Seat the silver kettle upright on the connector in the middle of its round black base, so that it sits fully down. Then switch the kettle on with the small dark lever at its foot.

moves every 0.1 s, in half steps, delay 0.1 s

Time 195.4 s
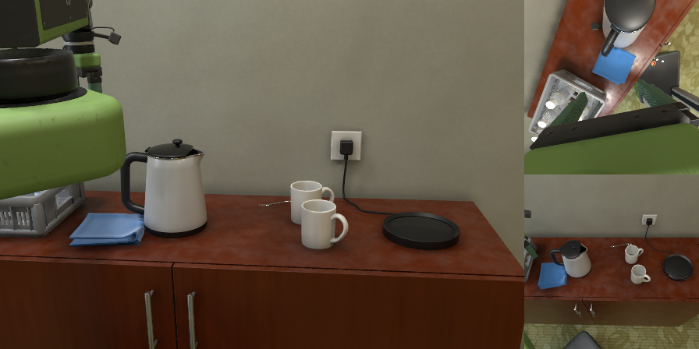C518 R399568559500600500563500423110e404501534

hold
R502500502500502500500
R504500502500504500495
R508500506500510500500
R512500511500516500495
R517500515500524500500
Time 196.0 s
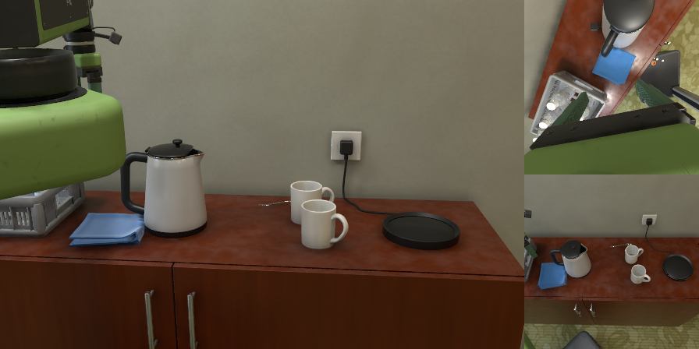C518 R400568559500600500562500421105e404501535

R521500519500530500494
R525500521500536500500
R527500523500538500493
R527500525500540500500
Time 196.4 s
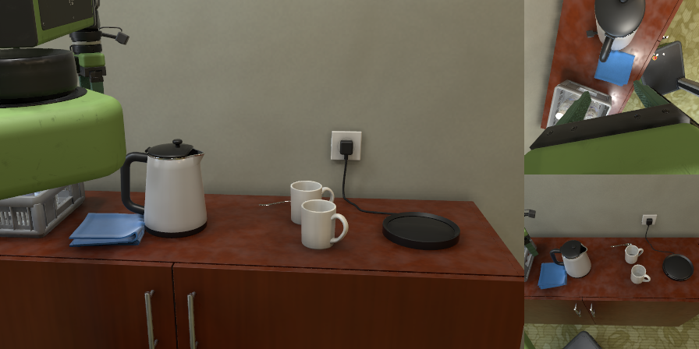C518 R403568562500600500548500412094e407501538

R529500525500542500494
R529500525500544500500
R529500525500542498495
R529500525500540498500
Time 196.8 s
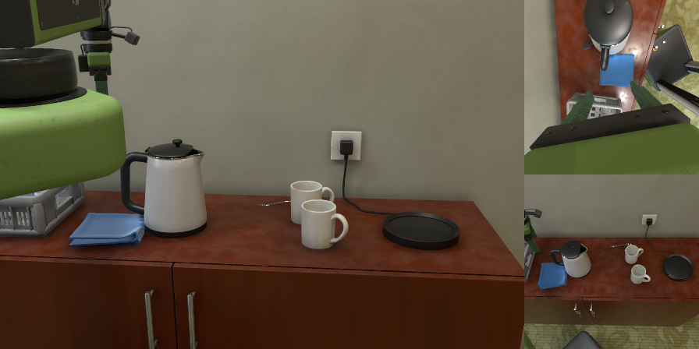C518 R408568566500600499525499403081e411501542

R527500523502538498496
R525500521502534500500
R521500517502530500500
R515500513500522500500
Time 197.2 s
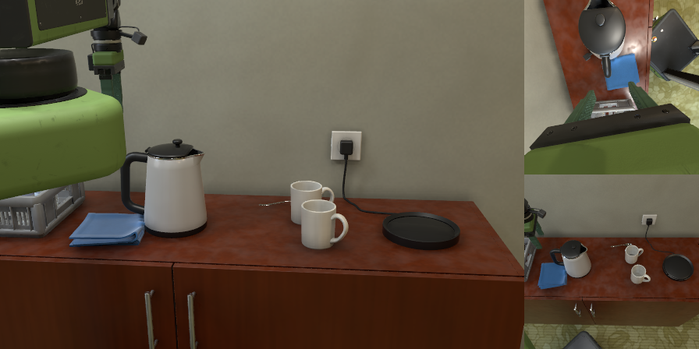C518 R413568570500600500502500400072e415501545

R512500511500516500500
R506500506500510500500
hold
hold
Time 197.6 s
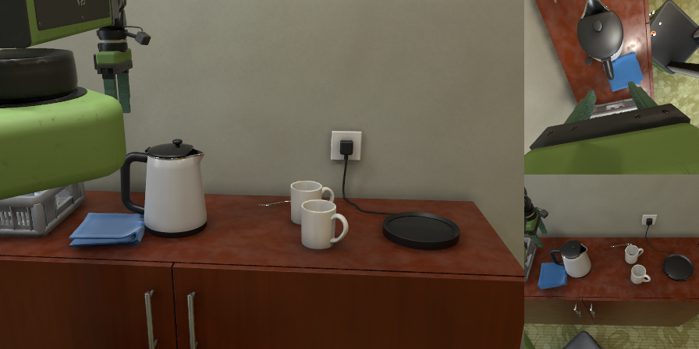C518 R415568572500600500491500400072e416501547

hold
hold
R502506500e500506500
R502518500e500518502
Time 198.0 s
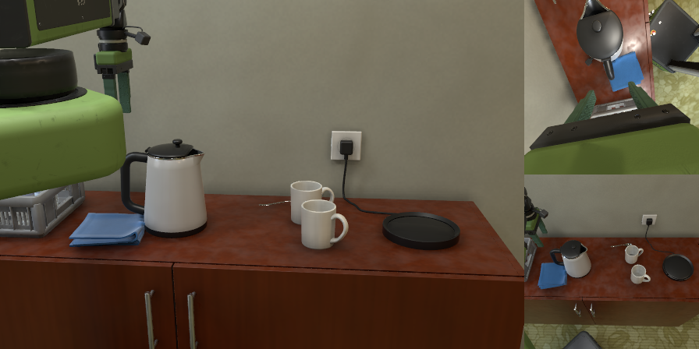C518 R415568572500600500490500401072e416501547

R500534500e500534502
R500548500e498546502
R500560500e498554502
R500570500e500556502
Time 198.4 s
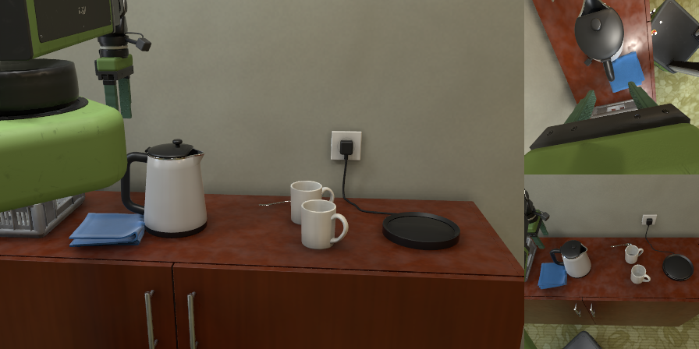C518 R415573572500600500490500401072e416506547

R500570500e500556502
R500568500e500556502
R500570500e500556502
R500570500e500556502
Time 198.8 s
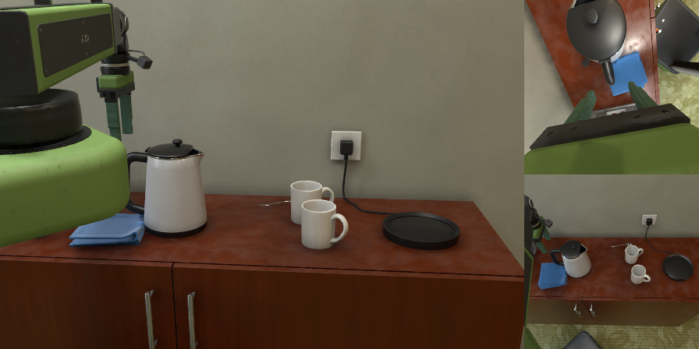C518 R415583572500600500490500401072e416516547

R500572500e500556502
R500570500e500556502
R500570500e500556502
R500570500e500556502
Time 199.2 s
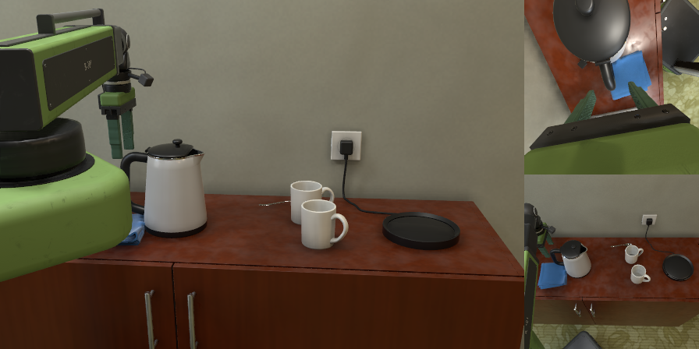C518 R415593572500600500490500401072e416526547

R502568500e500556502
R502570500e500556502
R502568500e500556502
R500564500e500556502
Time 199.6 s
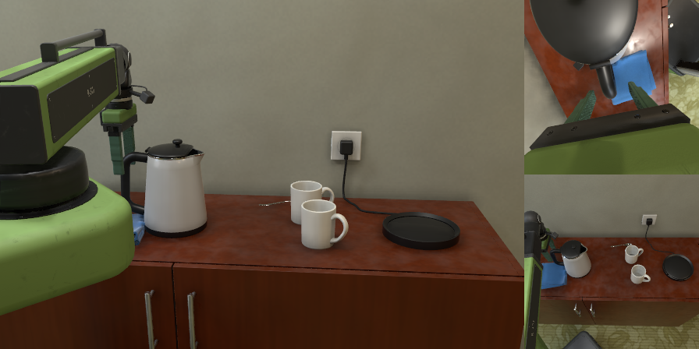C518 R415603572500600500490500401072e417536547

R500556500e498556502
R500542500e498542502
R500524500
hold
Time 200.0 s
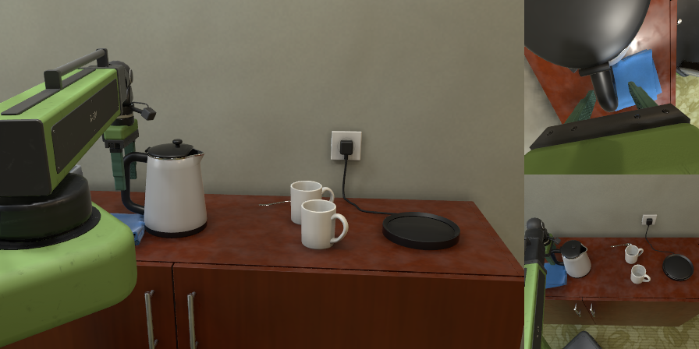C518 R415612572500600500490500401072e417545547

hold
hold
R500500502500500500460
R500500502500500500460
R500500500500500500460
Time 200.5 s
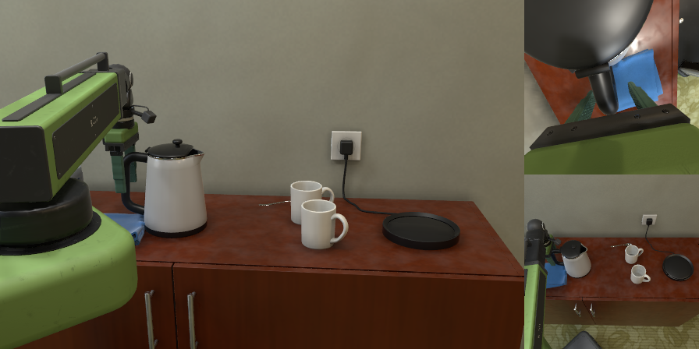C518 R415613572500600500490500401064e417546547

R500500500500500500460
R500500500500500500465
hold
hold
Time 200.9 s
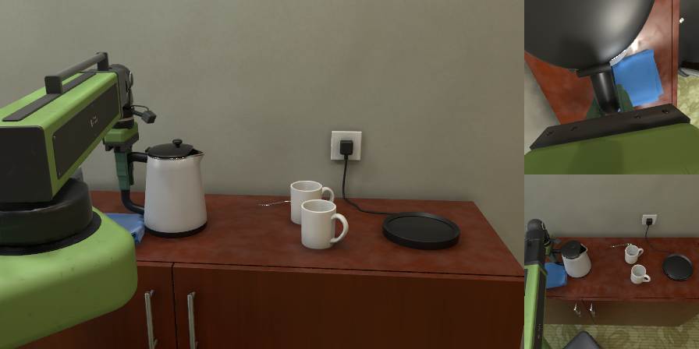C518 R415613572500600500490500401024e416546547

hold
R500496500
R500484500e500484500
R500468500e498468500
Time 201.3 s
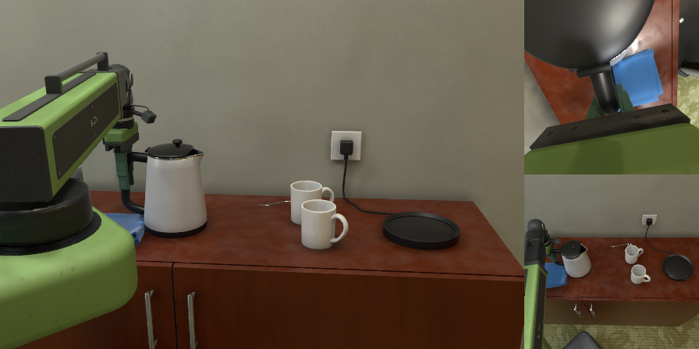C518 R415613572500600500490500401024e417546547

R500454500e496456500
R500456498e494458502
R502464498e492472502
R500482498e490488502
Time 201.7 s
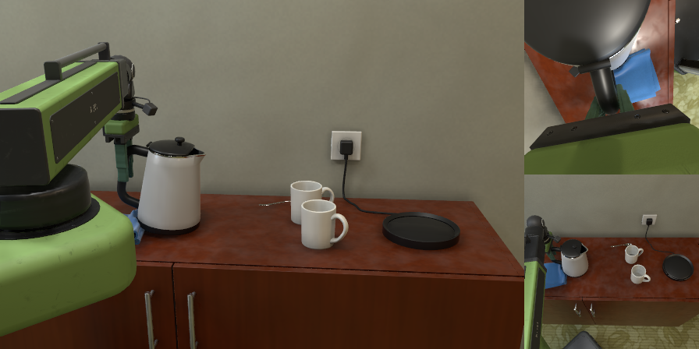C518 R415607573498600500490500401024e418540547

Re492500502
hold
hold
hold
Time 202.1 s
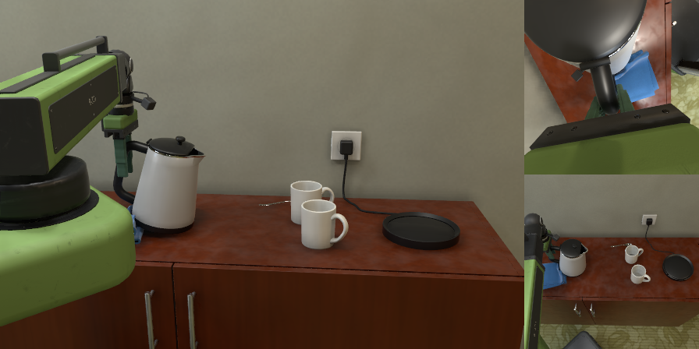C518 R415605572499600500490500401024e417538547

hold
hold
hold
hold
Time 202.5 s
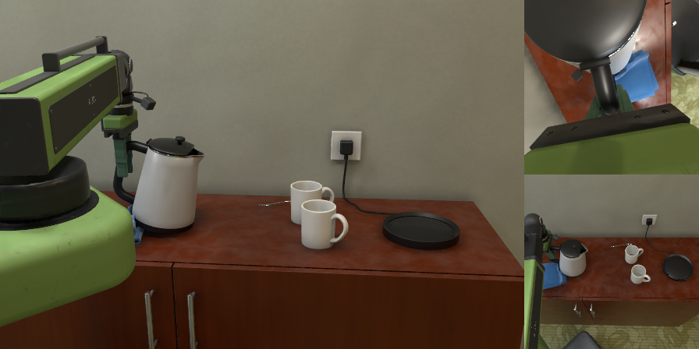C518 R415605572499600500490500401024e417538547

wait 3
R502500500e496508500
R502502500e496510500
R502504500e496512500
R502506500e500514502
R504508500e500516500
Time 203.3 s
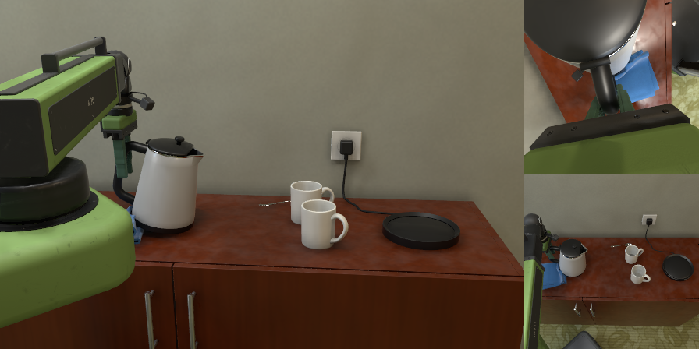C518 R414605572500600500490500401024e416538547

R504510500e506518500
R502494500500500500500e500500500
Re500496500
hold
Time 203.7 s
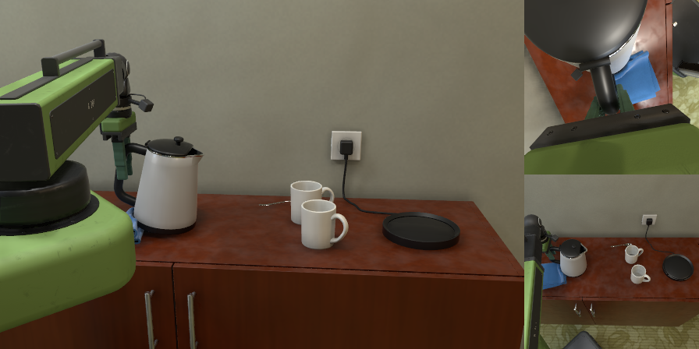C518 R414606573501600500490500400024e415540548

hold
hold
R500498500500500498509
R500498500
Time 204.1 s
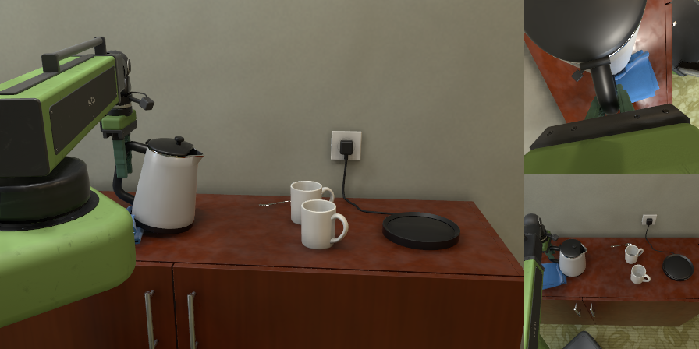C518 R414605572501600500490500400024e416538547

hold
hold
hold
hold
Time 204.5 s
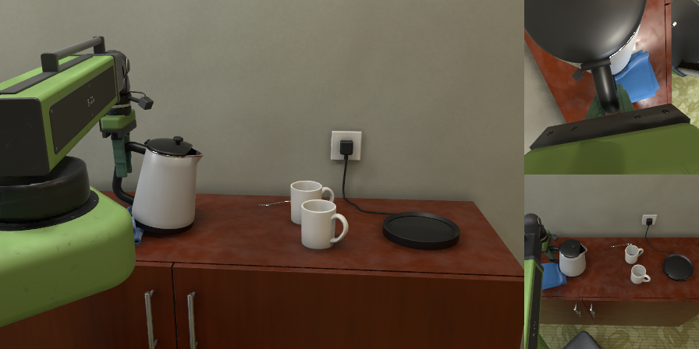C518 R414605573501600500490500400024e415538547

hold
hold
hold
R500502500e500508502
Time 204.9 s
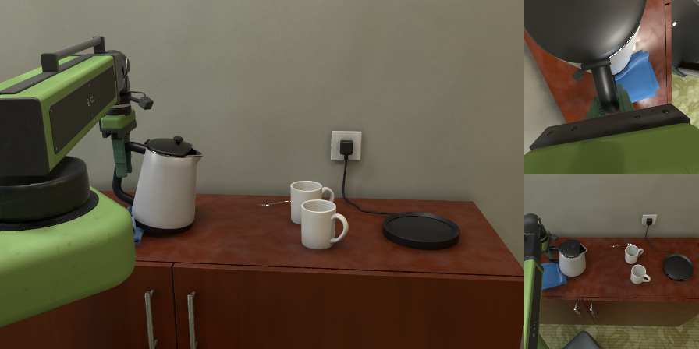C518 R414605573501600500490500400024e415538547

R500504500e500510502
R502506500e500514500
R504508500e502514500
R504508500e502516500
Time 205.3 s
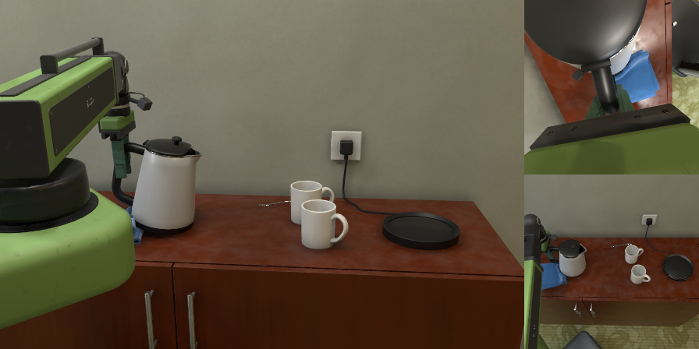C518 R414606572502600500490500400024e415539547

R504510500e502518500
R504510500e504518498
R504518500e506518500
R504518500e506518500
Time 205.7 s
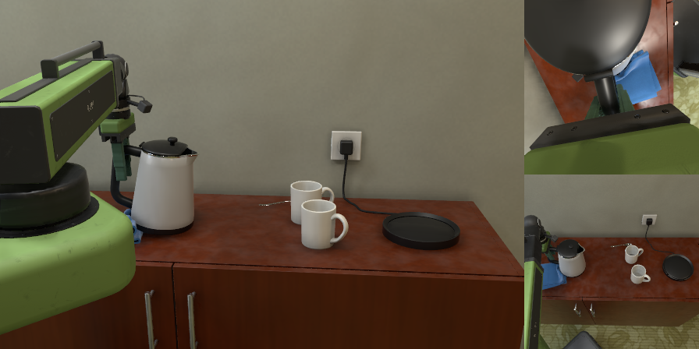C518 R414608573502600500490500400024e415540547

R504508500e504516500
R504502498e504510498
R502500498e502506500
Re500510500
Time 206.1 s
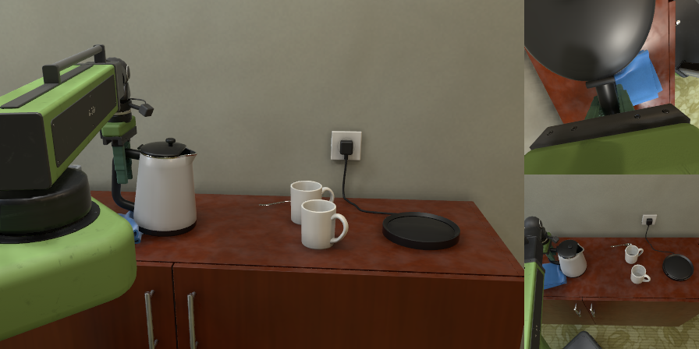C518 R414609573501600500490500400024e415542547

hold
hold
hold
hold
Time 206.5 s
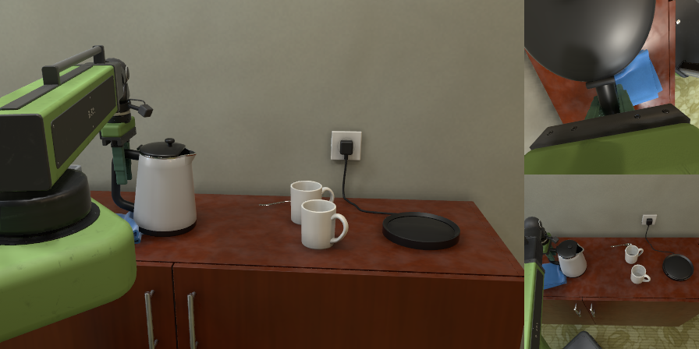C518 R414610572502600500490500400024e415543547

hold
hold
hold
R500494500500500500500
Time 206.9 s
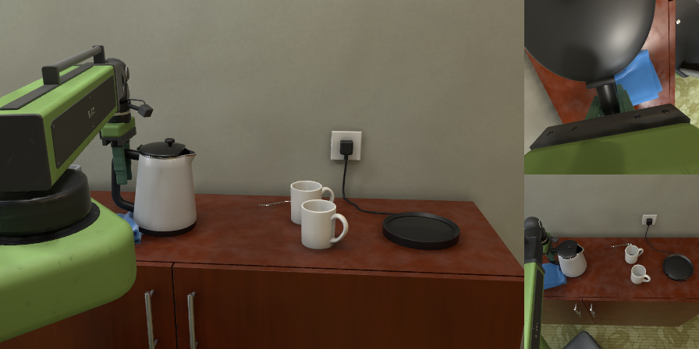C518 R414610572502600500490500400024e415543547

hold
R500494500
hold
hold
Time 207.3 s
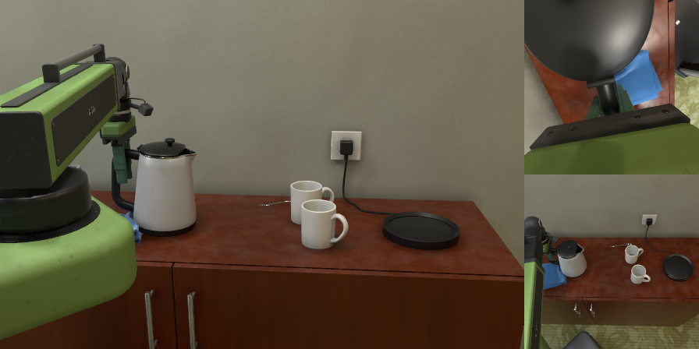C518 R414609573502600500490500400024e415542547

hold
R500492500
hold
hold
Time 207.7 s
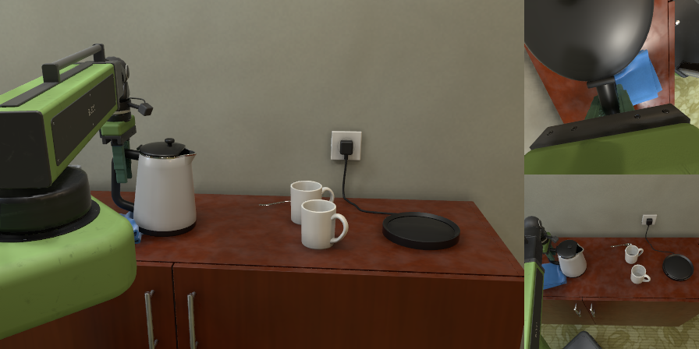C518 R414609573502600500490500400024e415542547

hold
hold
hold
R502506500500500500515
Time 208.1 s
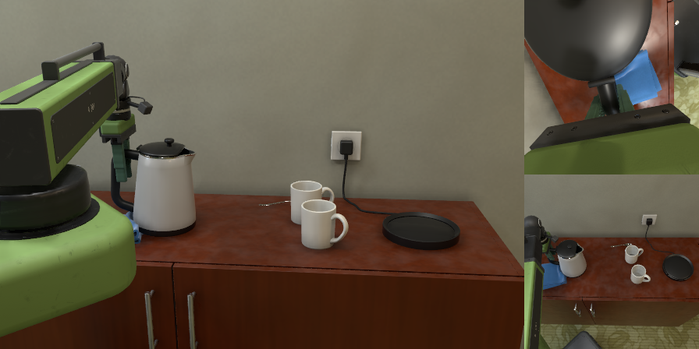C518 R414608573502600500490500400024e415541547

R502506500500500500508
R502506500
hold
hold
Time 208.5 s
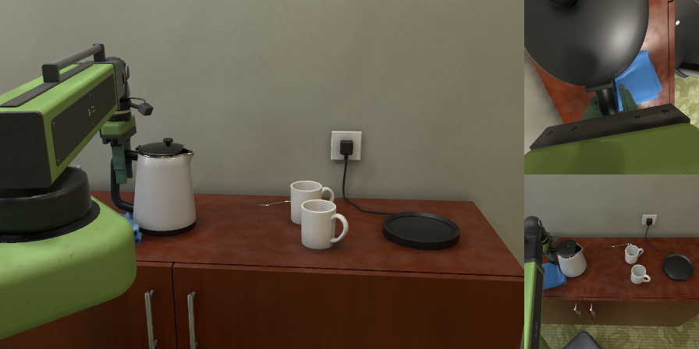C518 R414609573502600500490500400032e415542548

hold
hold
R500502500
R500506500
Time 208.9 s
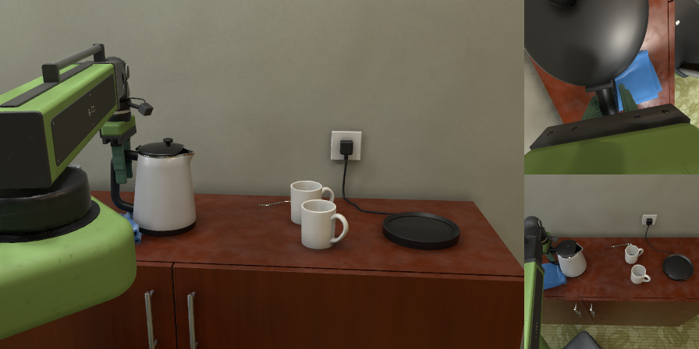C518 R414609573502600500490500400032e415542548

R500508500
R500510500
R500508500
R500508500
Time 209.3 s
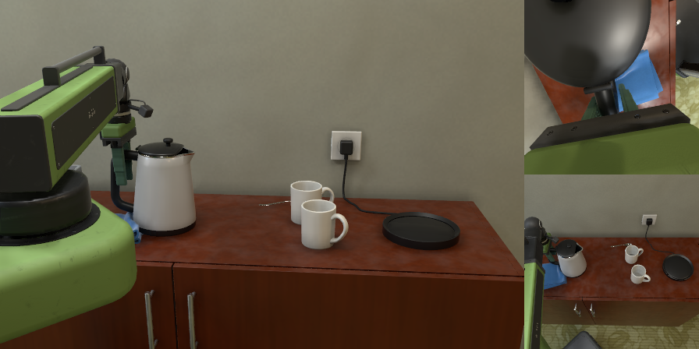C518 R414610573502600500490500400032e415543548

R500508500
hold
hold
hold
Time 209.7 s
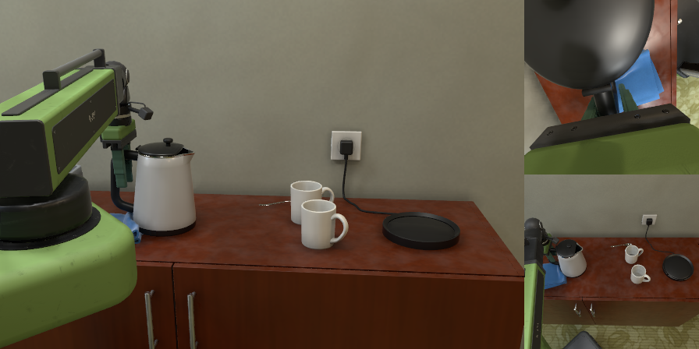C518 R414611573502600500490500400032e415544548

hold
R502500500
R504500500
R508500500
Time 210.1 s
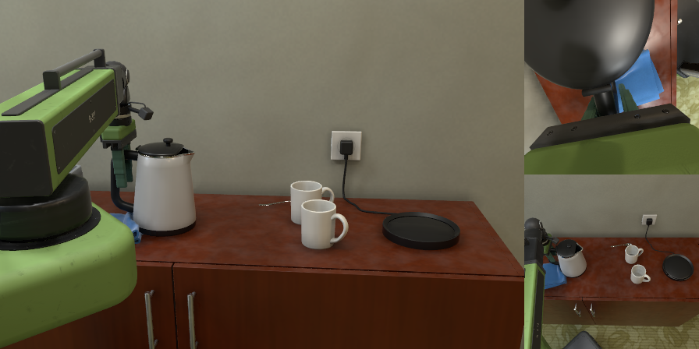C518 R414611573502600500490500400032e415545548

R512500501
R514500501
R516500501
R514500501
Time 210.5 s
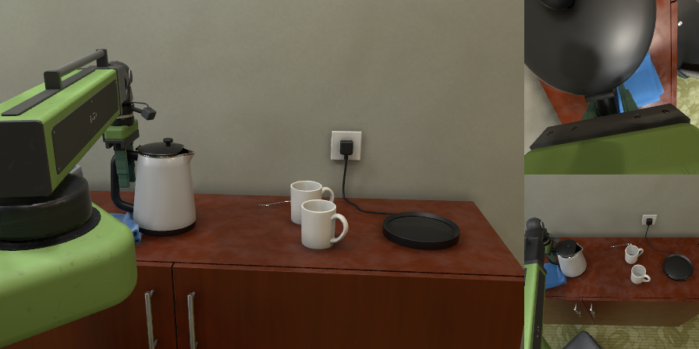C518 R416611573502600500490500400032e416545548

R510500500
R506500500
hold
hold
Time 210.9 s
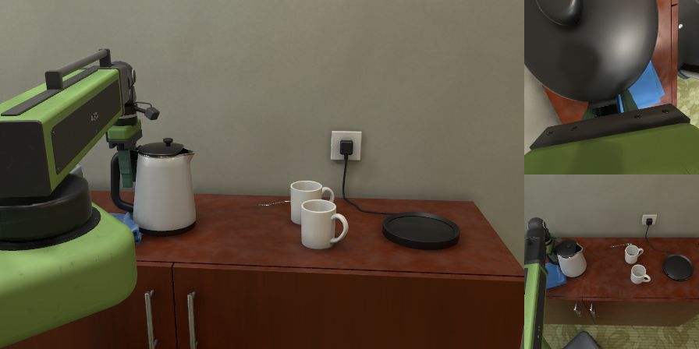C518 R418611573502600500490500400032e418545548

hold
R500500500500500500468
hold
hold
hold
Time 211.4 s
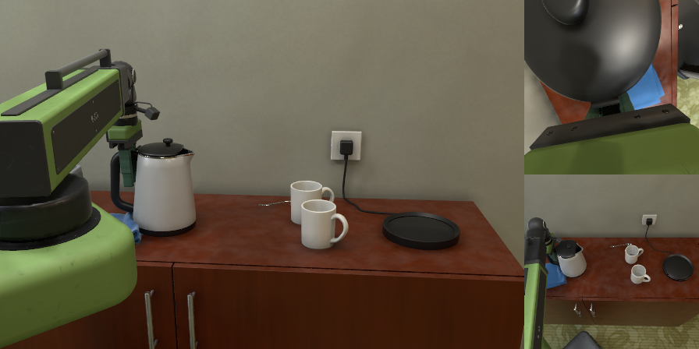C518 R418611573502600500490500400024e418545548

hold
hold
R500496500
R500484500e500484498
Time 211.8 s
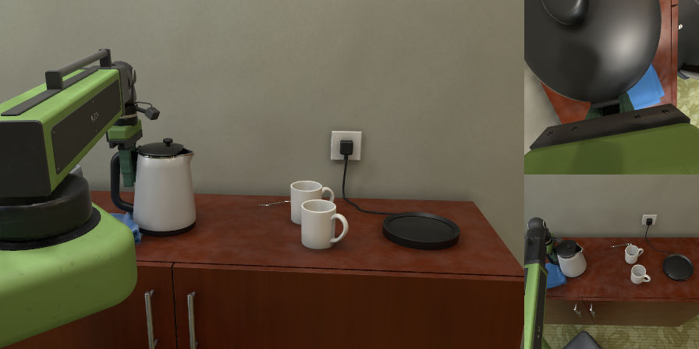C518 R418611573502600500490500400024e418545548

R500468498e500468498
R500460498e496460498
R500464498e494466500
hold
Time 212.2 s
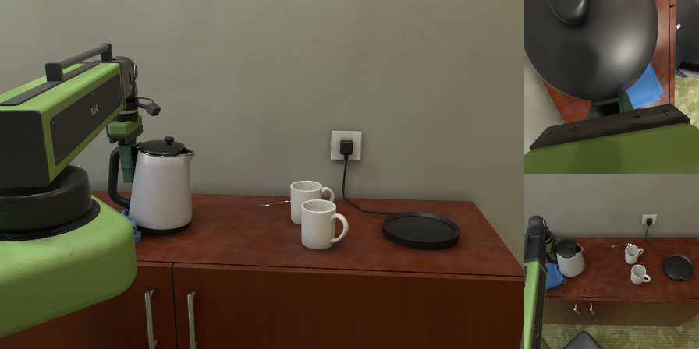C518 R418608573500600500490500400023e419541547

hold
hold
hold
hold
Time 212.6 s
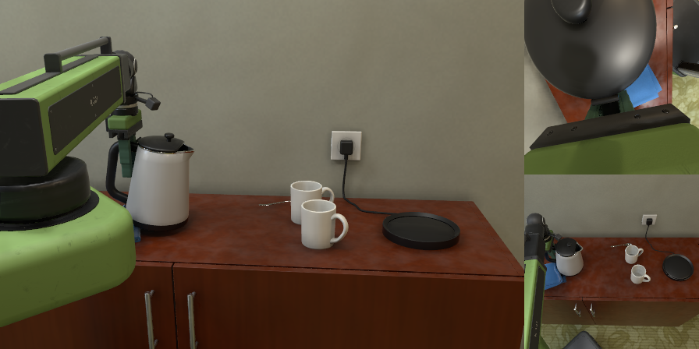C518 R417605573499600500490500400024e419538547

R504498498
R506498498500500494500
R512498497498500492500
R516498497499500488500
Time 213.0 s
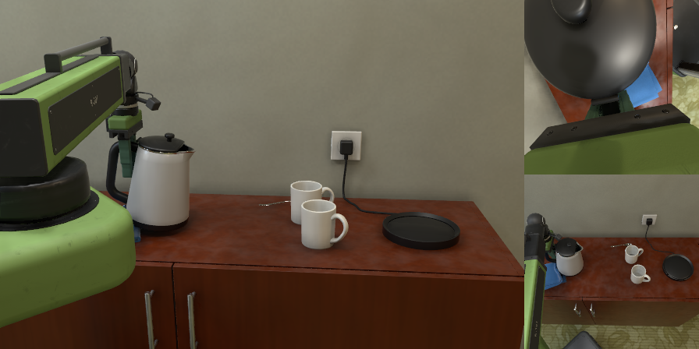C518 R418605573499600500490500400024e419538547

R518498495499500486500
R520490495499500484500
R522488495499500484500
R524490495497500484500e494502502
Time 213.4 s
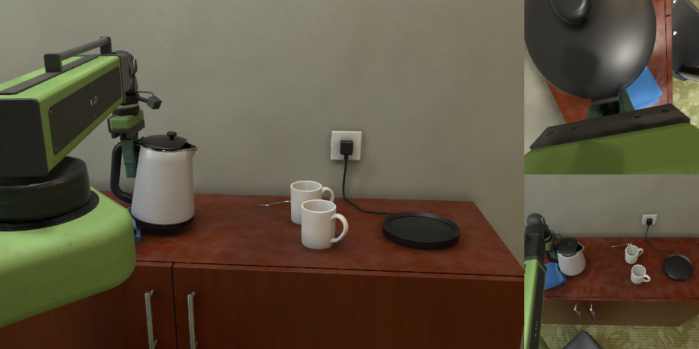C518 R420605572504600500490500400024e419538547

R522494497499500484500e494506502
R522496497499500484500e496508500
R520494495499500484500e496506500
R516494495499500486500e496506500
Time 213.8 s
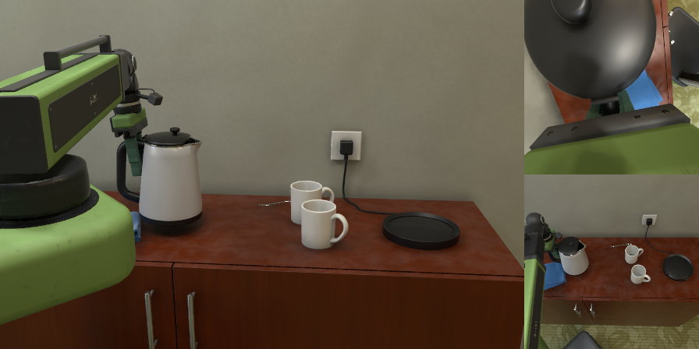C518 R424604572511599499490500400024e418537547

R512494497499500488500e496506500
R508496496498500490500e498506502
R506496498e498506502
Re498506500
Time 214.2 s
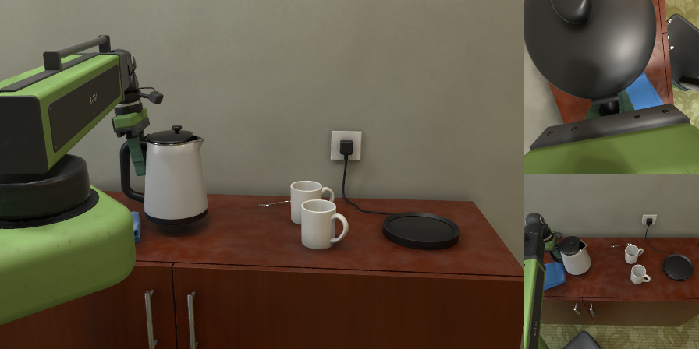C518 R427604571514599498490500400024e418537547

hold
R500496498500500492500
hold
hold
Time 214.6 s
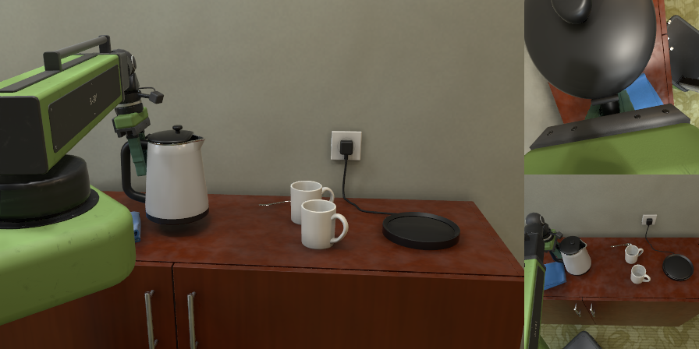C518 R427604571515599498490499400024e418538547

hold
hold
R502492498
R502480498
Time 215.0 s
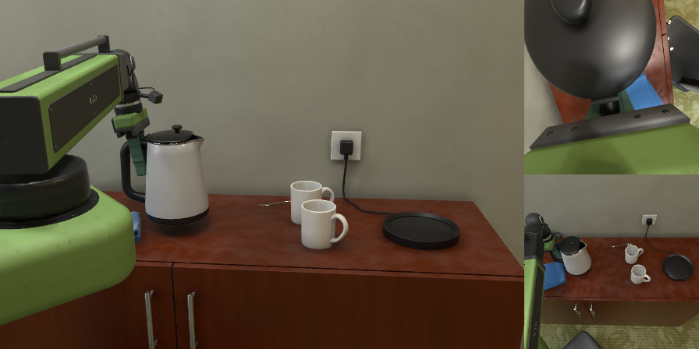C518 R427604571515599498490500400024e418538547

R502464500e496474502
R500446500e496456502
R500430498e494446504
R500420498e490444502
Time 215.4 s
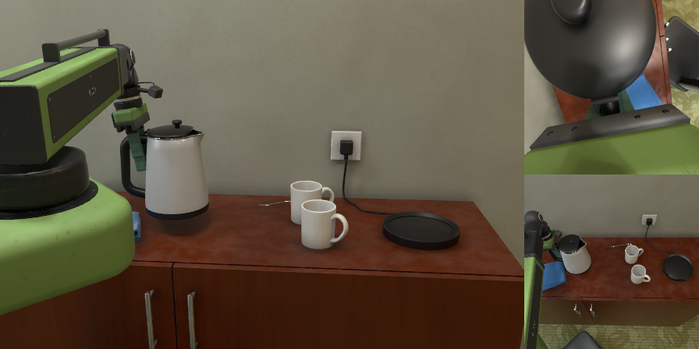C518 R427600571515599498490500400024e418533547

R500420498e492444502
R500422498e494444502
R502422498e498444502
R502424498e498444502
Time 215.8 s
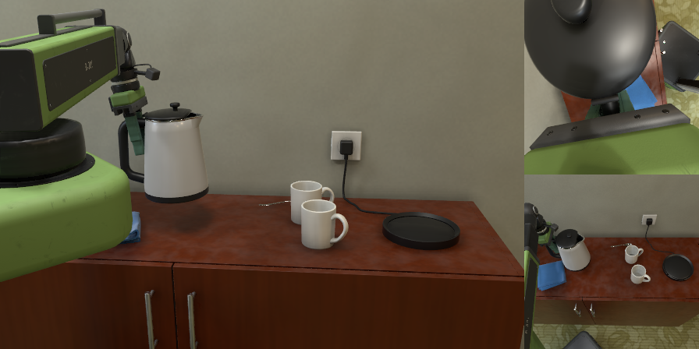C518 R427589571517599498490500400024e417523547

R502434498e502444502
R500452500e506460500
Re504480500
R500488498
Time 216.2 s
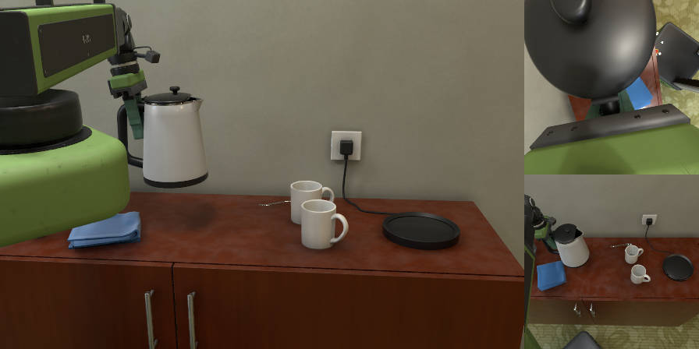C518 R427580571515599498490500400024e418514547

R500496498498500492500
R500496498
hold
hold
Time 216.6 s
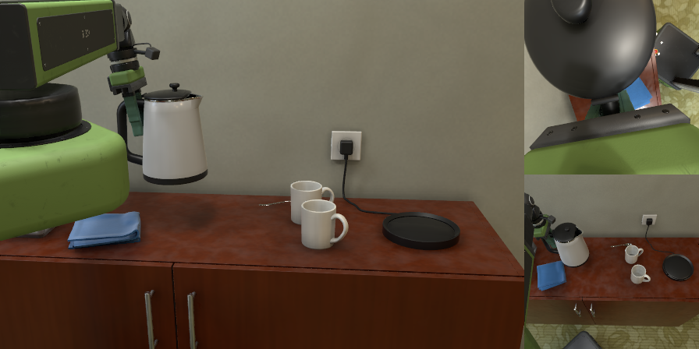C518 R427579571516599498490499400024e418513548

R502496498
R506496498
R512496497500498494500
R518496497
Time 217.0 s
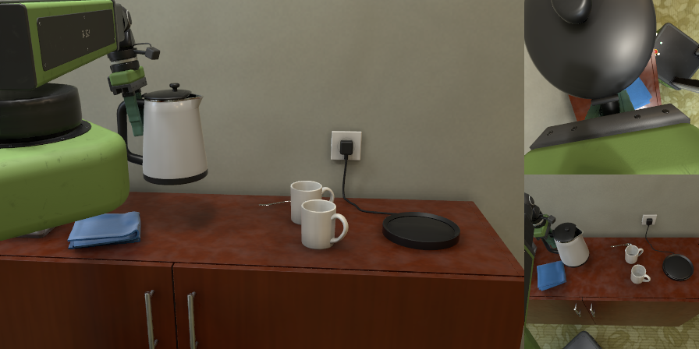C518 R427579571516599498490499400024e418513548

R526496493500496494500
R534496492
R545496490498496494500
R551496490498496494500
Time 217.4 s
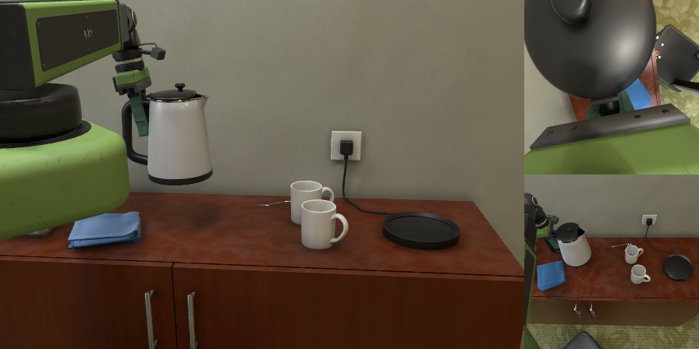C518 R431579571516599499492500400024e421513546

R557496491498494494500
R563496489498494494500
R569496487498492494500
R575494486500492492500
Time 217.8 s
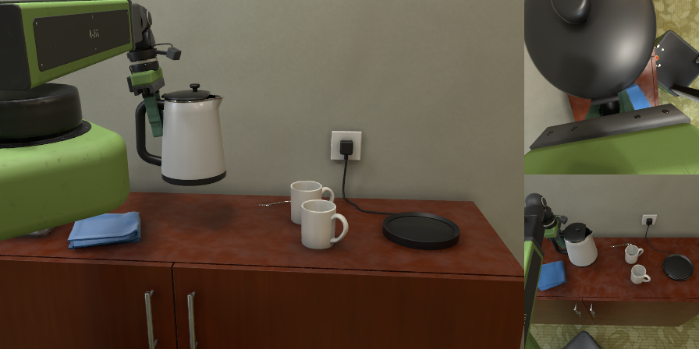C518 R440579569515599498496499400024e429513545

R579494486500492492500
R583496486500492492500
R589496484498492494500
R593496484498490494500
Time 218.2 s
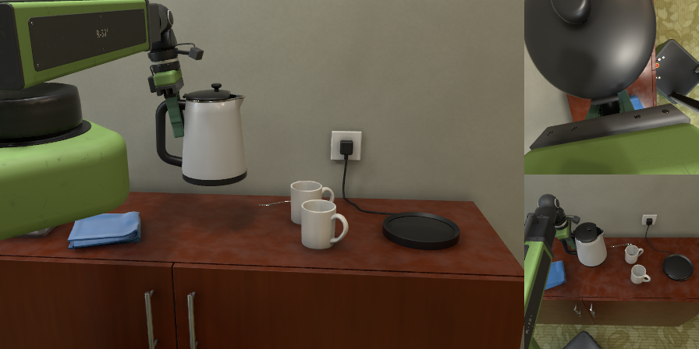C518 R453579567515599500501499400024e440513542

R597496483498490494500
R599496481500490492500
R603496481500490492500
R605496481500488492500
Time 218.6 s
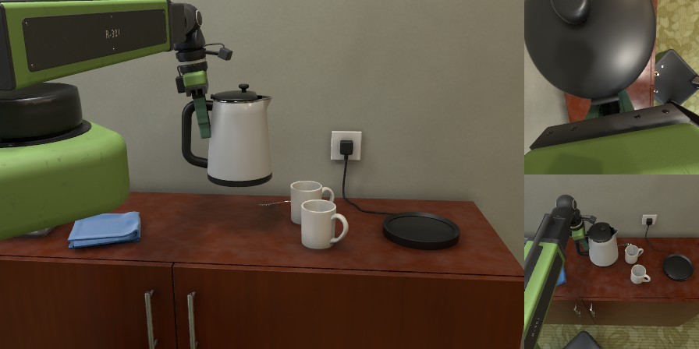C518 R469579564514599500507499400024e454512540

R607496481498488494500
R609496481498488494500
R609496481500490494500
R611496479500490492500
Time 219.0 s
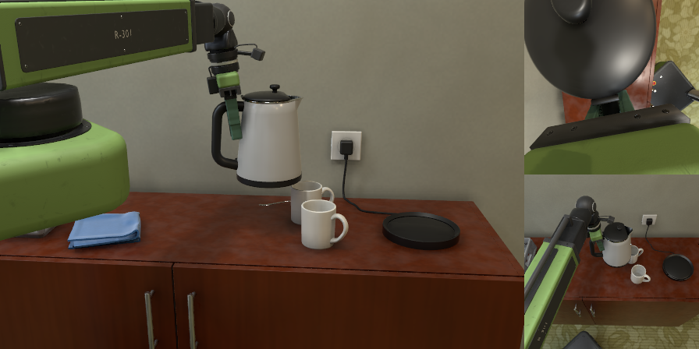C518 R487579561514599501515499401024e469512537

R611496479500488492500
R611496479500488492500
R609496481500488492500
R609496481500490492500
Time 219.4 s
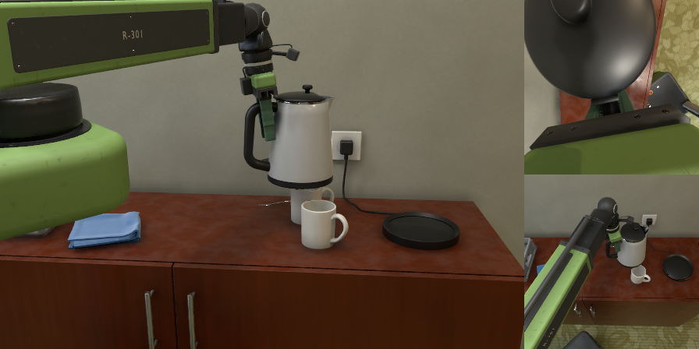C518 R506579558513599502522499403024e486512534

R609496481500488492500
R609496481500488494500
R605496481500488494500
R601496481500490494500
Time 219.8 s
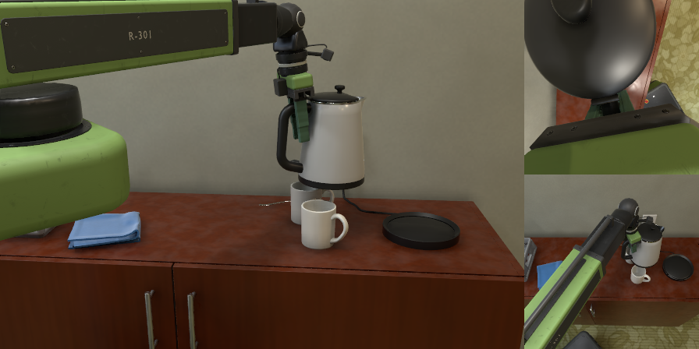C518 R525579555513599502530498404024e502512532

R599496483500490492500
R597496483502490492500
R595496485502490494500
R591496482502492494500
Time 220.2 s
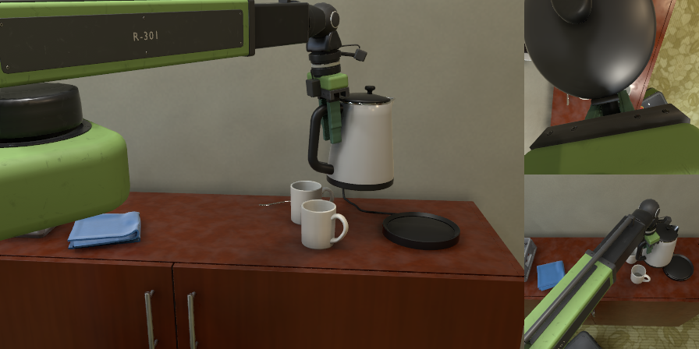C518 R542579552512599503536498407024e518512531

R585496484502492494500
R581496484502492492500
R575496486502492492500
R573496486500492492500
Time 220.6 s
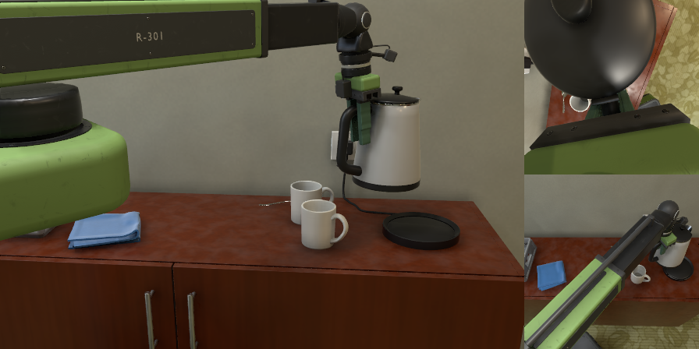C518 R557579549512599504541499409024e532512529

R567496487502492494500
R561496489502494494500
R553496489502494494500
R547496490
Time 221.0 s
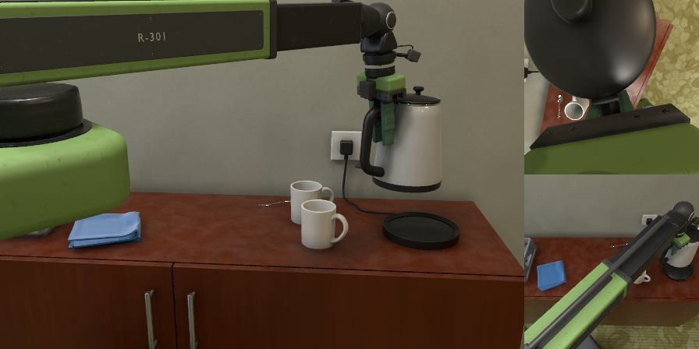C518 R569579547511599504546499411024e543512527

R538496492502496494500
R532496492
R522496495504496494500
R516496495
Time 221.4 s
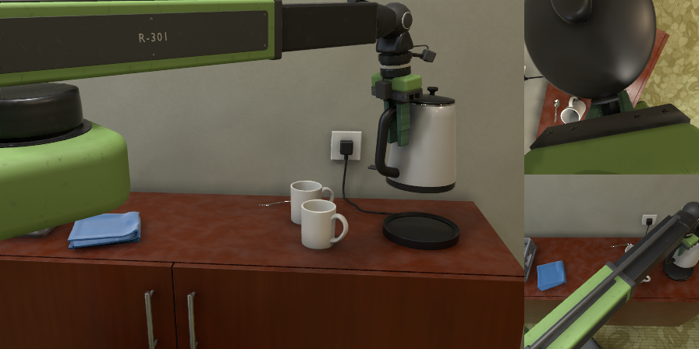C518 R576579546511599504548498412024e550512527

hold
R504496498504500494500
hold
R500496500
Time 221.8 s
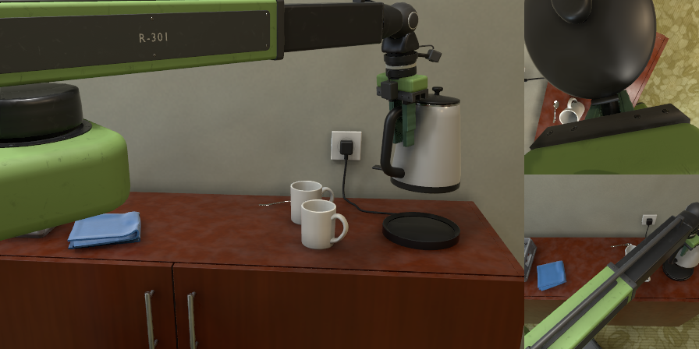C518 R579579545511599504549498413024e552512526

hold
R500496498504500496500
hold
Re502508498
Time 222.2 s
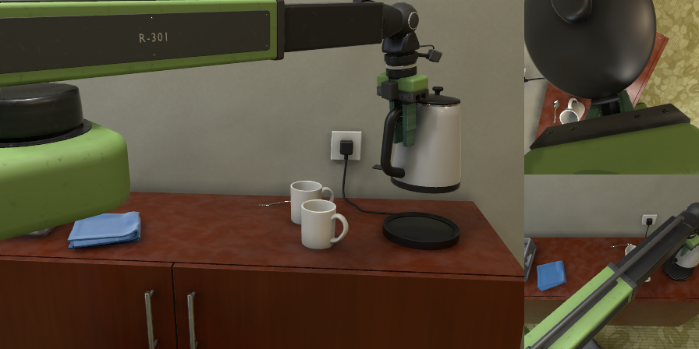C518 R579579545511599505549499413024e552512526

R500504500e496516500
R500520500e498526500
R498540500e500540500
R498556500e502552500
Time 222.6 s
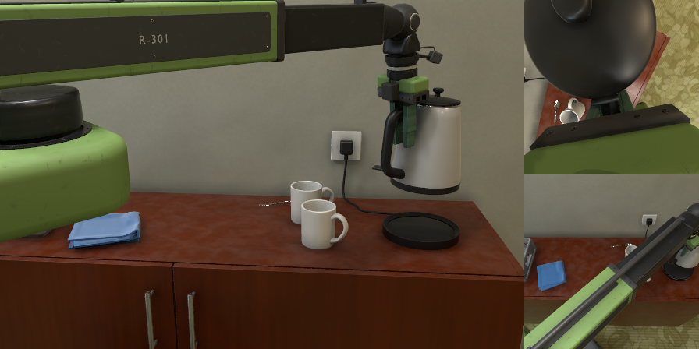C518 R579580545511599505549499413024e552514526

R498560500e500556500
R500558500e500556500
R500560500504500492500e500556500
R500558498e498556498
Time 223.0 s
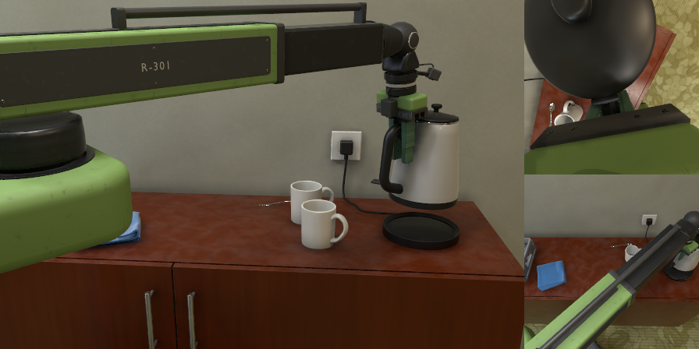C518 R579590545510599505549500413024e552523526

R500558498e500556500
R500558500e500556500
R500550500e498556500
R498536500e496546500
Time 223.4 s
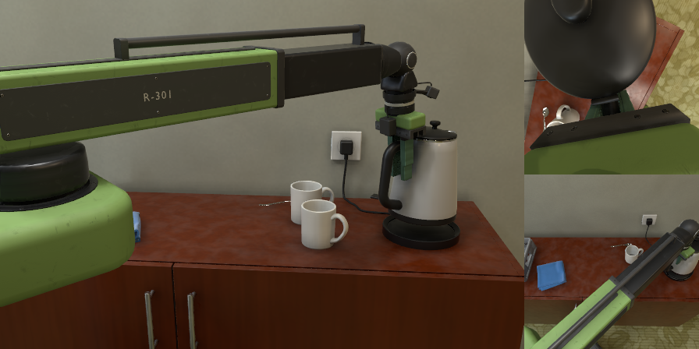C518 R579600545511599506549500413024e552533525

Re500526500
hold
hold
hold
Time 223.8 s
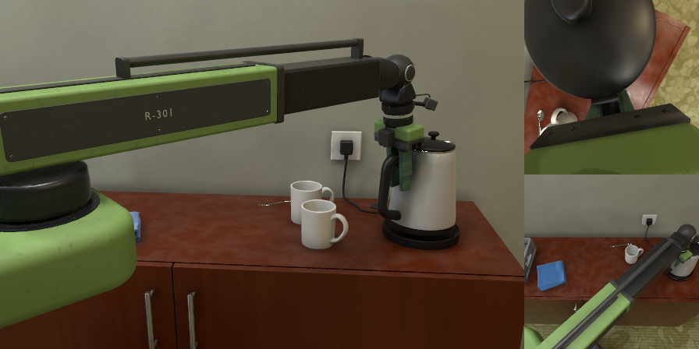C518 R579605545511599506549500413024e552538525

hold
R500496500
R500498500e498510502
R500502500e500512500
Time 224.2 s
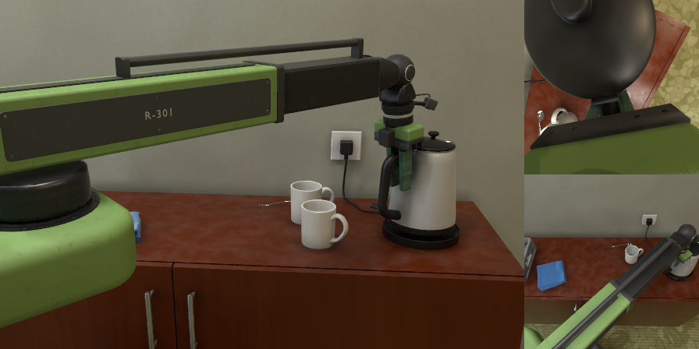C518 R579605545511599506549500413024e552538525

R500504498e500514500
R500504498e498516500
R500504498e498516500
R500506500e498516500
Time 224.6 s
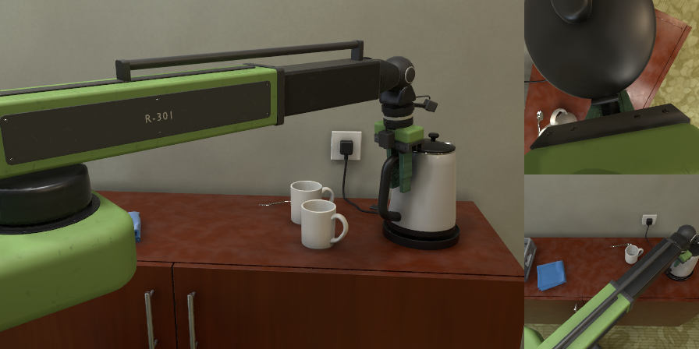C518 R579606545511599506549500413024e552540525

R500508500e498518500
R500508500e498518500
R498508500e498518500
R498508500e500516500
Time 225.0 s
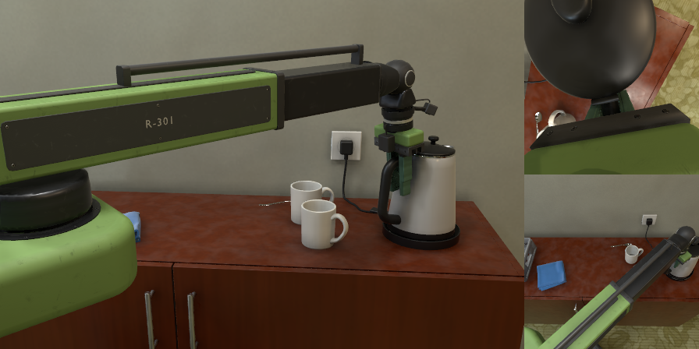C518 R579608545511599506549500413024e552542525

R498508498e502516502
R500490500502500494500e496500498
R500490500502500496500e502496500
Re506496502
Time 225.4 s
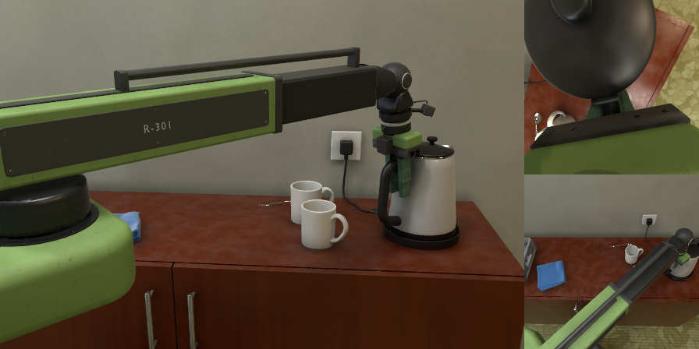C518 R578609545514599508549500413024e550543524

hold
hold
R500496500502500494500
hold
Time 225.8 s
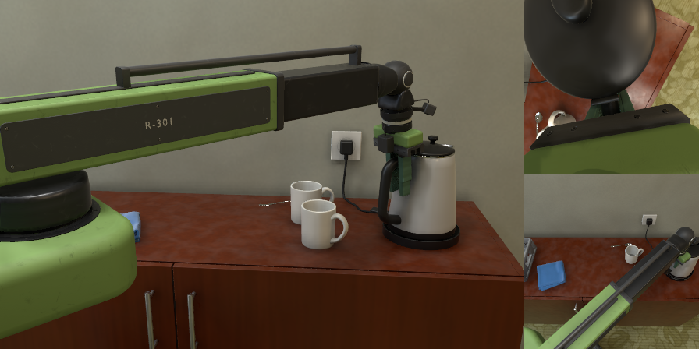C518 R579608545513599507549500413024e551542525

R498496500500500496500
hold
R498496500
hold
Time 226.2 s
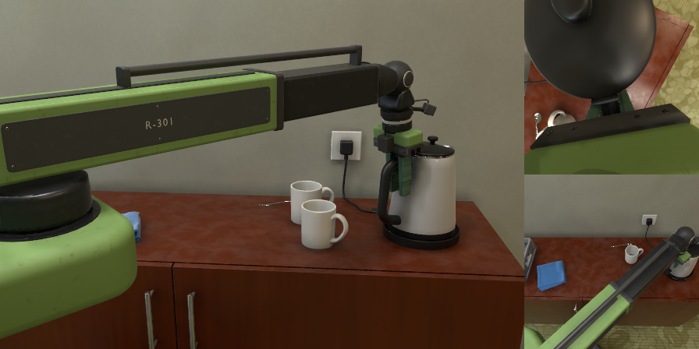C518 R579608546512599506549499413024e551542525

R498496498502500496500
hold
R500496500
hold
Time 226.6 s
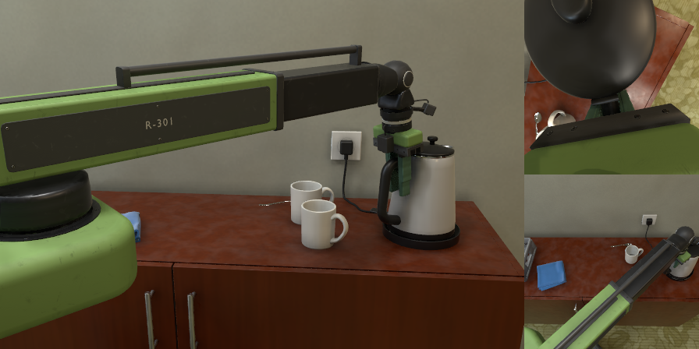C518 R578608545512599506549499413024e551542525

R500500500e498512502
R500506500e498518502
R500508500e498520502
R498506498e506514504
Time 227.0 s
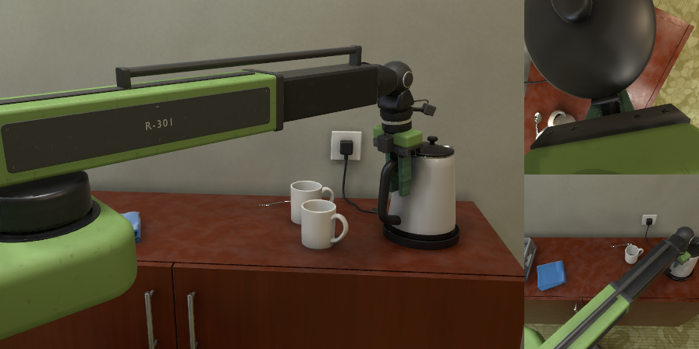C518 R579609546513599507549500413024e551542525

Re508510506
hold
hold
hold
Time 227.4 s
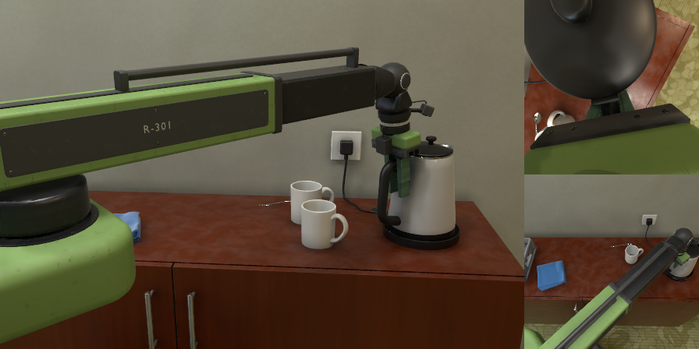C518 R578609545514599507549500413024e550543525

R502496502502500496500
hold
hold
R502496502502500496500
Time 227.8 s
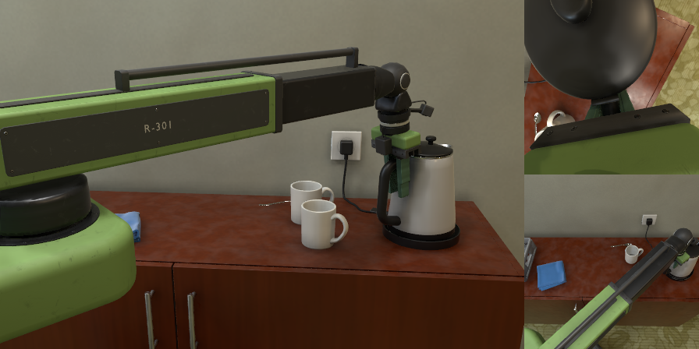C518 R578609545514599507549500413024e550543524

hold
hold
R498490500502500494500
hold
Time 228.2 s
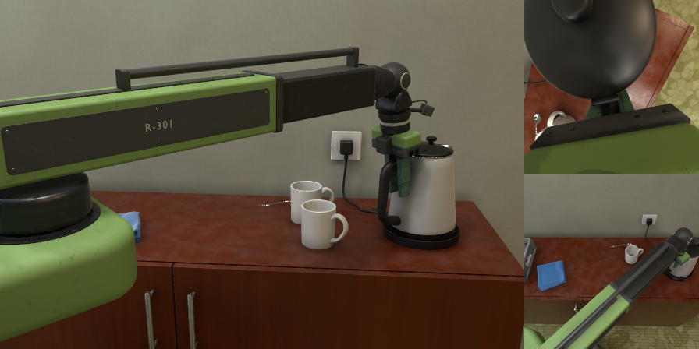C518 R578609546514599507549499413024e550543525

hold
R500494498504500494500
hold
hold
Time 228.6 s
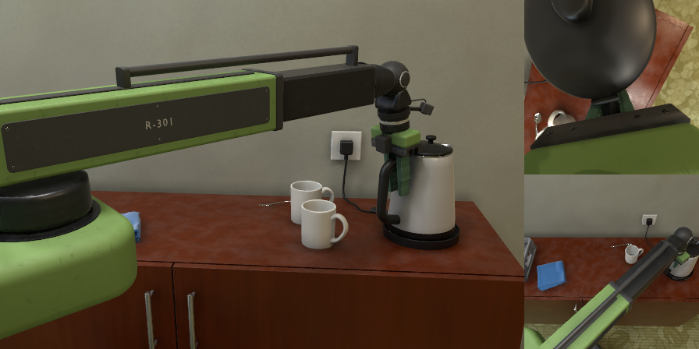C518 R578608546514599507549499413024e549542525

hold
R500494500
R500502500500500500517
hold
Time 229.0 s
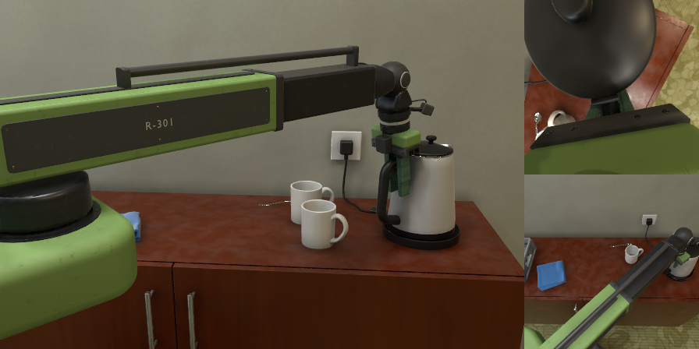C518 R578608545514599507549499413024e549542524

hold
hold
hold
hold
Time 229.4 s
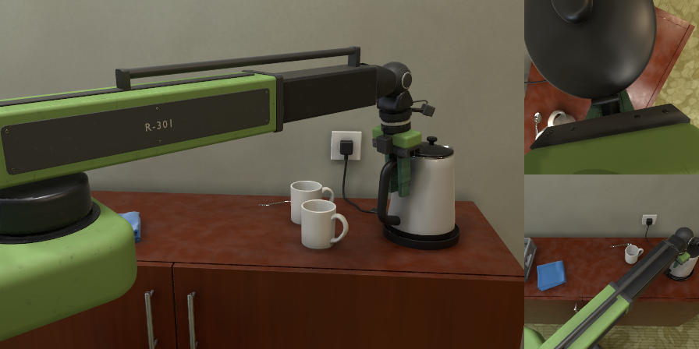C518 R578609546513599507549500413029e551542525

hold
hold
hold
hold
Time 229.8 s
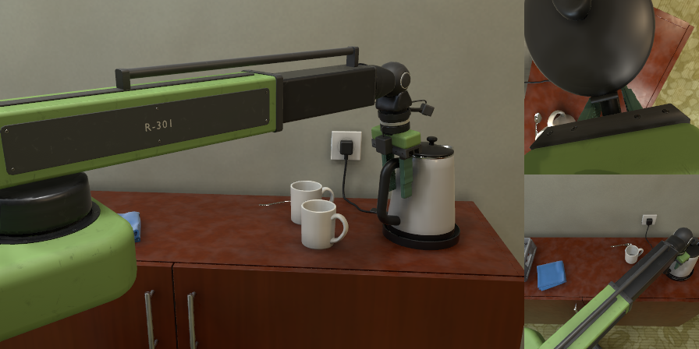C518 R578609545514599507549499413041e550542525

R498502498498500502500
R494502496496500504500
R485502489
R475502485498500504500
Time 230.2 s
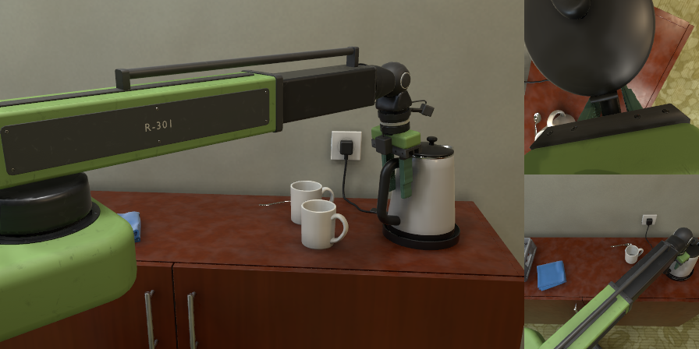C518 R578609545513599506549499413041e550543525

R465500480
R459500476
R455500476
R451500474
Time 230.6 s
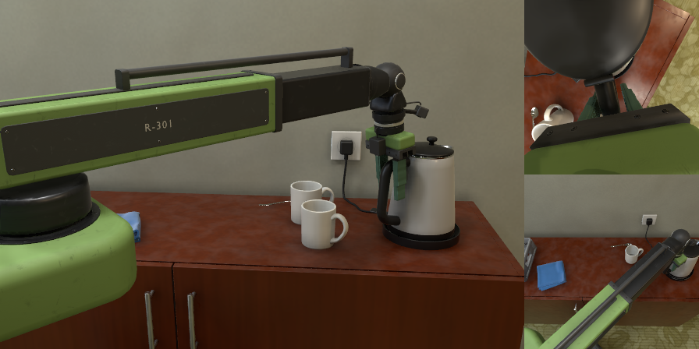C518 R573609542512599505549499413041e546543522

R451500474
R453500474
R459500478
R463500482500502500500
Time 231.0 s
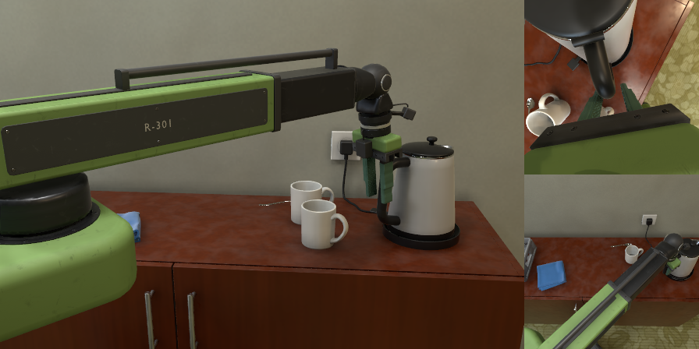C518 R564609538512599506549499413041e538543518

R470500493500506500500
R474500501500510500497
R481500515500514500500
R483500523500518500495
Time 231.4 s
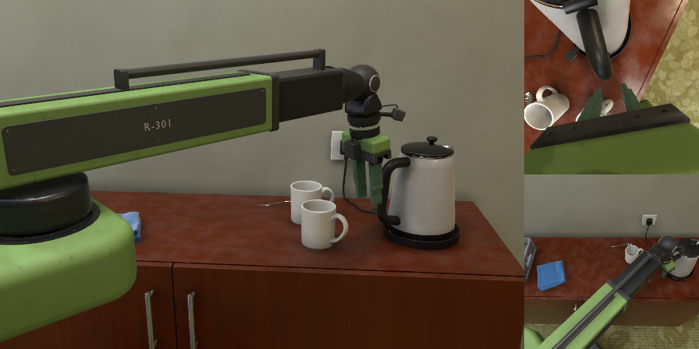C518 R559609536512599505546499411038e532543516

R486500533500524500500
R486500539500528498492
R486500545500532498500
R488500549502534498491
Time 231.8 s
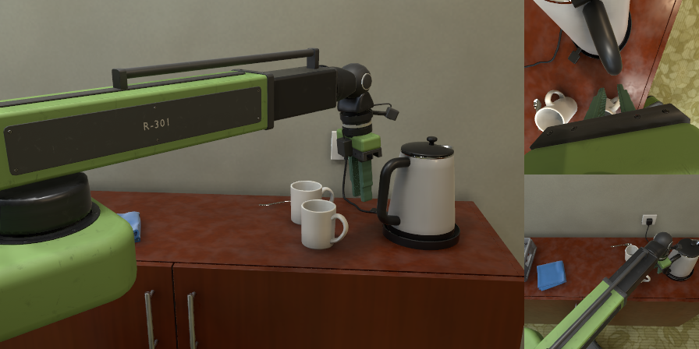C518 R556609541513599504535499406025e529543521

R491500554502538498500
R497500556502540498493
R503500558500540498500
R509500559500540498500
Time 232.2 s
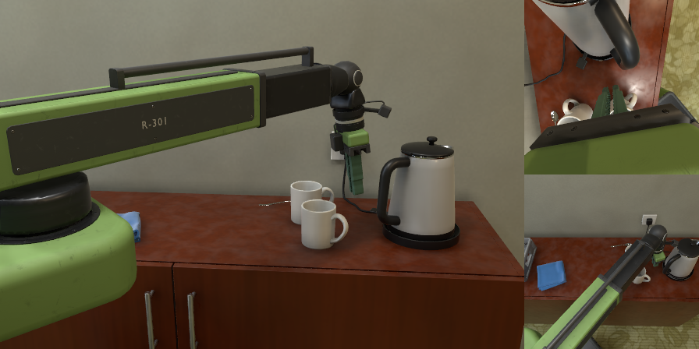C518 R554609549515599501513499401007e528543530

R517498557500540498500
R525498557500542498493
R532498552500540498500
R538500546500540498500
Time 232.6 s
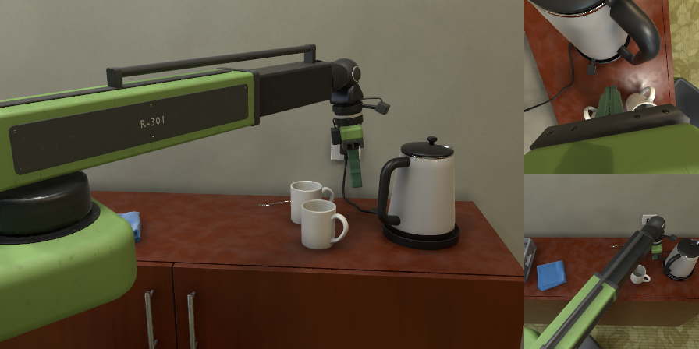C518 R557609559515599497489499401000e530542542

R540500538500538498500
R540500532500536496500
R539500524500532496500
R537500518500528498500
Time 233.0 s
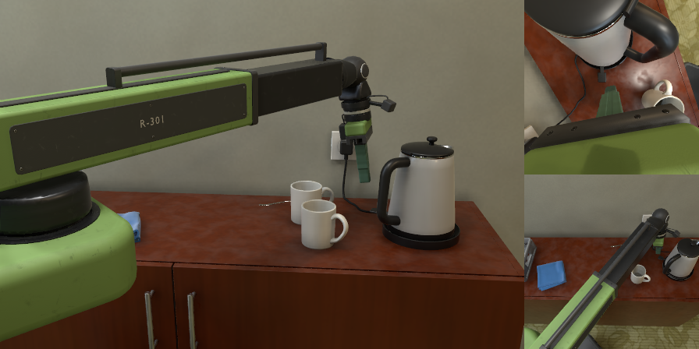C518 R563609566515599493466499406000e537542552

R535498512500524498500
R534498508500520500500
R528498503500514498500
R522500499500510500500
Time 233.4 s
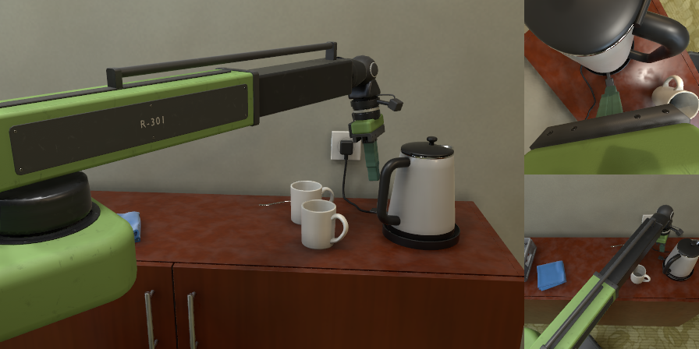C518 R569608569515598491452499412000e543543556

R514500497
R510500496
hold
hold
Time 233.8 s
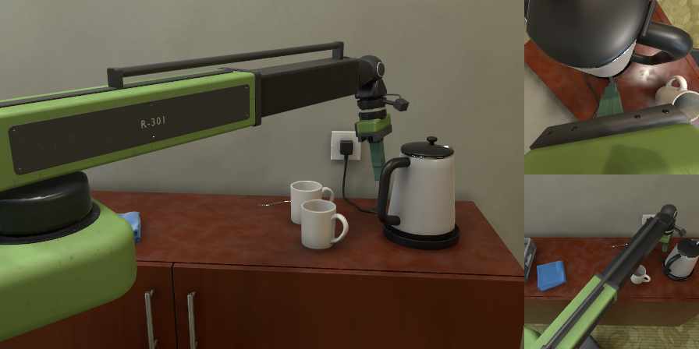C518 R573608569515598490448499414000e546543557

hold
hold
R500510500e498510500
R500526500e498526500
R500546500e498542498
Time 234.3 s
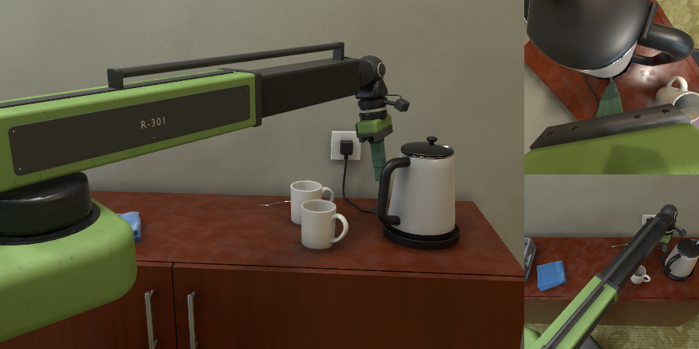C518 R573609569515598490448499414000e546543557

R500562500e500554498
R500570500e502556496
R500570500e502556496
R500564500500500498500e498556498
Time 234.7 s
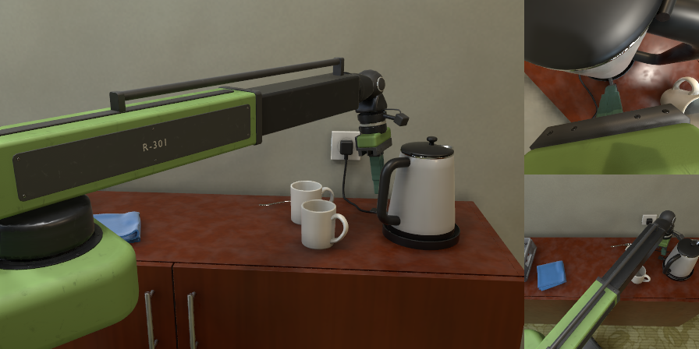C518 R573618569514599490449499414000e547551556

R500550500e494552502
hold
hold
R500502500
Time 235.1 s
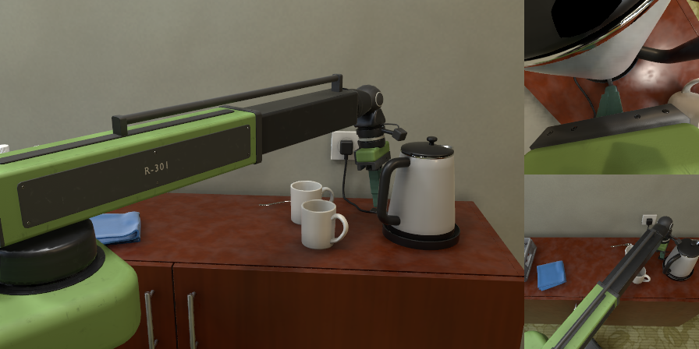C518 R573626569515598490448500414000e546560556

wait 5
R500502500
R500504500
R500506500
R500508500
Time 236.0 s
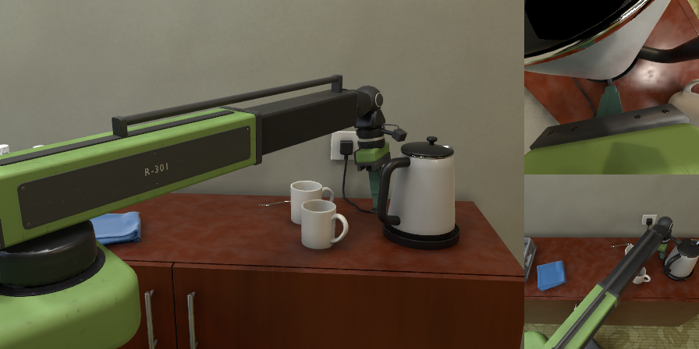C518 R573626569515598490448500414000e546560556

R500510500
R500512500
R500512500
R500512500
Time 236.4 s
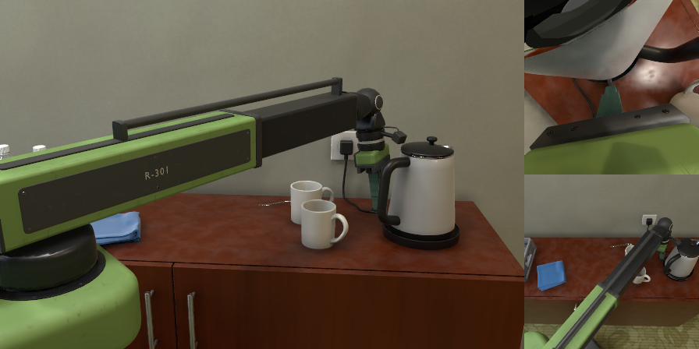C518 R573628569515598490448500414000e546562556

R500512500
R500510500
R500510500
R500508500
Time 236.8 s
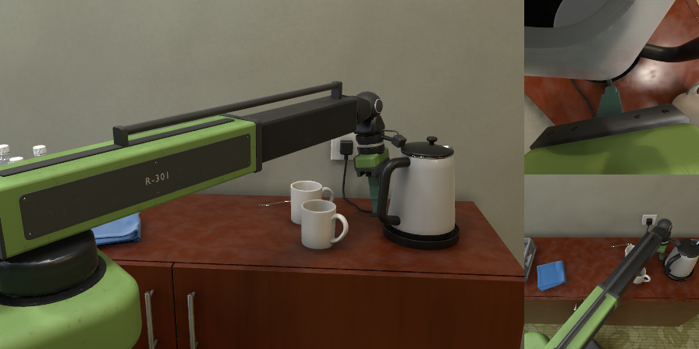C518 R573630569515598490448500414000e546564556

hold
R500500500
hold
hold
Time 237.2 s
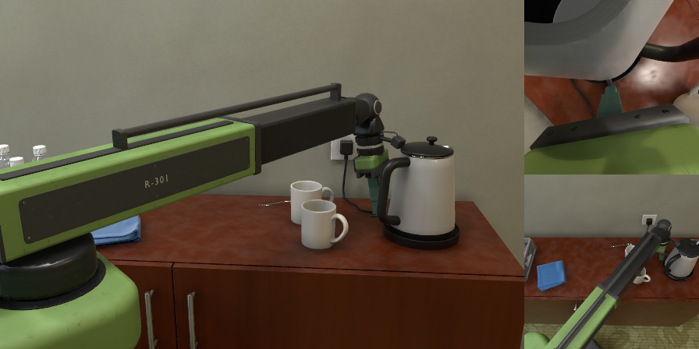C518 R573631569516598490449500414000e546565556

hold
hold
R500498500
R500490500e500490500
R500474500e500474500
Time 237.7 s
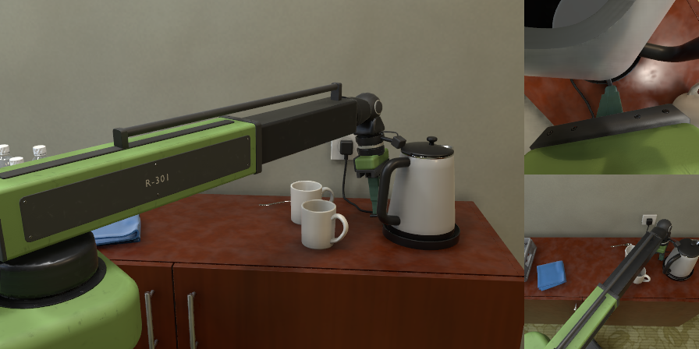C518 R573630569515598490449500414000e546565556

R500454500e500458502
R500438500e496448502
R500430500e496442504
R500428500e496442504
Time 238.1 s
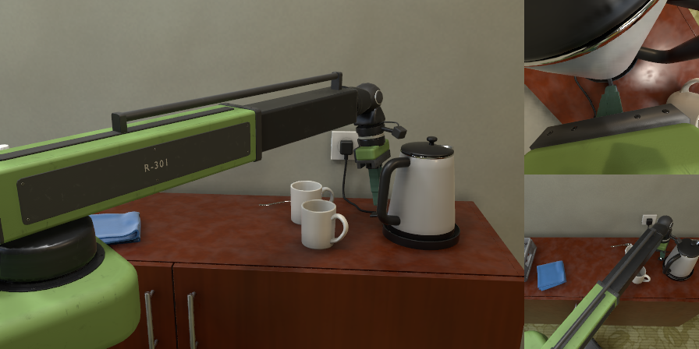C518 R573623569516598490448499414000e546559556

R500430500e498444502
R500432500e500444500
R500440500e504444498
R500454500e506454496
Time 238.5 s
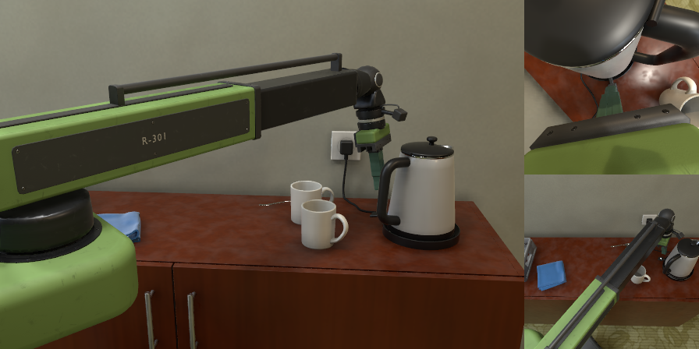C518 R573613569516598490449500414000e545549557

hold
hold
hold
hold
hold
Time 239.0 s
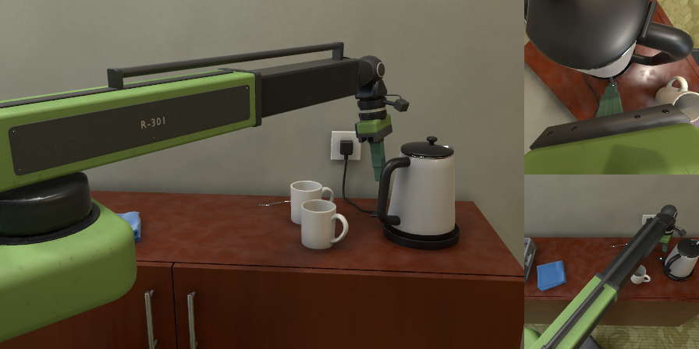C518 R573609569515598490448500414000e546543556

hold
R500494500
R500482500e500484500
R500466500e500468500
R500452500e500454502
R500438500e498446502
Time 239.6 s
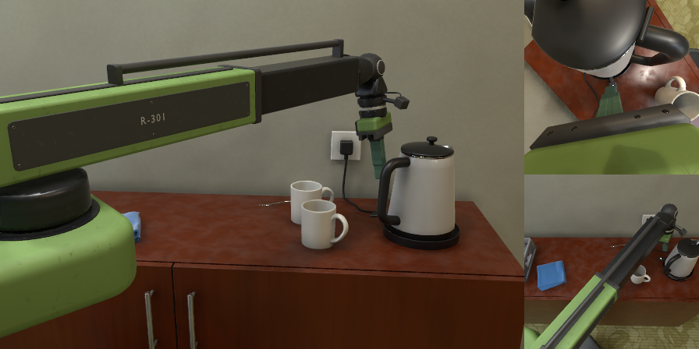C518 R573606569515598490448500414000e546541556

R500430500e494444504
R500428500e496444504
R500432500e498444502
R500430500e500444500
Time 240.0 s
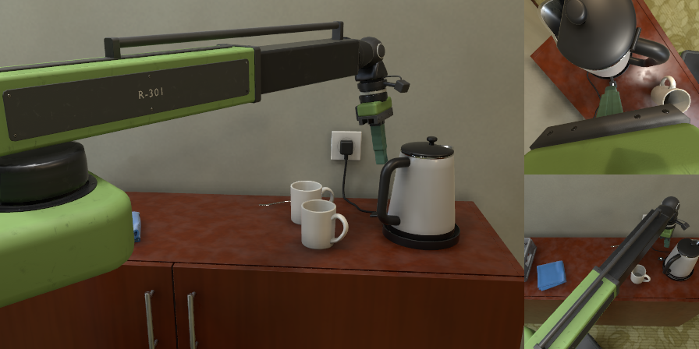C518 R573597569516598490449499414000e545531557

R500430500e500444500
R500432500e500444500
R500430500e500444500
R500430500e500444500
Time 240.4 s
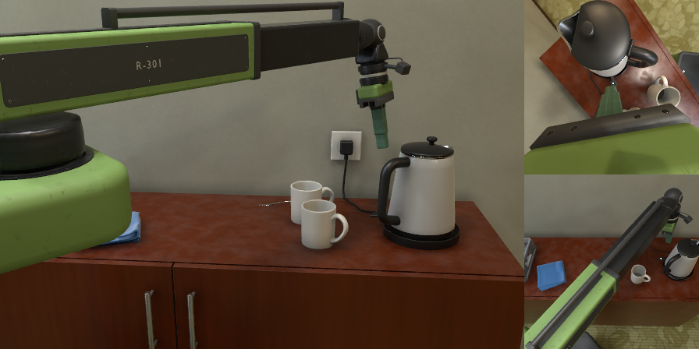C518 R573587569516598490448500414000e545521557

R502432500e500444500
R500434500e502444500
R500444500e504444498
R500458500e504456498
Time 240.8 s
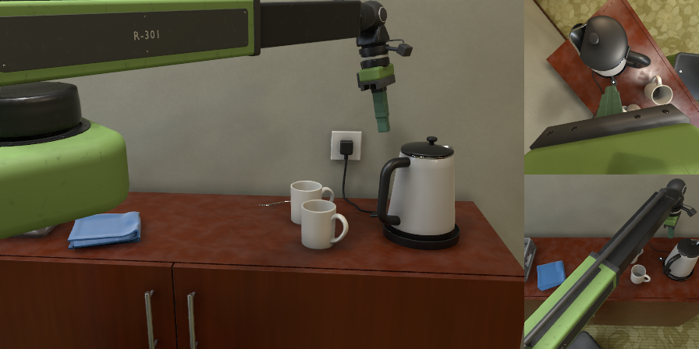C518 R573577569516598490448500414000e546511557

hold
hold
hold
R500500500
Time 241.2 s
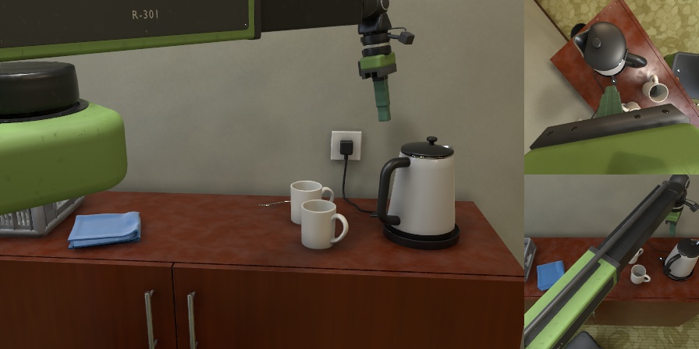C518 R573571569515598490448500414000e546505556

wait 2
R496498500500500500514
R492498498500500500522
R484498497
R476500495500500500526
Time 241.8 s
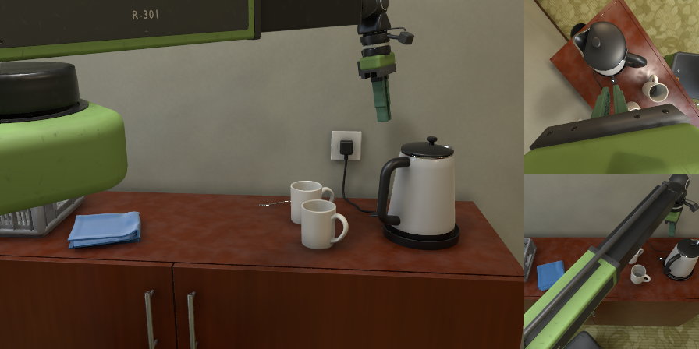C518 R572571568515598490448500414018e546505556

R468500494
R464500492500500500531
R460500492
R458500492500500500530
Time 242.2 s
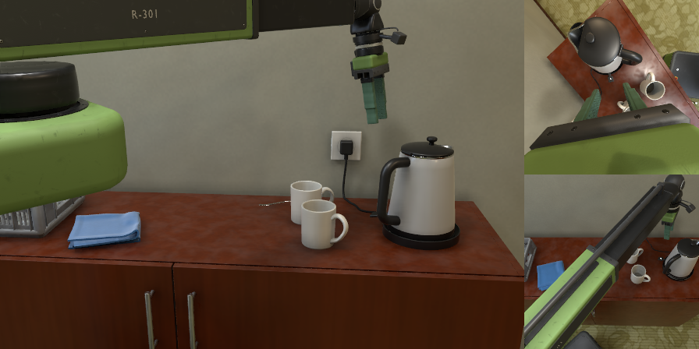C518 R567571568515598490449500414058e541505555

R458500492
R460500492500500500523
R464500492
R468500492500500500508
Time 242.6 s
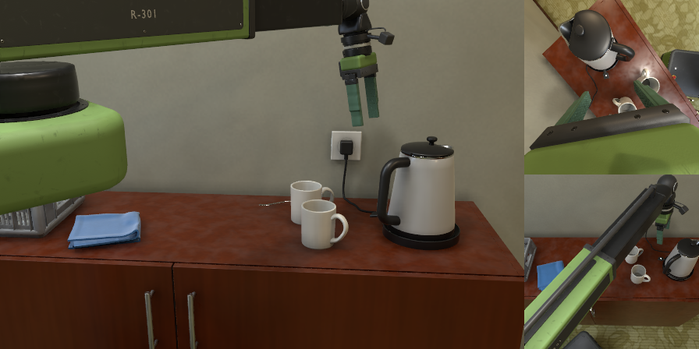C518 R560571566516598491449500414102e534505553

R476500495
R484500495
R492500498
hold
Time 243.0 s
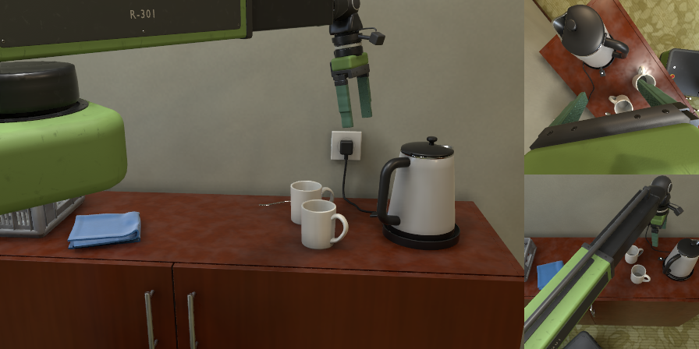C518 R556571565516598491449500414110e530505552

hold
hold
hold
hold
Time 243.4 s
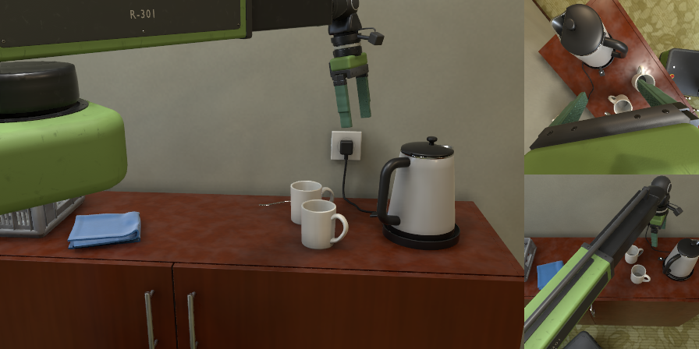C518 R556571565516598491449500414110e530505552

hold
hold
hold
hold
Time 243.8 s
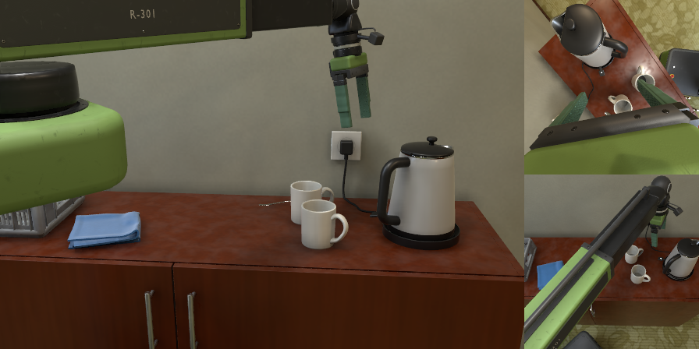C518 R556571565516598491449500414110e530505552

done
